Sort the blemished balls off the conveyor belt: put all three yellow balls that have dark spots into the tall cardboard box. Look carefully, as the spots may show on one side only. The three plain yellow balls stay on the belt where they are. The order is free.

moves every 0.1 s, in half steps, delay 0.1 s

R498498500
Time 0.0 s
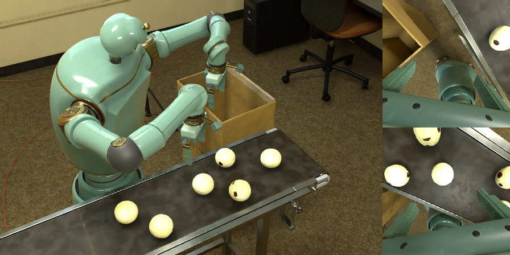C539 R493749532500600500463500407110e448699476 L515753610500600500464500407110e516709681

R491504489500502500500 L499504488500502500500
R478514470500504500500 L501510468500506500500
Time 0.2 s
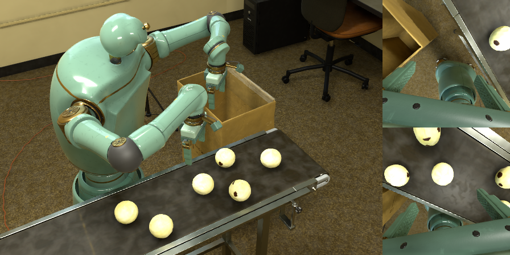C539 R493749532500600500463500407110e448699476 L515753610500600500463500407110e516709681

R464524445500506500500 L504518444500512500500
R450532428500508500500 L506524425500518500500
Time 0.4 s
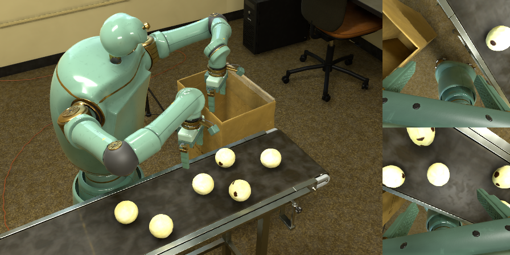C539 R490751527501600500461500408110e445700473 L515755606500600500461500408110e517710678

R444536420500508500500 L507528415500520500500
R443536418500510500500 L507530411498520500500
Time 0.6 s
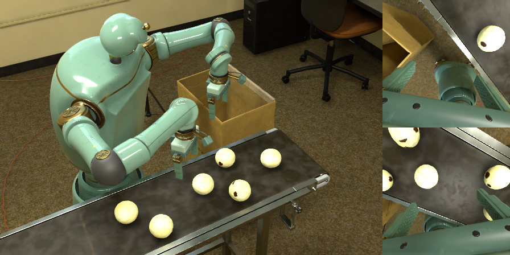C539 R485755519501600500458501409110e437702468 L516758597500600501454500411110e520711670

R443536418500510502500 L507532409498520498500e515534411
R441536418498510502500 L509530409498520498500e509536409
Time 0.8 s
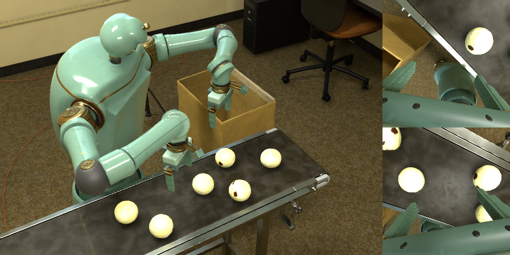C539 R479759510501600501455501411110e427705463 L517761588499600500448500415110e523714661

R444536420498510500500 L507528413498518500500e503532415
R446534424498508500500 L506528419498518500500e498530420
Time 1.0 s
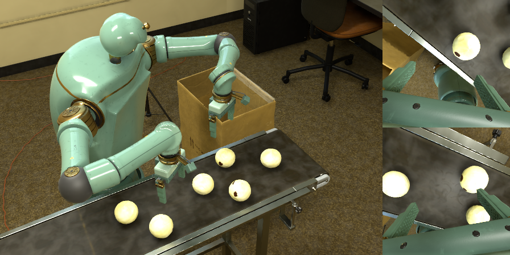C539 R473763501500600500451500413110e417708459 L519765578500600500442500419110e524717651

R457528437500506502500 L507522433498514498500e495526436
R468520454500506502500 L504516454498510498500
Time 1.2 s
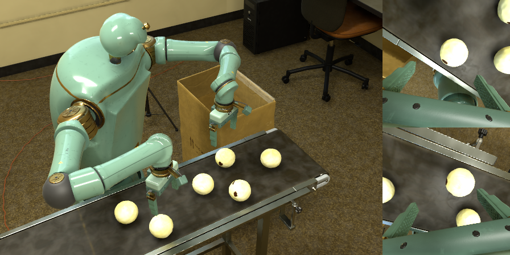C539 R467767493501600500449501414110e406711457 L519768570499600501437500422110e524720643

R482512473 L502510474498506498500
R493502491498502500500 L501502490
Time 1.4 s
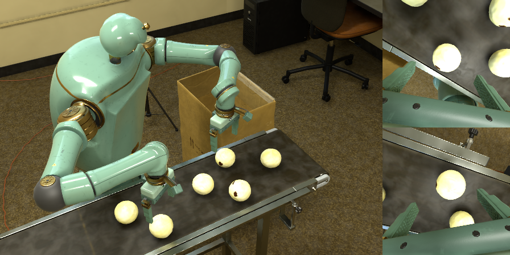C539 R464769489500600501447501415110e400713457 L520769565499600500434500424110e523722637

hold
L500498500
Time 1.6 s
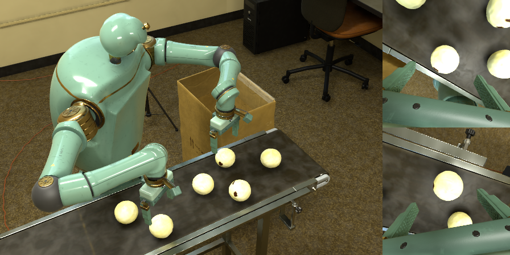C539 R464769488500600500447500415110e399714457 L520769565500600500434500425110e523723636

hold
hold
R498522496 L498522504
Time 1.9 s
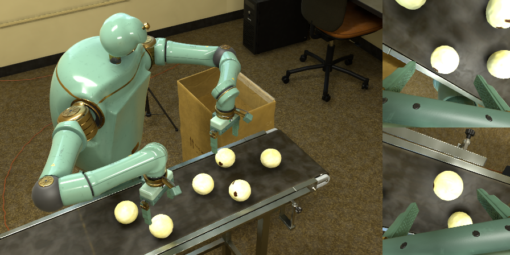C539 R464769488500600500447500415110e399713457 L520769565500600500434500425110e523723636

R495548492 L498548506
R496564494 L500566504
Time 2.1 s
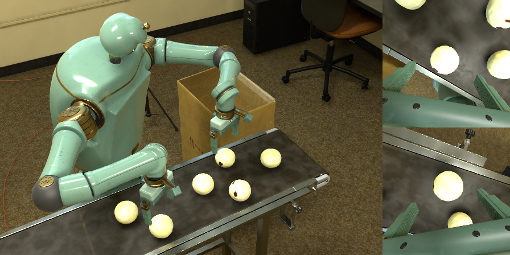C539 R464771488500600500447500415110e399714457 L520771565500600500434500425110e523724636

R498568498 L500568502
R500562502 L498562502
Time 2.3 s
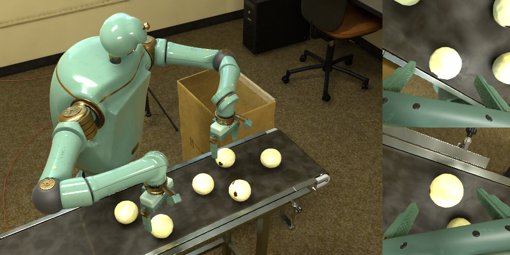C539 R463778487500600500447500415110e399716457 L520778565500600500434500425110e523729637

R498554502 L500554502e492544501
R498540500 L500540500e492536501
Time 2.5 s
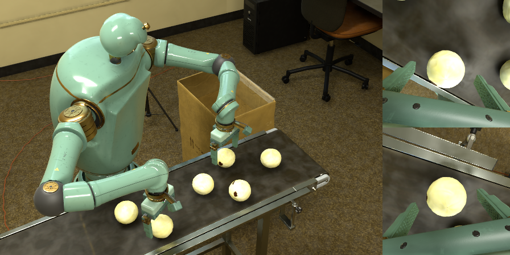C539 R464785487499600500447500415110e400718457 L520785565500600500434500425110e522734637

R500528500 L498528500
R500514500 L498514500
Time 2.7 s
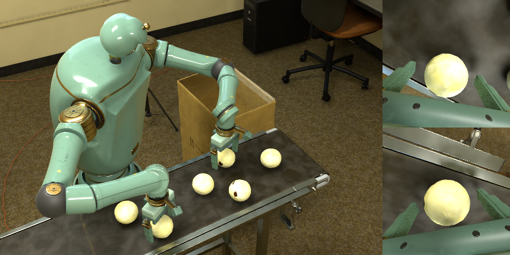C539 R463790487500600500447500415110e400720457 L520790565500600500434500425110e521738637

hold
hold
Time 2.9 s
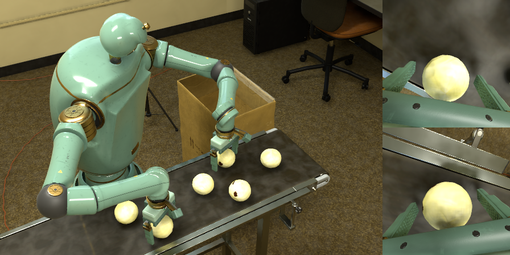C539 R464792487500600500447500415110e401720457 L520792565500600500434500425110e520739637

R498498502500500500460 L500498500500500500460
R498498502500500500460 L500498500500500500460
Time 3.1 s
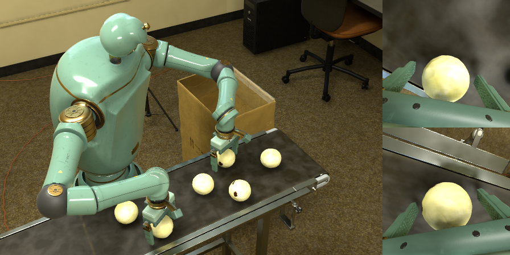C539 R464792487500600500447500415110e400720457 L520792565500600500434500425110e520740637

R500498500500500500466 L500498500500500500460
L498498500500500500484
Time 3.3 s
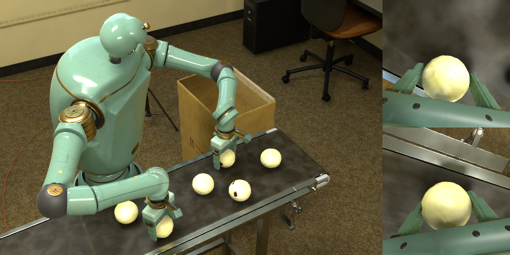C539 R463792487500600500447500415075e400720457 L520792565500600500434500425071e520740637

hold
hold
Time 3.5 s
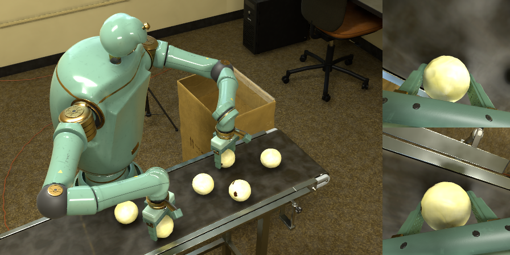C539 R464792487500600500447500415074e401720457 L520792565500600500434500425070e520739637

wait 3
L500498502
R498498502
hold
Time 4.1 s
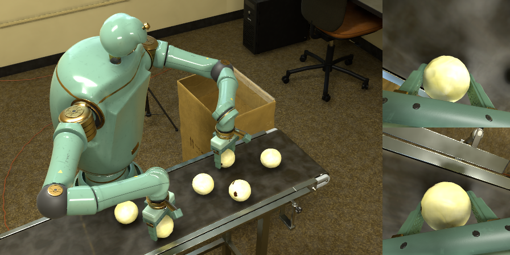C539 R464792487500600500447500415074e401720457 L520792565500600500434500425070e520739637

hold
L498498500
hold
R500494500 L498494500
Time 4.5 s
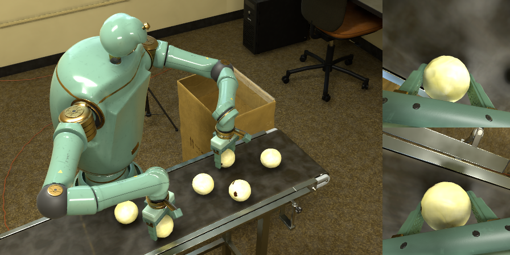C539 R463792487500600500447500415074e401720457 L520792565500600500434500425070e521739637

R498478500 L500480500
R498456500 L500460502
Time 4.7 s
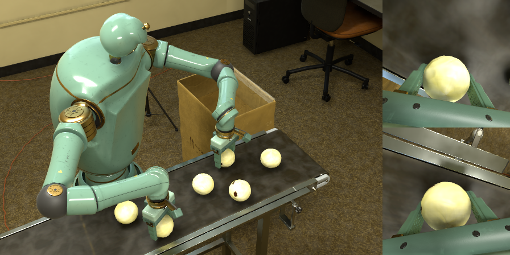C539 R464791487500600500447500415074e400720457 L520791565500600500434500425070e521739637

R500430502504500500500 L498434504
R502408506510502499500 L499414508
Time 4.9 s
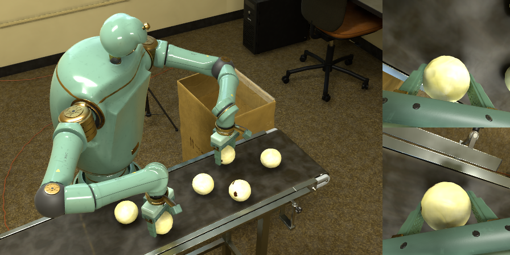C539 R463785487500600500447500415074e399719457 L520786566500600500434500425070e521736637

R507396517518504501500 L502406524
R519396533526506502500 L505408544
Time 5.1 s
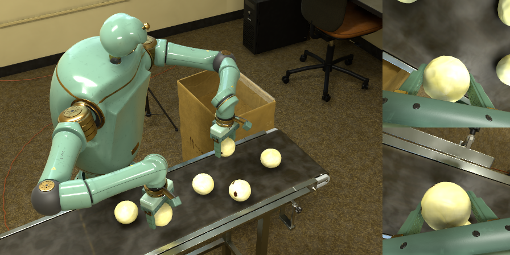C539 R464775488501600505446504416074e398717457 L520776567500600500434500425070e523730638

R535410557532506501500 L509430569e507454562
R550428576534506499500e554476502 L511454589e503474584
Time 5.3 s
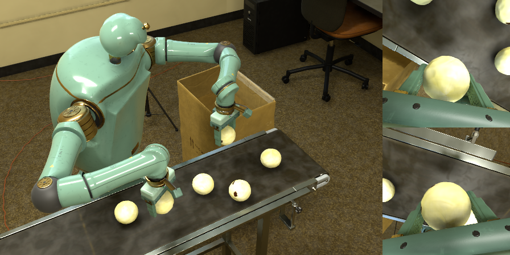C539 R466764492500599515444513418074e399714457 L521767572501600499434500425070e524722642

R561450589534506501500 L512476603e496488599
R566468595532506501500 L512492607e488498601
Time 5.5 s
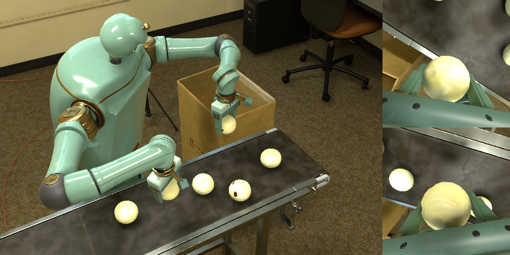C539 R472757501501596527442523421074e404712457 L522763582500600499434500425070e524720651

R568482601534506501500 L513498611e478504606
R570488601534506499500 L513500611
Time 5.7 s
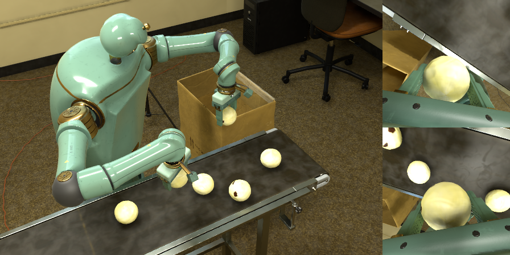C539 R479755511500593538441531426074e413711458 L523763594500600499434500425070e523719662

R568490601534506499500 L511500610
R568490601534508501500 L512500607
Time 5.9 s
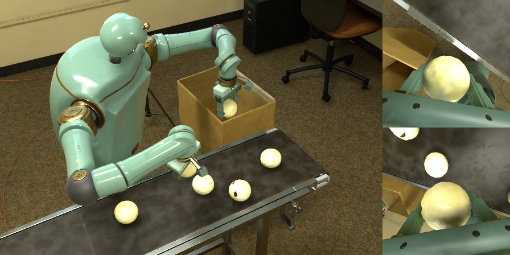C539 R487754521501587549439539431074e421712460 L524763605500600499434500425070e519720674

R570488601536508501500 L513500609
R570488601534506501500 L513502611
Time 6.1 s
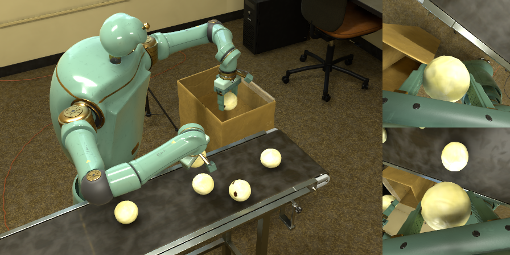C539 R494753532501581559437546438074e430714462 L526763617500600499434500425070e515720684

R568488599534506503500 L513500609
R568488599534506503500 L513500609
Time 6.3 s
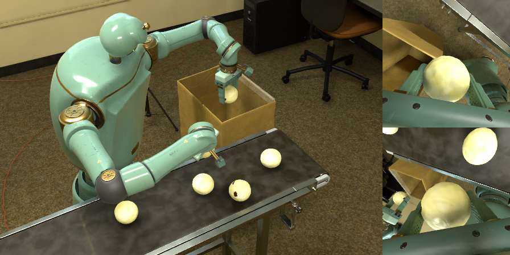C539 R501751543501573568435553445074e438718466 L527763628500600499434500425070e508720694

R568488599534506503500 L513506609
R568488599534506503500e567540555 L512510607
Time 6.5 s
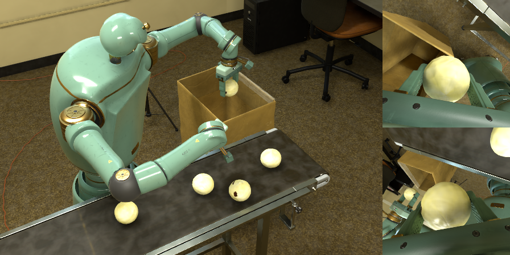C539 R509750553501564577434558453074e446722471 L528763640500600499434499425070e501720703

R570488599534506503500 L512520607
R570488597534506503500 L512530603
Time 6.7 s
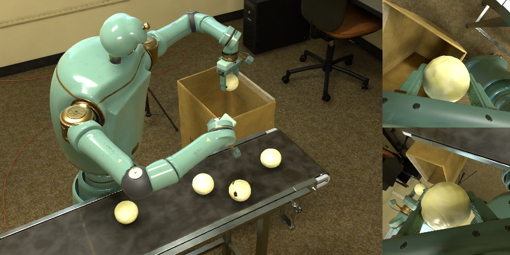C539 R516749563501554584432562461074e453726477 L529764651500600499434499425070e493720710

R565486591532504503500 L512544595
R559488584530504504500 L511556587
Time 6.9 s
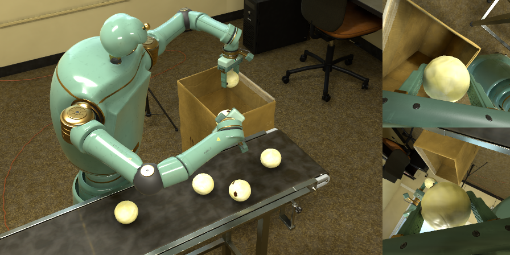C539 R523747573501544590430565469074e460731484 L531768662500600500434499425070e485719715

R547490566524504502500 L508572576
R534494546516504501500 L507582564500500498500
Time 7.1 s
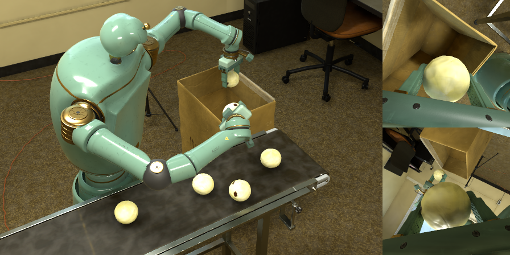C539 R529746582501534594429567477074e465734492 L532775671499600500434499425070e479718718

R516498523508502501500 L504590548
R505500510 L503598536
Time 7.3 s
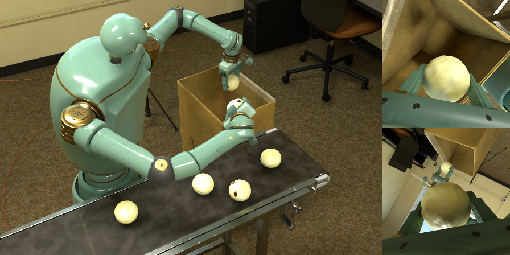C539 R532746585502530595429567480074e468737498 L532785678499600500434499425070e476718720

L502604522
L501604512
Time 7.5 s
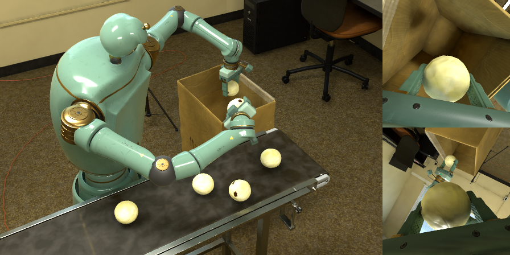C539 R532746586502529596428567481074e468737499 L533796681499600500434500425070e476718720

L500606504
L498608498
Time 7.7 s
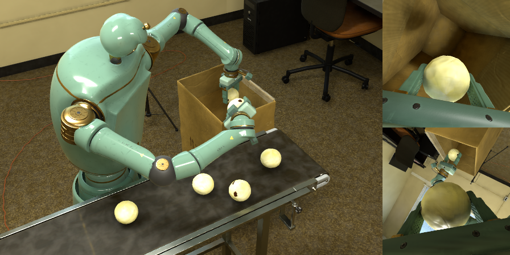C539 R532746586502530596428567481074e468737499 L533807683499600500434500425070e478720719

L498608496
L498606496
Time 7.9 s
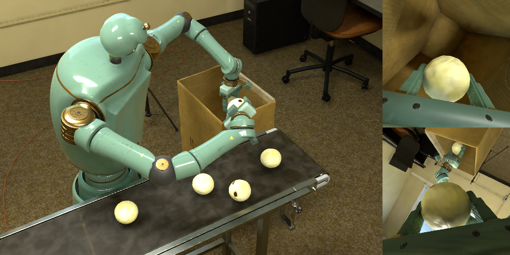C539 R532746586502530596428567481074e468737499 L533819683499600500434500425070e482724717

L500600496e538540471
L500592496
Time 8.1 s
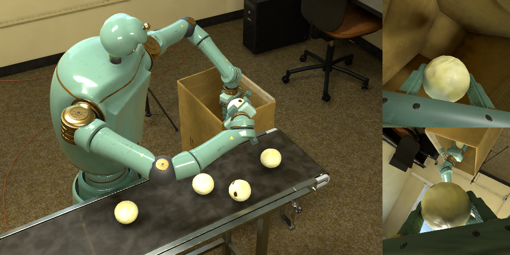C539 R532746586502530596428567481074e468737499 L533830683499600500434500425070e485729714

L500568496
L498548496500500498540
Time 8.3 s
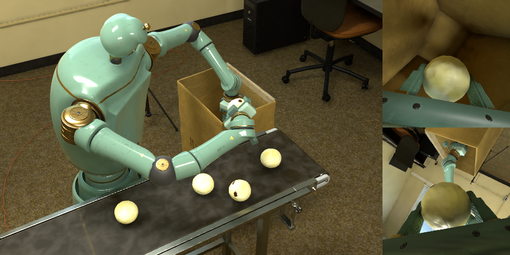C539 R532746586502530596428567481074e468737499 L533839683499600500434500425070e489733711

L498524496
hold
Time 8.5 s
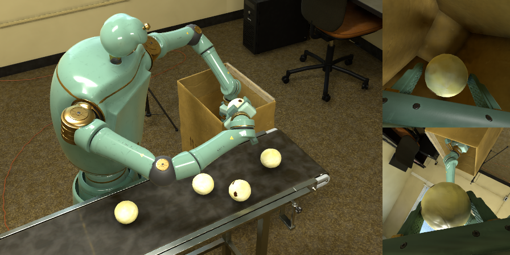C539 R532746586502530596428567481074e468737499 L533844683500600500434500425100e491736709

hold
hold
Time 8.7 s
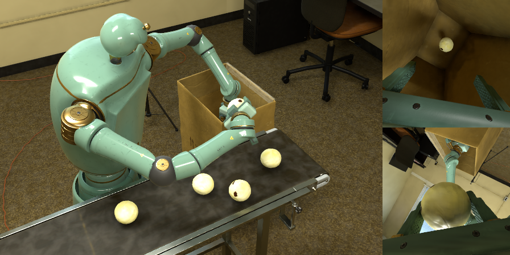C539 R532746586502529596428567481074e468737499 L533844682500600500434500425110e491736709

hold
hold
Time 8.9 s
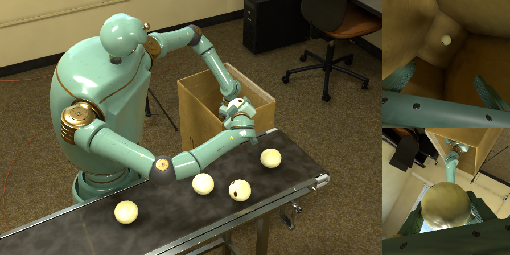C539 R532746586502529596428567481074e468737499 L533844682500600500434500425110e491736709

L500472500
L500442500
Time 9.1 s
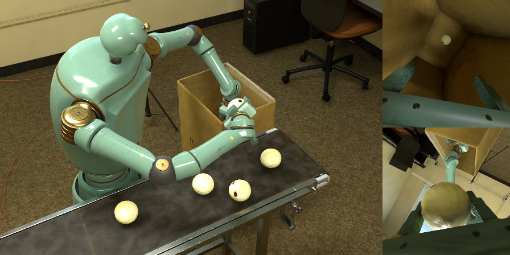C539 R532746586502529596428567481074e468737499 L533844682500600500434500425110e491736709

L500414500498500500500
L500398498496500500500
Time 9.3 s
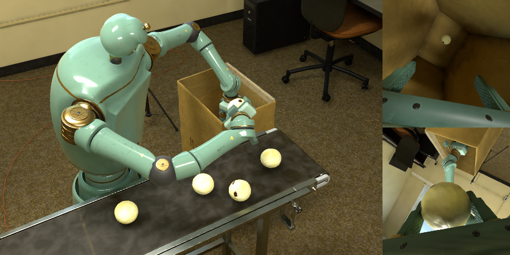C539 R532746586502529596428567481074e468737499 L533836682501600500434500425110e489733711

L498390498490498503500
L498388496482496503500
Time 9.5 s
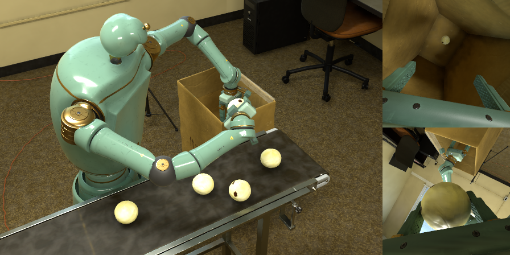C539 R532746586502529596428567481074e468737499 L533825682501600498434499425110e485728714

L500386494474496502500
L500384494472498502500
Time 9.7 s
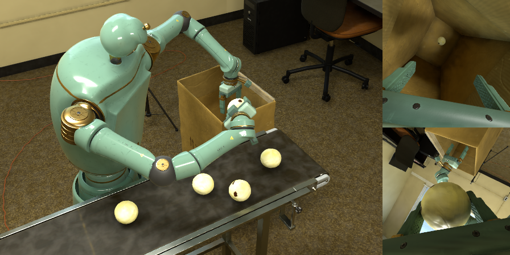C539 R532746586502529596428567481074e468737499 L533813682500600491435493424110e480723718

L500384494472498502500
L499384492470496502500
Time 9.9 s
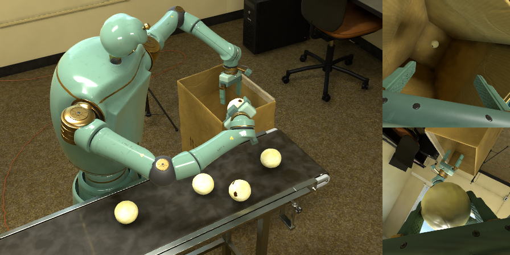C539 R532746586502529596428567481074e468737499 L533800681500598481436485425110e475719720

L499384492470496504500
L499384492470496504500e471488508
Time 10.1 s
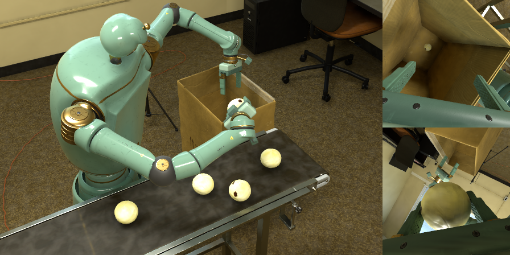C539 R532746586502529596428567481074e468737499 L533788680500596470437477426110e470716722

L499384486470498504500e478494506
L498384480470498502500e486496503
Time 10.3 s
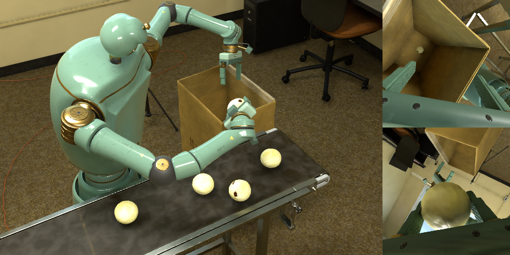C539 R532746586502529596428567481074e468737499 L533776679499592461439469428110e466714723

L499388468470496504500e492500503
L498392454470496504500
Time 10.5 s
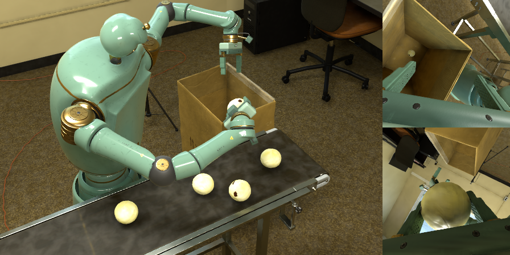C539 R532746586502529596428567481074e468737499 L533764677499587451439461431110e464713724

R498498500 L499402434470498504500
L498416418472498504500
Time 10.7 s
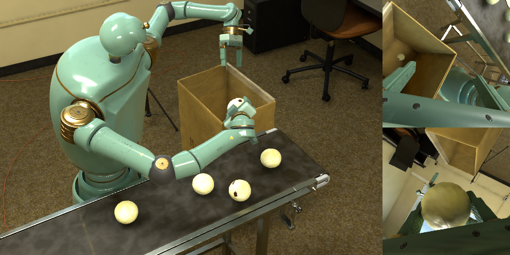C539 R532746586502530596429567481074e468737499 L533753671499582442441453434110e464713724

L498434402472498504500
L496448392470498504500
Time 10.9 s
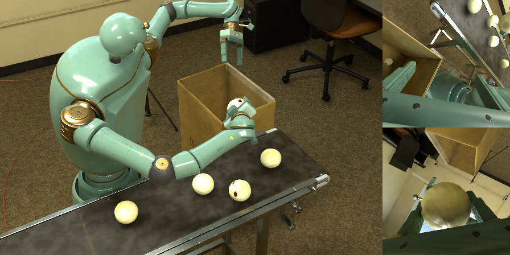C539 R532746586502530596428567481074e468737499 L533745662499576435442446439110e466714723

L497466388470498504500
L497480384470498504500
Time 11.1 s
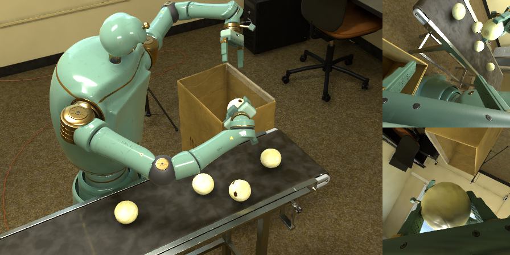C539 R532746586502530596428567481074e468737499 L533740650498569427443439444110e469714722

L497492384470498504500
L497498384470496504500
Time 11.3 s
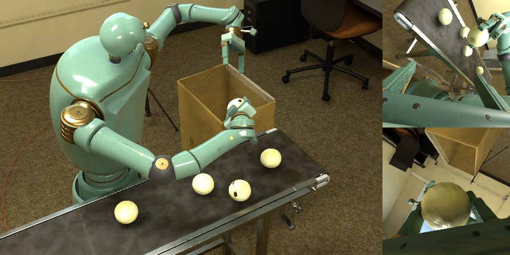C539 R532746586502530596428567481074e468737499 L533739638497561421445433451110e473715721

L497498384468496504500
L497498386470498504500
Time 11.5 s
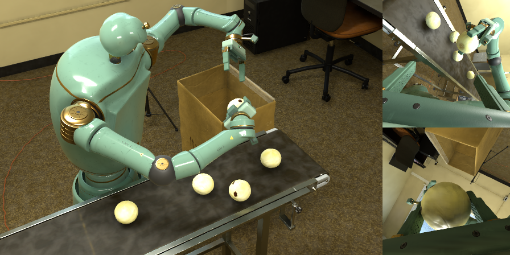C539 R532746586502530596428567481074e468737499 L533739625498552415446427457110e478717719

L497500390472498504500
L498500396472498502500
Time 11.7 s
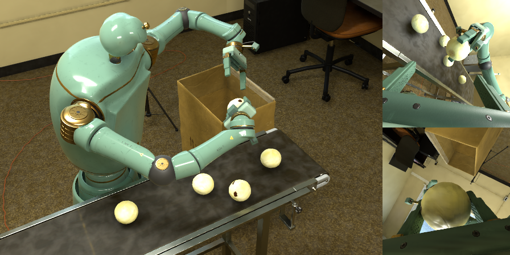C539 R532746586502530596428567481074e468737499 L532739613497543410448422465110e483719716

L498498420478496502500
L498498444484498501500
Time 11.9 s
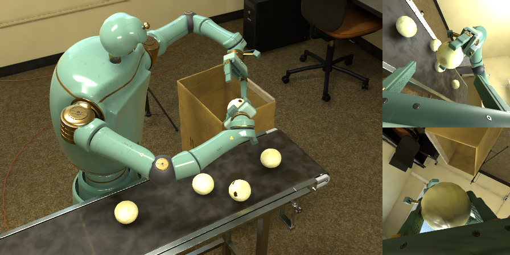C539 R532746586502530596428567481074e468737499 L533739603497534406449419472110e489722713

L498498472
L499500490
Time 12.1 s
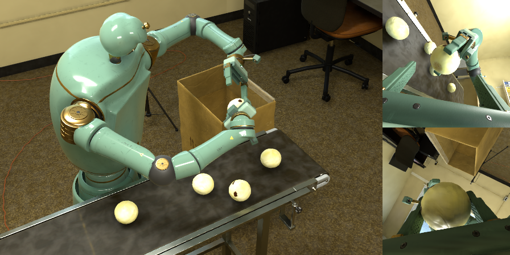C539 R532746586502530596429567481074e468737499 L532739598497530405449417476110e493724710

hold
hold
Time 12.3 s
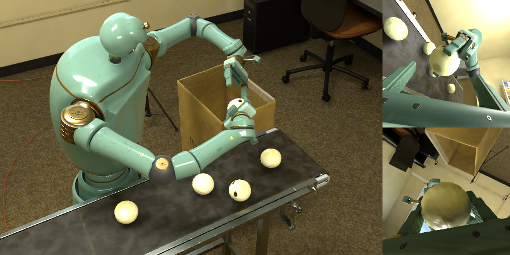C539 R532746586502530596429567481074e468737499 L533739597497529404449417476110e493724709

L498506478
L498514454e532504473
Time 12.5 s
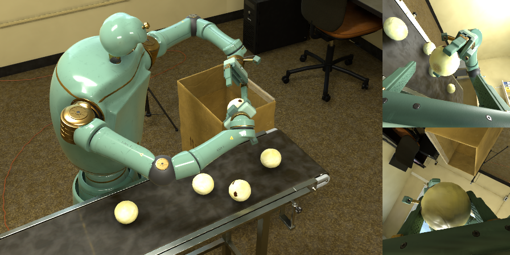C539 R532746586502530596429567481074e468737499 L533739597498529404449417476110e493724709

L499518438e541508463
L499520436
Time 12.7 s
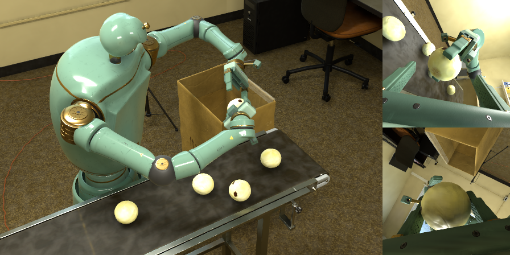C539 R532746586502530596428567481074e468737499 L533741591497529404449417476110e497725707

L495518442
L496516450
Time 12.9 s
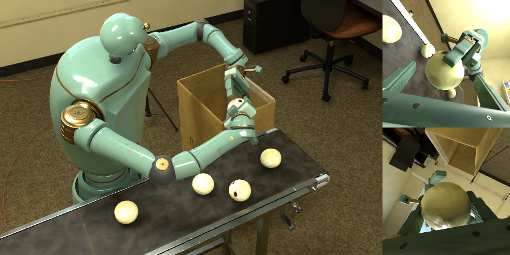C539 R532746586502530596429567481074e468737499 L532744584497529404449417476110e501727702

L499512462
L500508472
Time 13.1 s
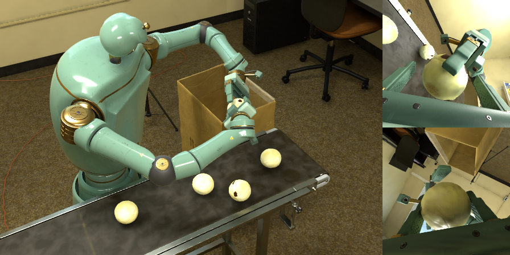C539 R532746586502530596428567481074e468737499 L532745579497529404449417476110e505728698

L499504486
hold
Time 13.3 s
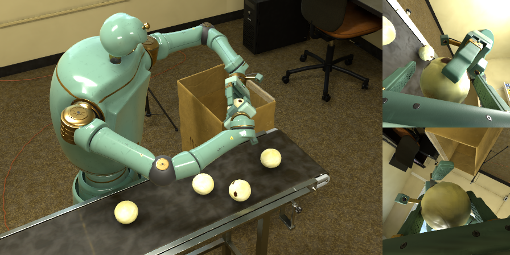C539 R532746586502530596428567481074e468737499 L533746576497529404449417476110e507728696

hold
L498498500500500500460
L498498500500500500460
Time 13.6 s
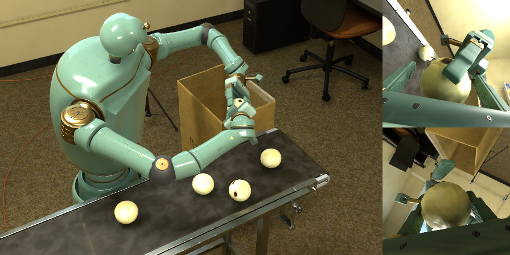C539 R532746586502529596428567481074e468737499 L533746576497529404449417476110e507728695

L498498500500500500460
L498498500500500500475
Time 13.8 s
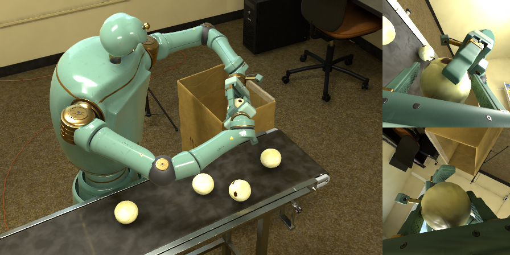C539 R532746586502529596428567481074e468737499 L532746576497529404449417476080e507728695

L498498500
hold
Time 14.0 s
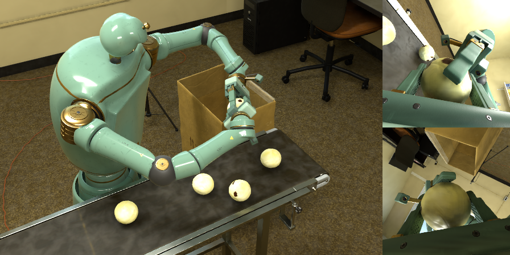C539 R532746586502529596428567481074e468737499 L533746576497530404449417476074e507728695

hold
hold
R498500500500500498536
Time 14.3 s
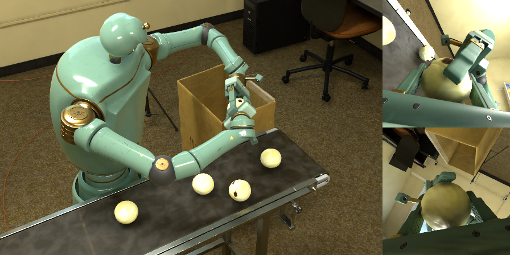C539 R532746586502529596428567481074e468737499 L533746576497529404449417476073e507728695

hold
hold
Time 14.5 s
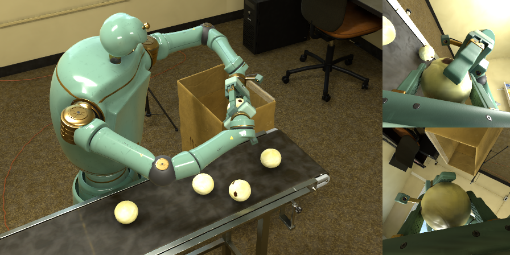C539 R532746586502530596429567481086e468737499 L533746576497529404449417476073e507728695

hold
hold
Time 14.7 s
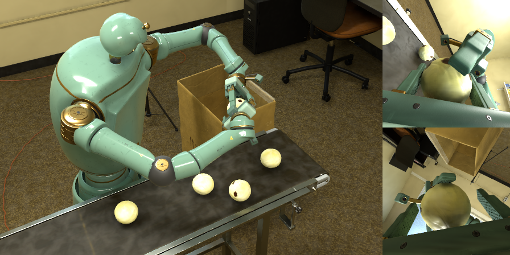C539 R532746586502529596429568481110e468737499 L532746576497529404449417476073e507728695

hold
R498490478 L499494518
R498482450 L501488540
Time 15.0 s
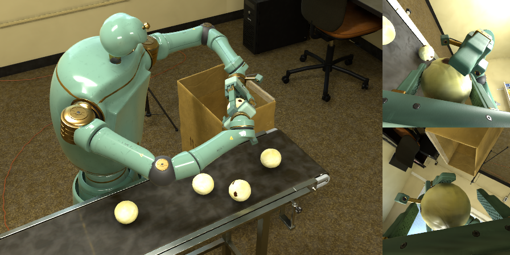C539 R532746586502529596429568481110e468737499 L532746576497529404449417476073e507728695

R496476424496500502500 L499486564504500500500
R493476408490502503500 L501488584508500499500
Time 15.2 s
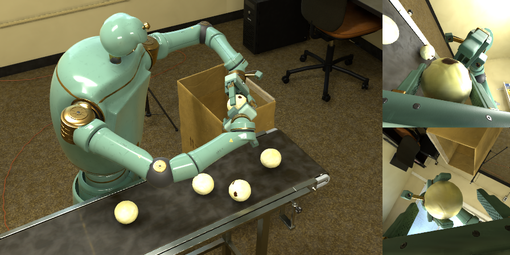C539 R532744579502530595429568481110e467736496 L533745582498530405449417476073e504728698

R486482401482502505500 L502494600516500501500
R478490397472502506500 L500502608522500500500
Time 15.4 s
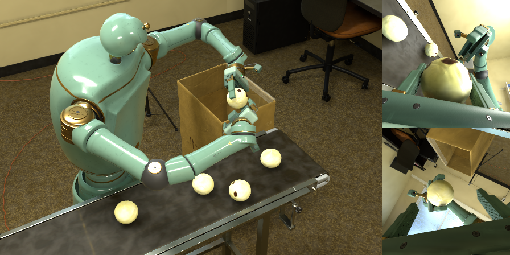C539 R531741568503534594428566479110e464733491 L533744592498534406449419472073e499726704

R470498398467502509500 L500512608528502498500
R464504397465504509500 L501522610530502498500
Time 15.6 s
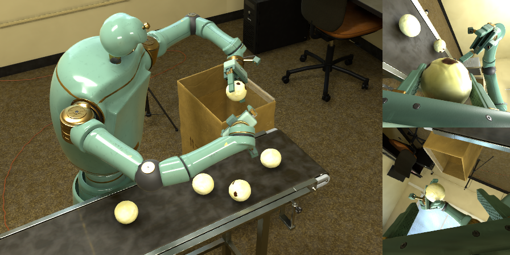C539 R529740557503544590426561473110e461728486 L533744604498542409449421465073e492723710

R460506397467504509500 L501526610530500500500
R460506395465504509500e457446459 L501528610530500500500
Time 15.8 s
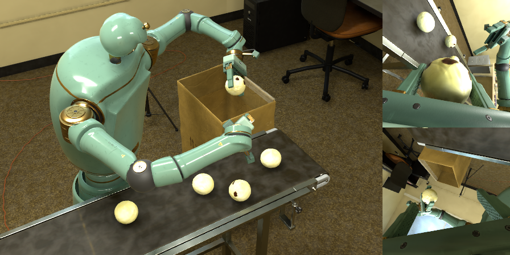C539 R525741546503555584423555467110e457723480 L533747615499551414449426457073e486721715

R460506397465504509500e457446465 L501528610530502500500
R460506397465504509500 L501528612532502499500
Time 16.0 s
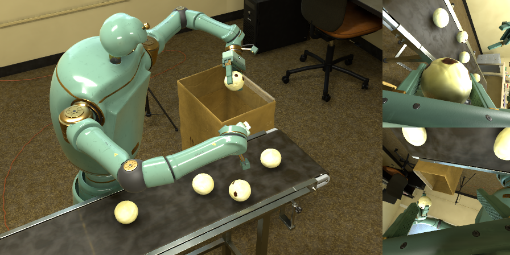C539 R521742535503565576421548462110e452718475 L533750627499560420448431449073e480718718

R459506393464506507500 L501532612532500499500
R460506395464506507500 L500540608530500500500e465494515
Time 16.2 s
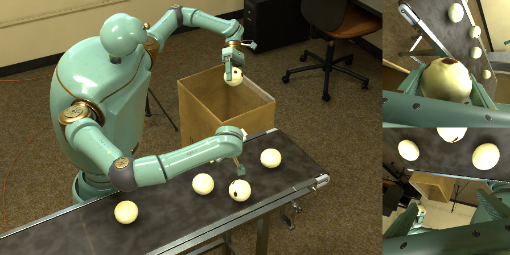C539 R517742524502574567419541458110e447713472 L533753639498568427448437442073e476717720

R460506395464506507500 L500550604530500500500e471498510
R459504393464506507500 L502558602532500499500
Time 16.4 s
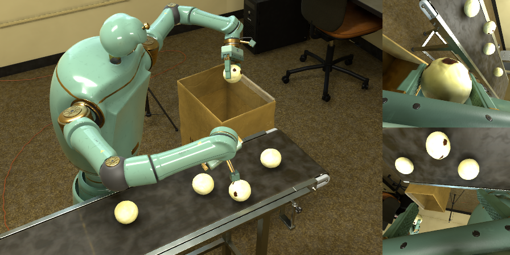C539 R512743513502582558417534455110e442709469 L533757650499576434448443436073e472716721

R459504393464506507500 L501570592532500499500
R460504393464506507500 L501580584532500499500
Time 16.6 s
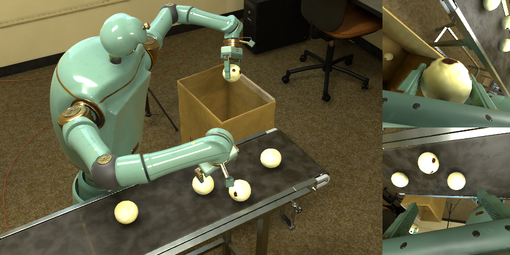C539 R508743502502588547416527454110e437706467 L533764661499582443448451430073e469715722

R459502393464508505500 L502590574532500499500
R460502395464508505500 L501598562530500498500
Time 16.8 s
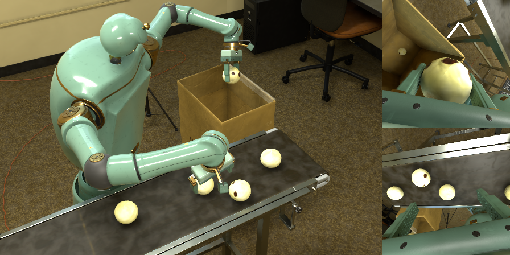C539 R504744490501593536414519453110e433703465 L533773669498588453448459425073e468715723

R462502399464508505500 L500602548530500498500
R466502404468506503500 L499606538530500498500
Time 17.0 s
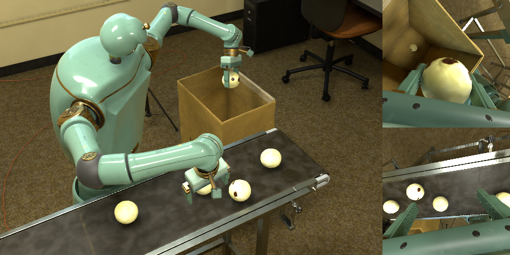C539 R500744479501597524412512454110e429701464 L533783675499593462448467421073e468715723

R472500424474506502500 L500610528532500497500
R480500447482504501500 L500610520532500497500
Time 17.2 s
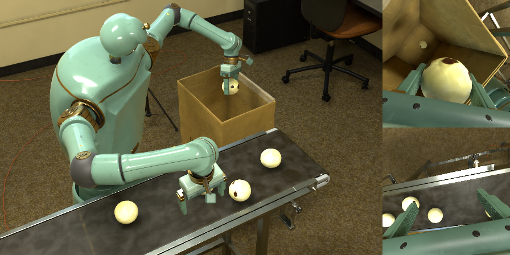C539 R497744470501599514411507455110e425699463 L533795679499596473448476418073e471716722

R490500473490502501500 L499610514530500498500
L501610508528498498500
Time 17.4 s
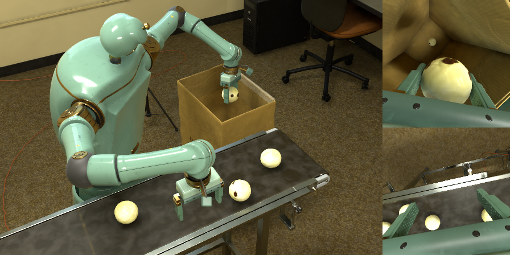C539 R495744465501600509410504456110e423698463 L533807681499599484448486416073e475719720

R498498498 L500612504524500498500
L498608504518500499500
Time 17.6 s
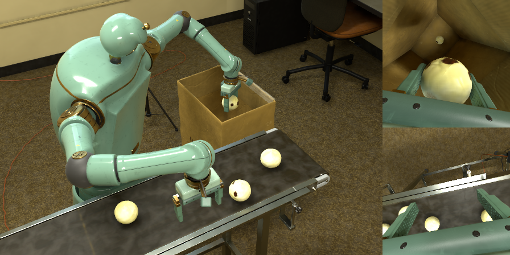C539 R495744465501600508410504456110e423698463 L533818682499600493448494415073e480723718

R498498500498500500500 L498602502510500497500e542542469
L498590500
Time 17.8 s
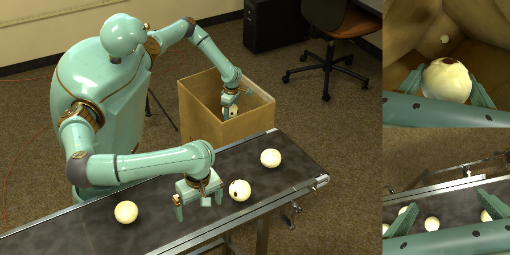C539 R495744465501600508410504456110e423698463 L533830682499600499448499415073e485729714

L502570498
L498550498502500500537
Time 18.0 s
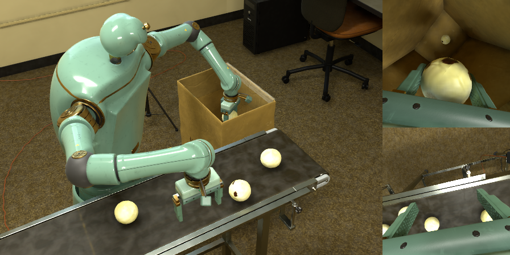C539 R495744465501600507410504456110e423698463 L533839682500600500448499415073e489732711

L498524500
L498508500
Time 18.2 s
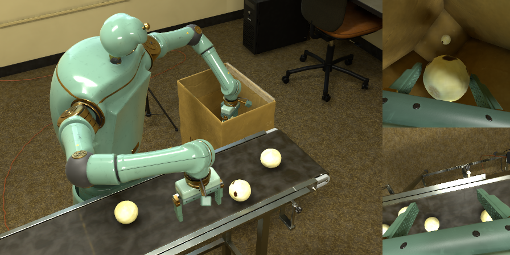C539 R495744465500600507410504456110e423698463 L533844682499600500448500415103e491736709

L500500500
hold
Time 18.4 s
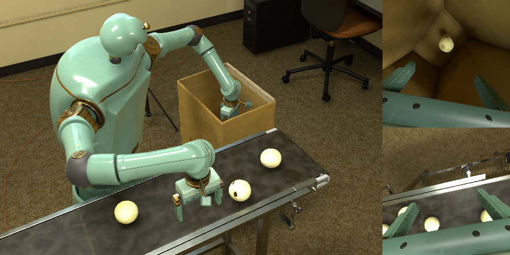C539 R495744465500600507410504456110e423698463 L533844682500600500448500415110e492736709

R500500500
hold
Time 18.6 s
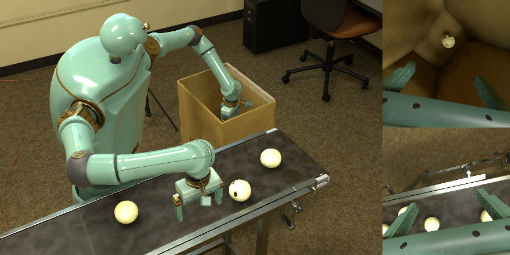C539 R495744465500600507410504456110e423698463 L533844682500600500448500415110e492736709

hold
hold
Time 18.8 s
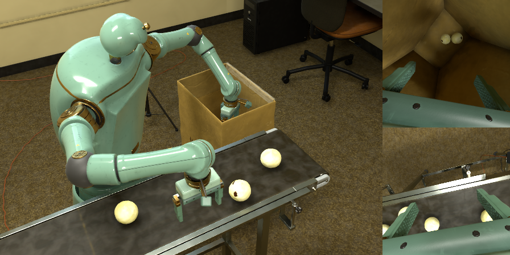C539 R495744465500600507410504456110e423698463 L533844682500600500448500415110e492736709

L500472500
L500444500
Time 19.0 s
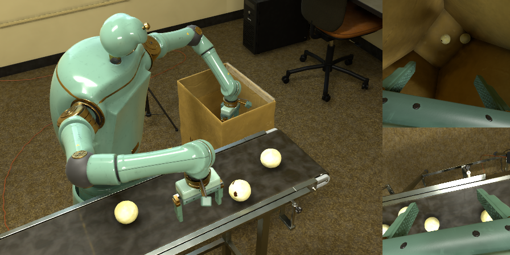C539 R495744465500600507410504456110e423698463 L533844682500600501448500415110e492736709

L498416500
L500398500498500500500
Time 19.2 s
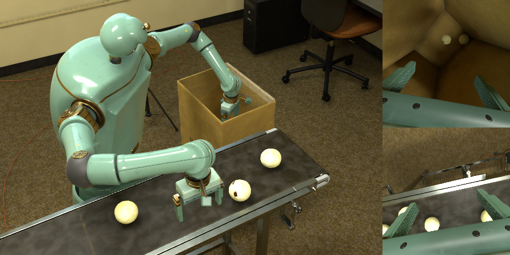C539 R495744465500600507410504456110e423698463 L533836682500600501448500415110e490733711

L500392500
L500390500498500500500
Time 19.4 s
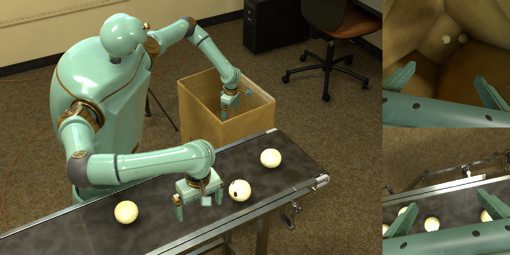C539 R495744465500600507410504456110e423698463 L533825682500600500448500415110e486728714

L500390500
L500388500498500500500
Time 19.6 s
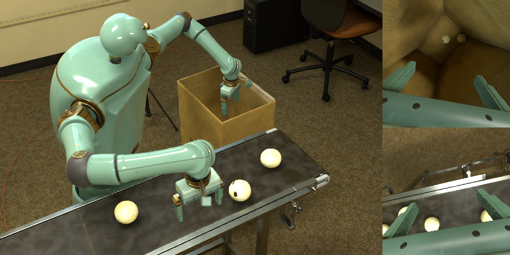C539 R495744465500600507410503456110e423698463 L533813682501600499448500415110e482724717

L500390494
L499390488498500500500
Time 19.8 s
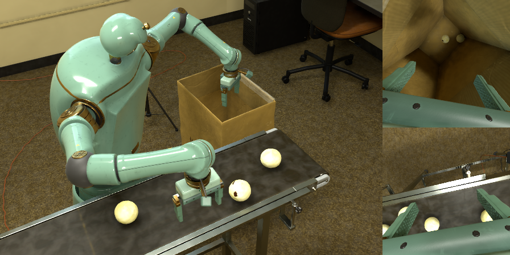C539 R495744465500600507410504456110e423698463 L533801682501600499448500415110e477720719

L498394478498500498500
L497398466
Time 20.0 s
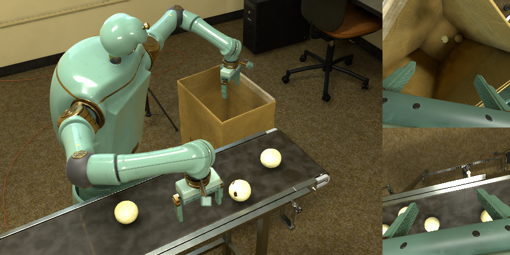C539 R495744465500600507410503456110e423698463 L533790681502600498448499415110e474718720

L498406448498500500500
L497416430
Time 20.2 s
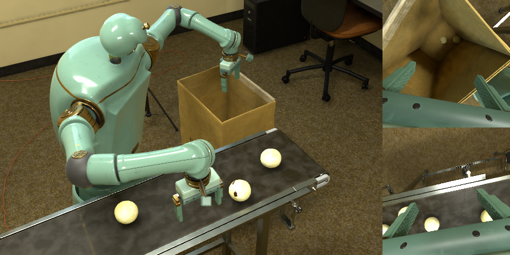C539 R495744465500600507410504456110e423698463 L533779676503600498448499415110e474717721

L495434414
L494450404498500500500
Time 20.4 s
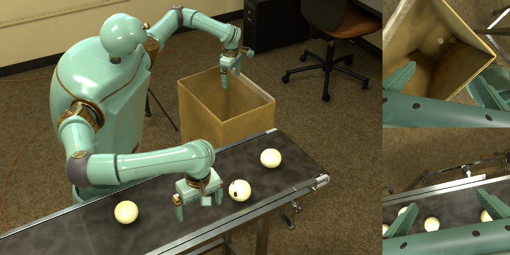C539 R495744465500600507410503456110e423698463 L532771668503600497448499415110e477717720

L494466396e573516458
L494478392498500500500e576510450
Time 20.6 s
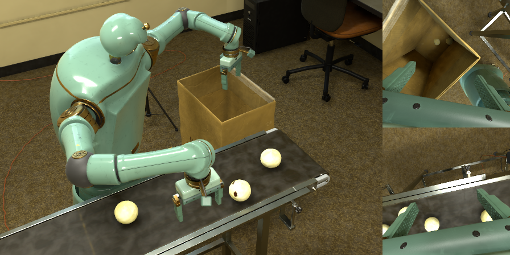C539 R495744465500600507410503456110e423698463 L532766658503600497448499415110e483719716

L495490390
L493498390498502498500
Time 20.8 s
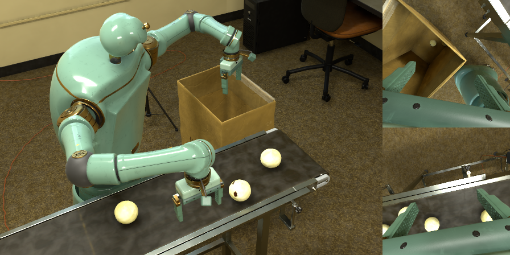C539 R495744465500600507410503456110e423698463 L532764646503600496448498414110e492720711

L493502390496502498500
L493502390
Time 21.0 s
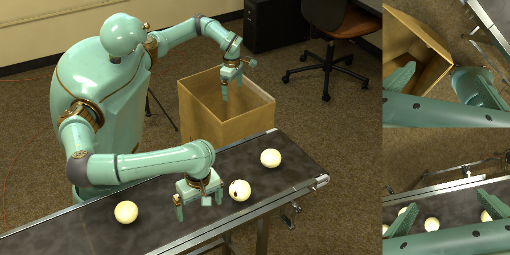C539 R495744465500600507410503456110e423698463 L531765634504600496448498415110e500721704

L493502390
L494502392496500498500
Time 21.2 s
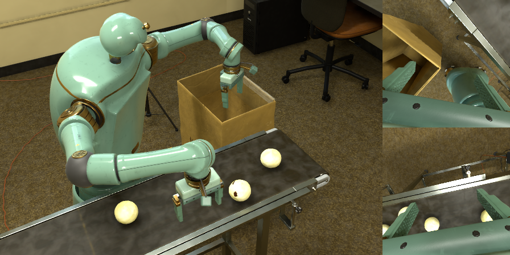C539 R495744465500600507410503456110e423698463 L531765622504600495448498415110e507722696

L494502392
L493504390496500498500
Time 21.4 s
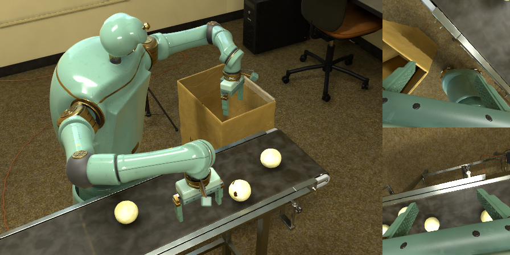C539 R495744465500600507410503456110e423698463 L531765611504600494448497415110e514723686

L495504390
L495502390496500498500
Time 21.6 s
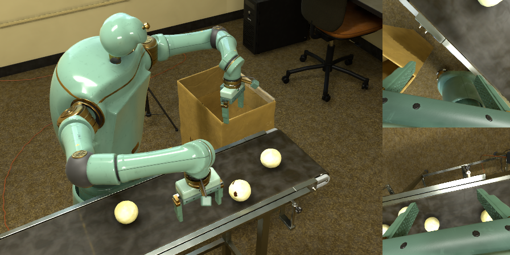C539 R495744465500600507410503456110e423698463 L530766599505600494448497415110e519723676

L493502390
L493502390496500498500
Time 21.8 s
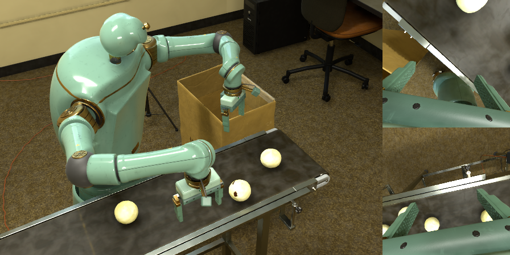C539 R495744465500600507410503456110e423698463 L530766587505600493448496415110e522722665

L495502390
L495502390496500496500e498510396
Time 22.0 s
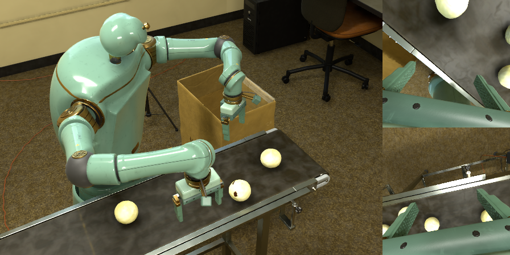C539 R495744465500600507410503456110e423698463 L529767575505600492448496415110e524722654

L495504390
L495504390496500498500
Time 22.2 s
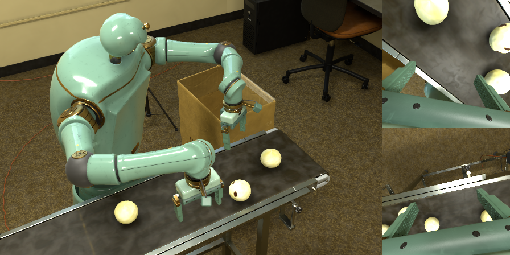C539 R495744465500600507410503456110e423698463 L529767564506599492448496415110e524722642

L496502392496500498500
L496502392
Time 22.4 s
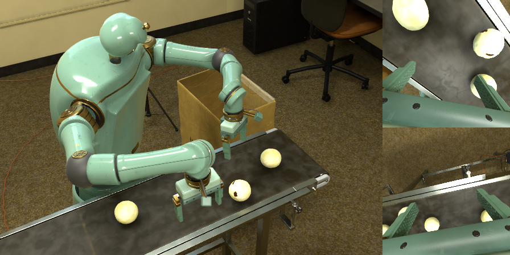C539 R495744465500600507410503456110e423698463 L529767552506599491448496415110e522723631

L496502394496500496500
L496502400
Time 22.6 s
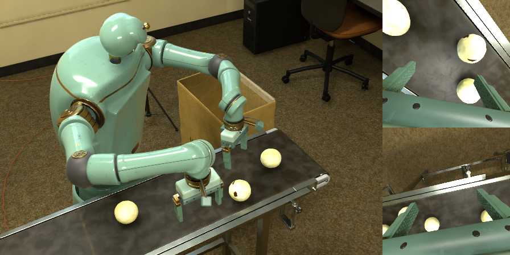C539 R495744465500600507410503456110e423698463 L528768540506599491448496415110e518723619

L498502424
L498502448496500498500
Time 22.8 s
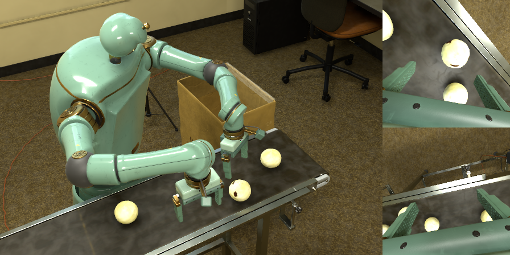C539 R495744465500600507410503456110e423698463 L528768530507599491448496415110e513722608

L502500474
L501500492
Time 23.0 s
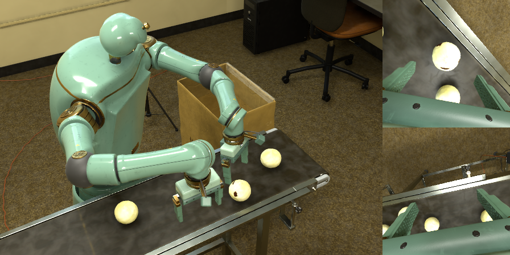C539 R495744465500600507410504456110e423698463 L527768526507599490448495415110e509722602

hold
hold
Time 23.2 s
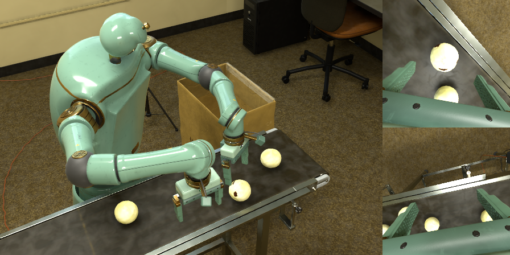C539 R495744465500600507410504456110e423698463 L528768525508599489448495415110e509722601

hold
hold
L504522502
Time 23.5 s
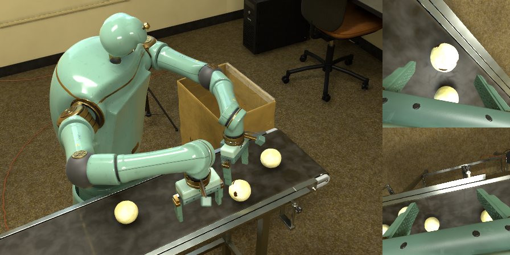C539 R495744465500600507410504456110e423698463 L528768525508599489448495415110e509722601

L508548501
L510566497
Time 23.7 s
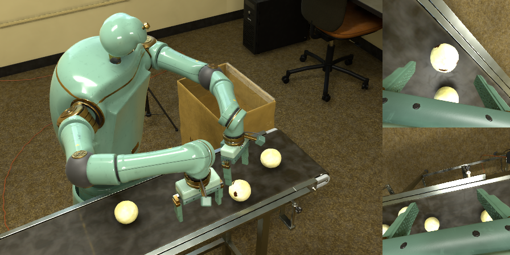C539 R495744465501600507410504456110e423698463 L528770525508599489448495415110e509723601

L508570493
L504564494
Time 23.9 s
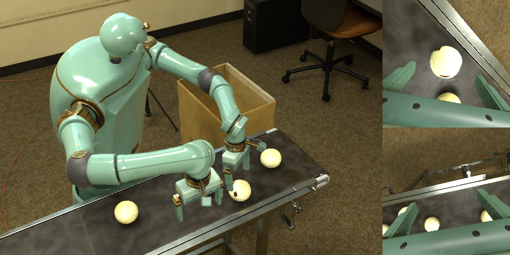C539 R495744465500600507410504456110e423698463 L529777525508599489448495415110e508727601

L504554494
L504540496
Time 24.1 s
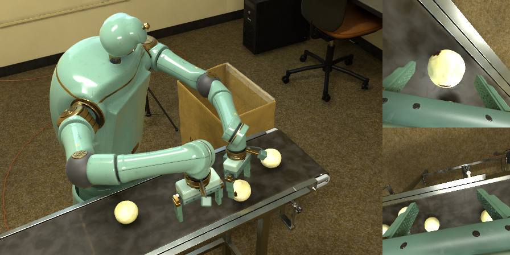C539 R495744465500600507410504456110e423698463 L530785524507599489448495415110e506731600

L502528498
L500514498
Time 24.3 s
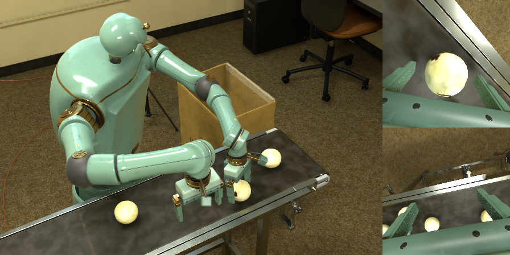C539 R495744465500600507410504456110e423698463 L530789524508599489448495415110e505733599

hold
hold
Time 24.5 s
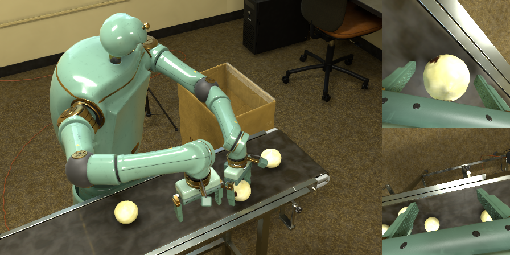C539 R495744465500600507410504456110e423698463 L531791524508599489448495415110e504734598

L498498500498500500460
L498498500498500500460
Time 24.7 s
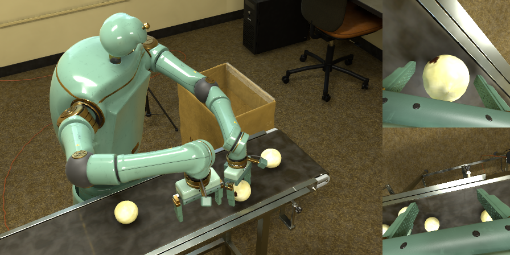C539 R495744465500600507410504456110e423698463 L530791523508599489448495415110e504734598

L500498502500500500460
L500498502500500500482
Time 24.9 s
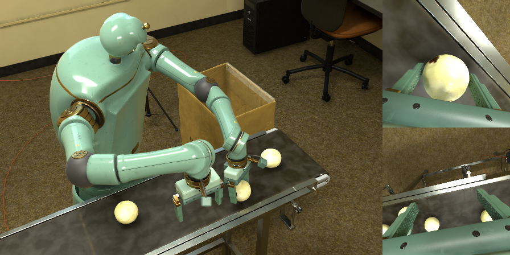C539 R495744465500600507410504456110e423698463 L530791523508599488448494415073e505734599

hold
hold
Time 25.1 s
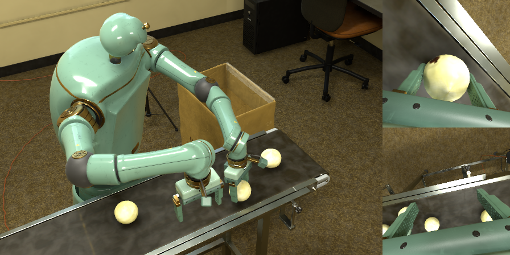C539 R495744465500600507410504456110e423698463 L531791524508599489448494415072e505734599

L498480500
L498458502
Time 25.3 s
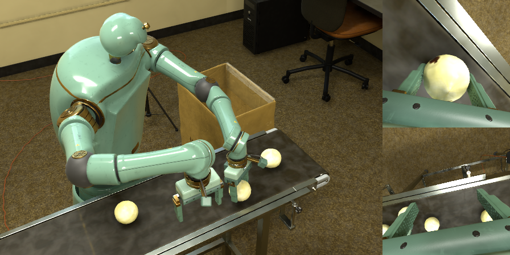C539 R495744465500600507410504456110e423698463 L531791524508599488448494415072e505734599

L496432506
L497414514502500500500
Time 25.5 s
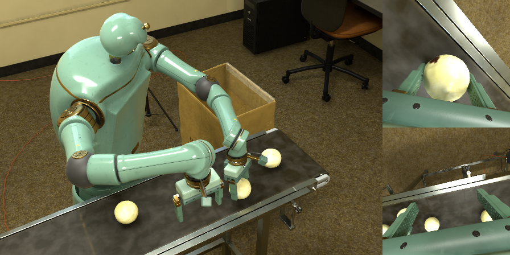C539 R495744465500600507410504456110e423698463 L530787524508599488448494415072e506732599

L497406532
L498408552502500502500
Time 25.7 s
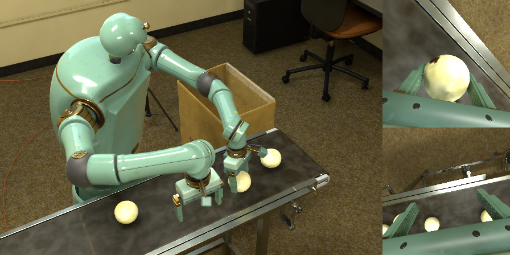C539 R495744465500600507410504456110e423698463 L530778525508599488448494415072e508728601

L500432578
L502456598504500504500
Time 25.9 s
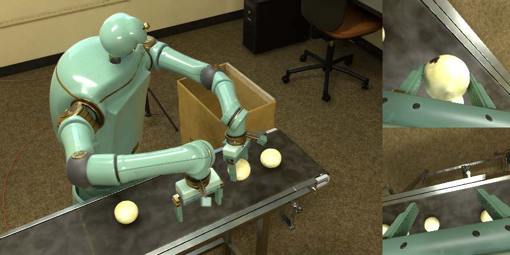C539 R495744465500600507410504456110e423698463 L530769530508599488448494415072e512724606

L503480610
L503494612
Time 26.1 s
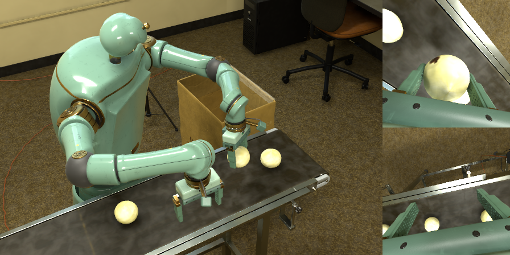C539 R495744465500600507410504456110e423698463 L530764540508599489448494415072e517722616

L501500612504500504500
L501500614
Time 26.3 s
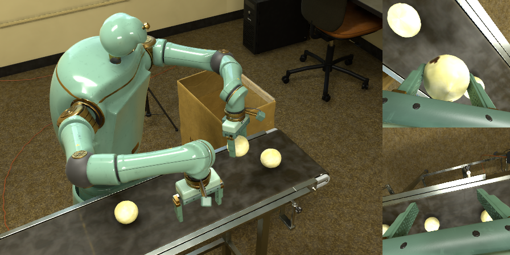C539 R495744465500600507410504456110e423698463 L530763551508599489448495415072e521722628

L503500616504500504500
L503500614
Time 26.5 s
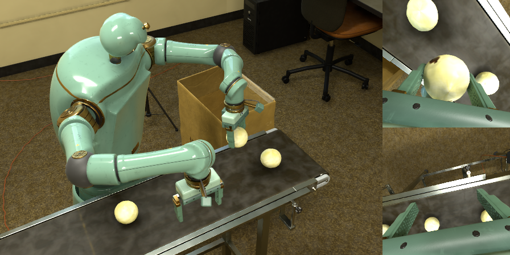C539 R495744465500600507410504456110e423698463 L530763563507599490448495415072e523721639

L503500612504500502500
L501500612504500502500e488504601
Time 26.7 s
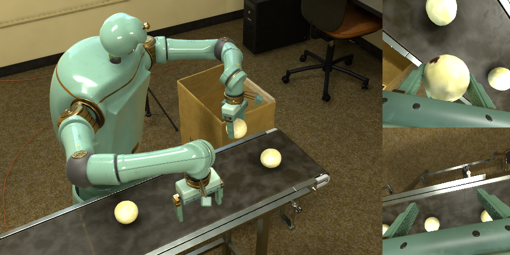C539 R495744465500600507410504456110e423698463 L531763575506599491448495415072e524721651

L503500612504500504500e482506600
L503502612504500504500e474504600
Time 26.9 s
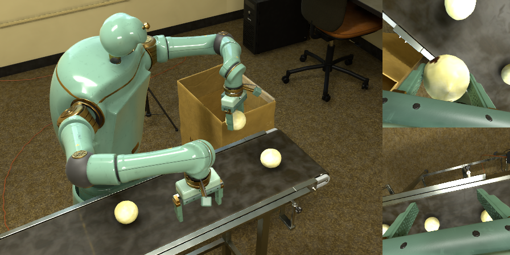C539 R495744465500600507410504456110e423698463 L531763587506599491448496415072e522721662

L503500612e466500599
L503498612504500502500e458500598
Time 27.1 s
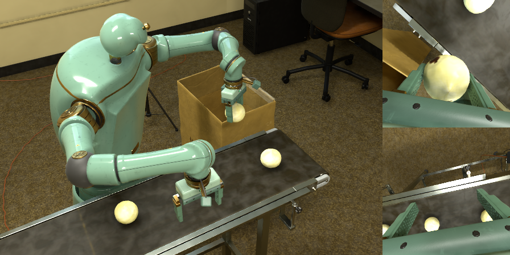C539 R495744465500600507410504456110e423698463 L531763599505600492448496415072e520722673

L503500612
L503500614
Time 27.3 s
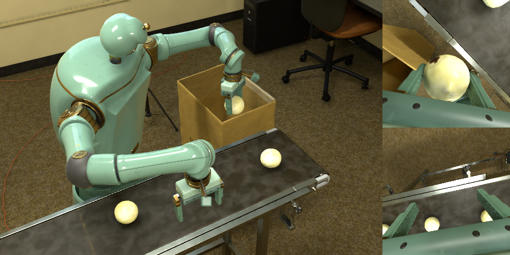C539 R495744465500600507410504456110e423698463 L531763610505600493448497415072e515722684

L503500614502500502500
L503500612504500504500
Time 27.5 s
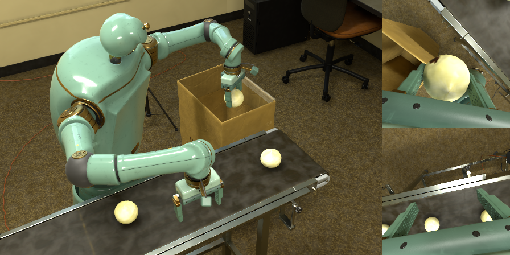C539 R495744465500600507410504456110e423698463 L532763623505600494448497415072e509722694

L503504612
L503508612
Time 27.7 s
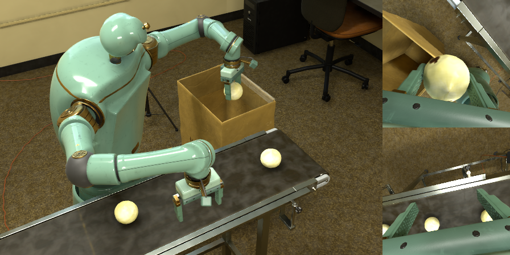C539 R495744465500600507410504456110e423698463 L532763634504600495448497415072e502721702

L503516610
L502526608504500502500
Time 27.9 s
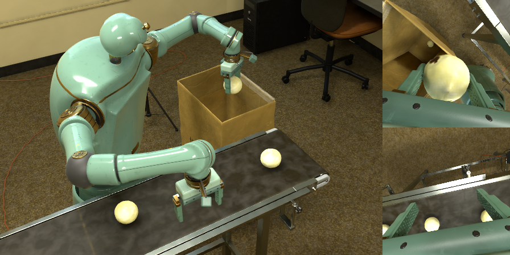C539 R495744465500600507410504456110e423698463 L532764646503600495448497415072e493720710

L502542602
L503556594
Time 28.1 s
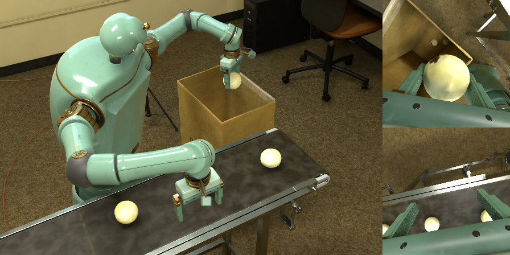C539 R495744465501600507410504456110e423698463 L532766658502600496448498415072e485719715

L502568582502500500500
L501580570
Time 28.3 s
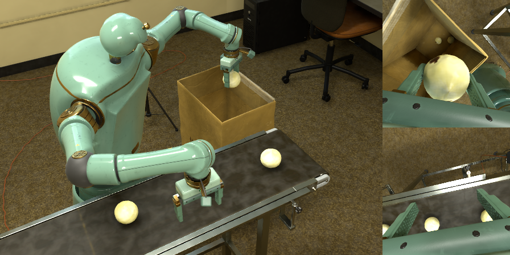C539 R495744465500600507410504456110e423698463 L533772668502600497448498415072e479718719

L500594554502498500500
L501600540502498500500
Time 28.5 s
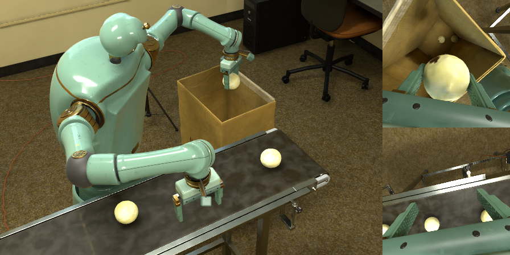C539 R495744465501600507410504456110e423698463 L533781676501600497447498415072e475717720

L500604524502500500500
L499606514502500500500
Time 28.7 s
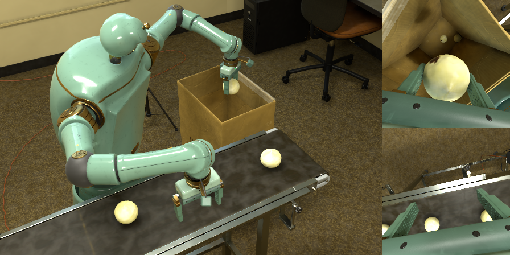C539 R495744465501600507410504456110e423698463 L533792680501600498448499415072e475718720

L498608506502500500500
L498610500502500500500
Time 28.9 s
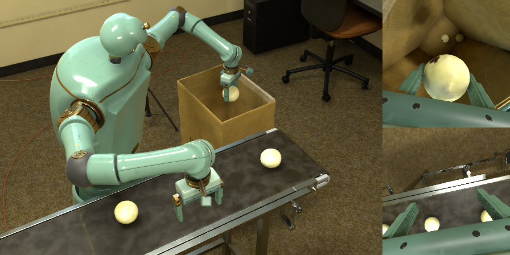C539 R495744465501600507410504456110e423698463 L533803682500600499448499415072e477720719

L498610496
L498610496
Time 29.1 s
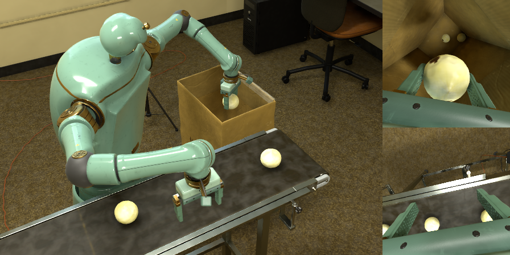C539 R495744465501600507410504456110e423698463 L533815683500600500448500415072e481723717

L500602498e538542471
L500592496
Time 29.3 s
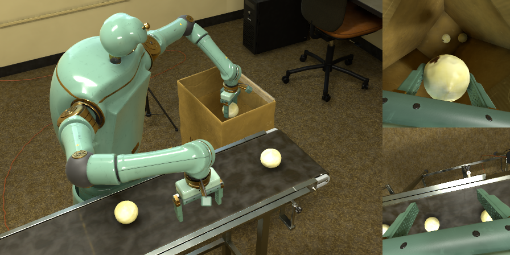C539 R495744465500600507410504456110e423698463 L533827683500600500448500415072e485728715

L502570496
L498550496500500500538
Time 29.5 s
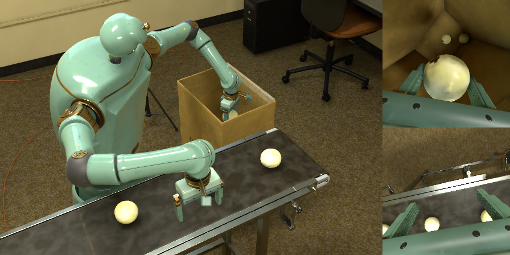C539 R495744465500600507410504456110e423698463 L533837683500600500448500415072e489733711

L498524496
L498508498
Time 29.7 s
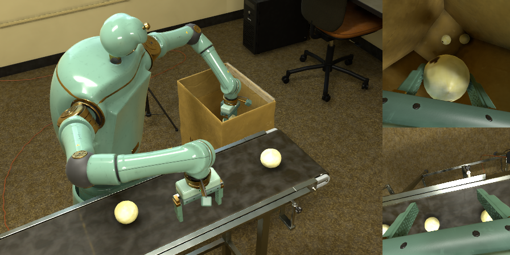C539 R495744465500600507410504456110e423698463 L533843683500600500447500415081e491736709

hold
hold
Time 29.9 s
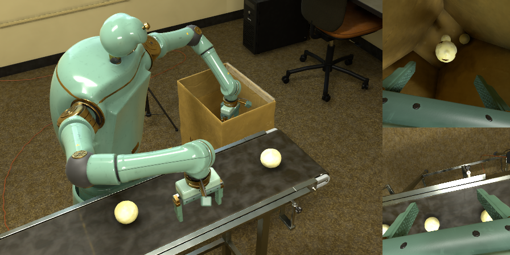C539 R495744465500600507410504456110e423698463 L533844682500600500448500415110e491736709

hold
hold
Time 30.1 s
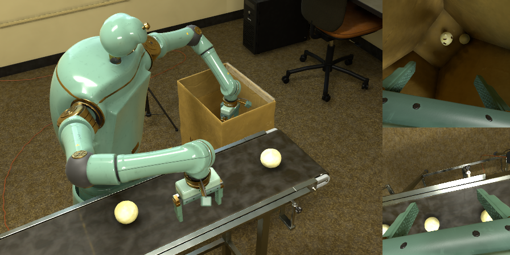C539 R495744465500600507410504456110e423698463 L533844682500600500448500415110e491736709

L500472500
L500442500
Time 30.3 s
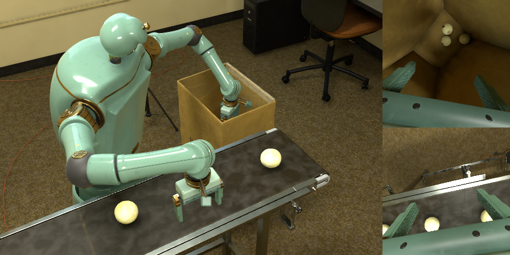C539 R495744465500600507410504456110e423698463 L533844682500600500448500415110e491736709

L500414500
L500398500
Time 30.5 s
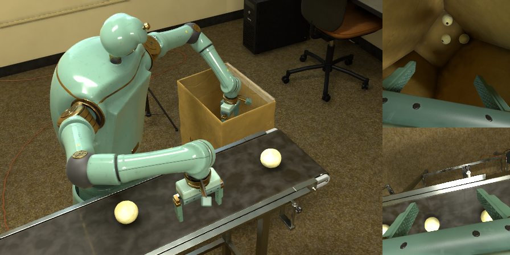C539 R495744465500600507410503456110e423698463 L533838682500600500448500415110e489733711

L500390500
L500388500
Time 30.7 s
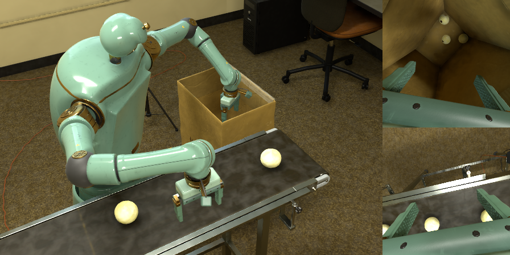C539 R495744465500600507410504456110e423698463 L533827682500600500448500415110e486728714

L500388500
L498388500
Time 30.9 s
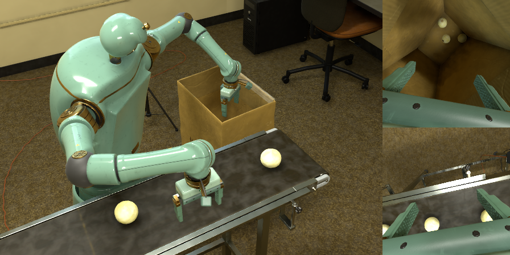C539 R495744465500600507410504456110e423698463 L533816682501600500448500415110e481724717

L498390500
L500390500
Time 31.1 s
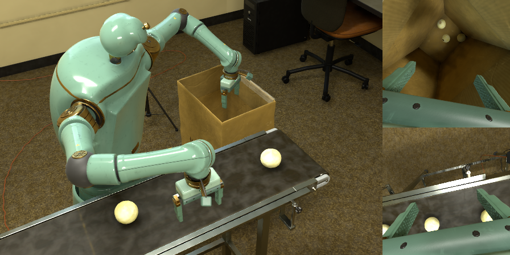C539 R495744465500600507410504456110e423698463 L533804682501600500448500415110e478720719

L500394500
L500400500
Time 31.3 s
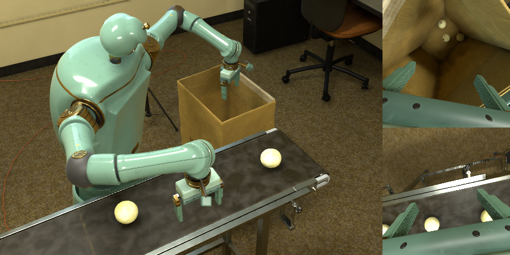C539 R495744465500600507410504456110e423698463 L533792682501600500448500415110e474717720

L500420500
L500446500
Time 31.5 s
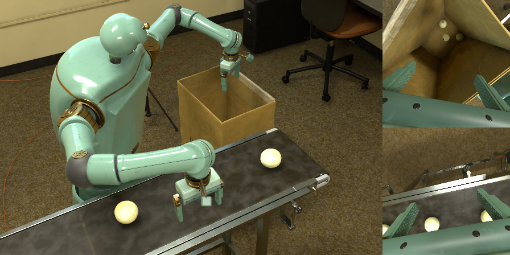C539 R495744465500600507410503456110e423698463 L533781682500600500448500415110e473716721

L500472500
L500490500e502510502
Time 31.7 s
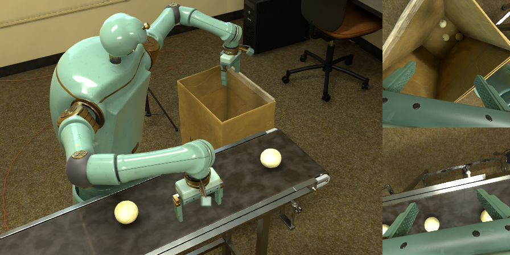C539 R495744465500600507410504456110e423698463 L533775682500600500448500415110e472715721

Le502506498
L500498500502500500500
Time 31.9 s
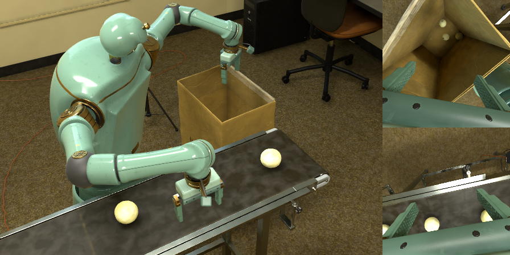C539 R495744465500600507410504456110e423698463 L533774682500600500448500415110e472716721

hold
hold
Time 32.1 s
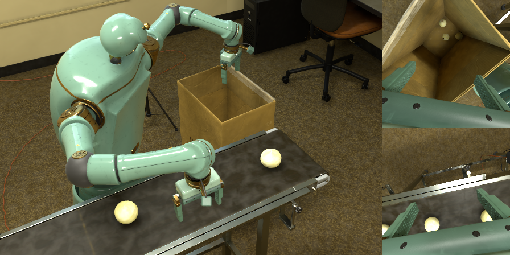C539 R495744465500600507410504456110e423698463 L533774682500600500448500415110e472716721

hold
hold
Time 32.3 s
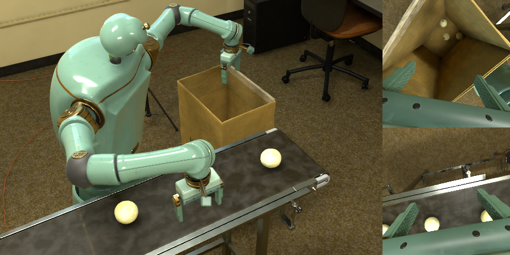C539 R495744465500600507410504456110e423698463 L533774682500600501448501415110e472716721

hold
hold
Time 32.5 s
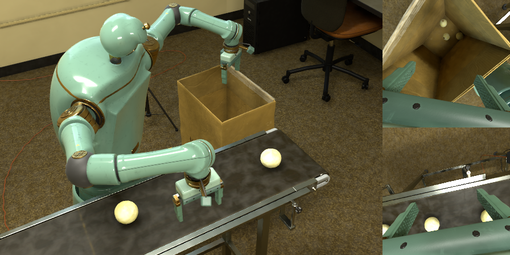C539 R495744465500600507410504456110e423698463 L533774682500600501448501415110e472716721

hold
hold
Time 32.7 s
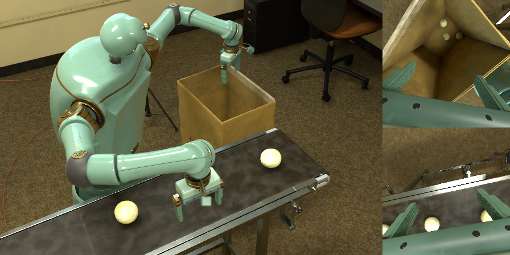C539 R495744465500600507410504456110e423698463 L533774682500600501448500415110e472716721

hold
hold
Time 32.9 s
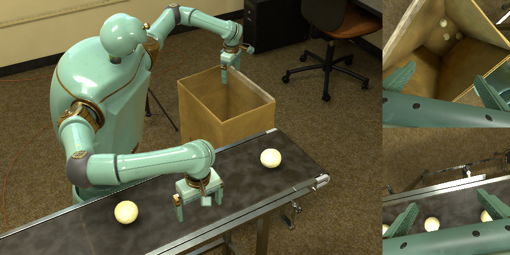C539 R495744465500600507410504456110e423698463 L533774682500600501448500415110e472716721

done
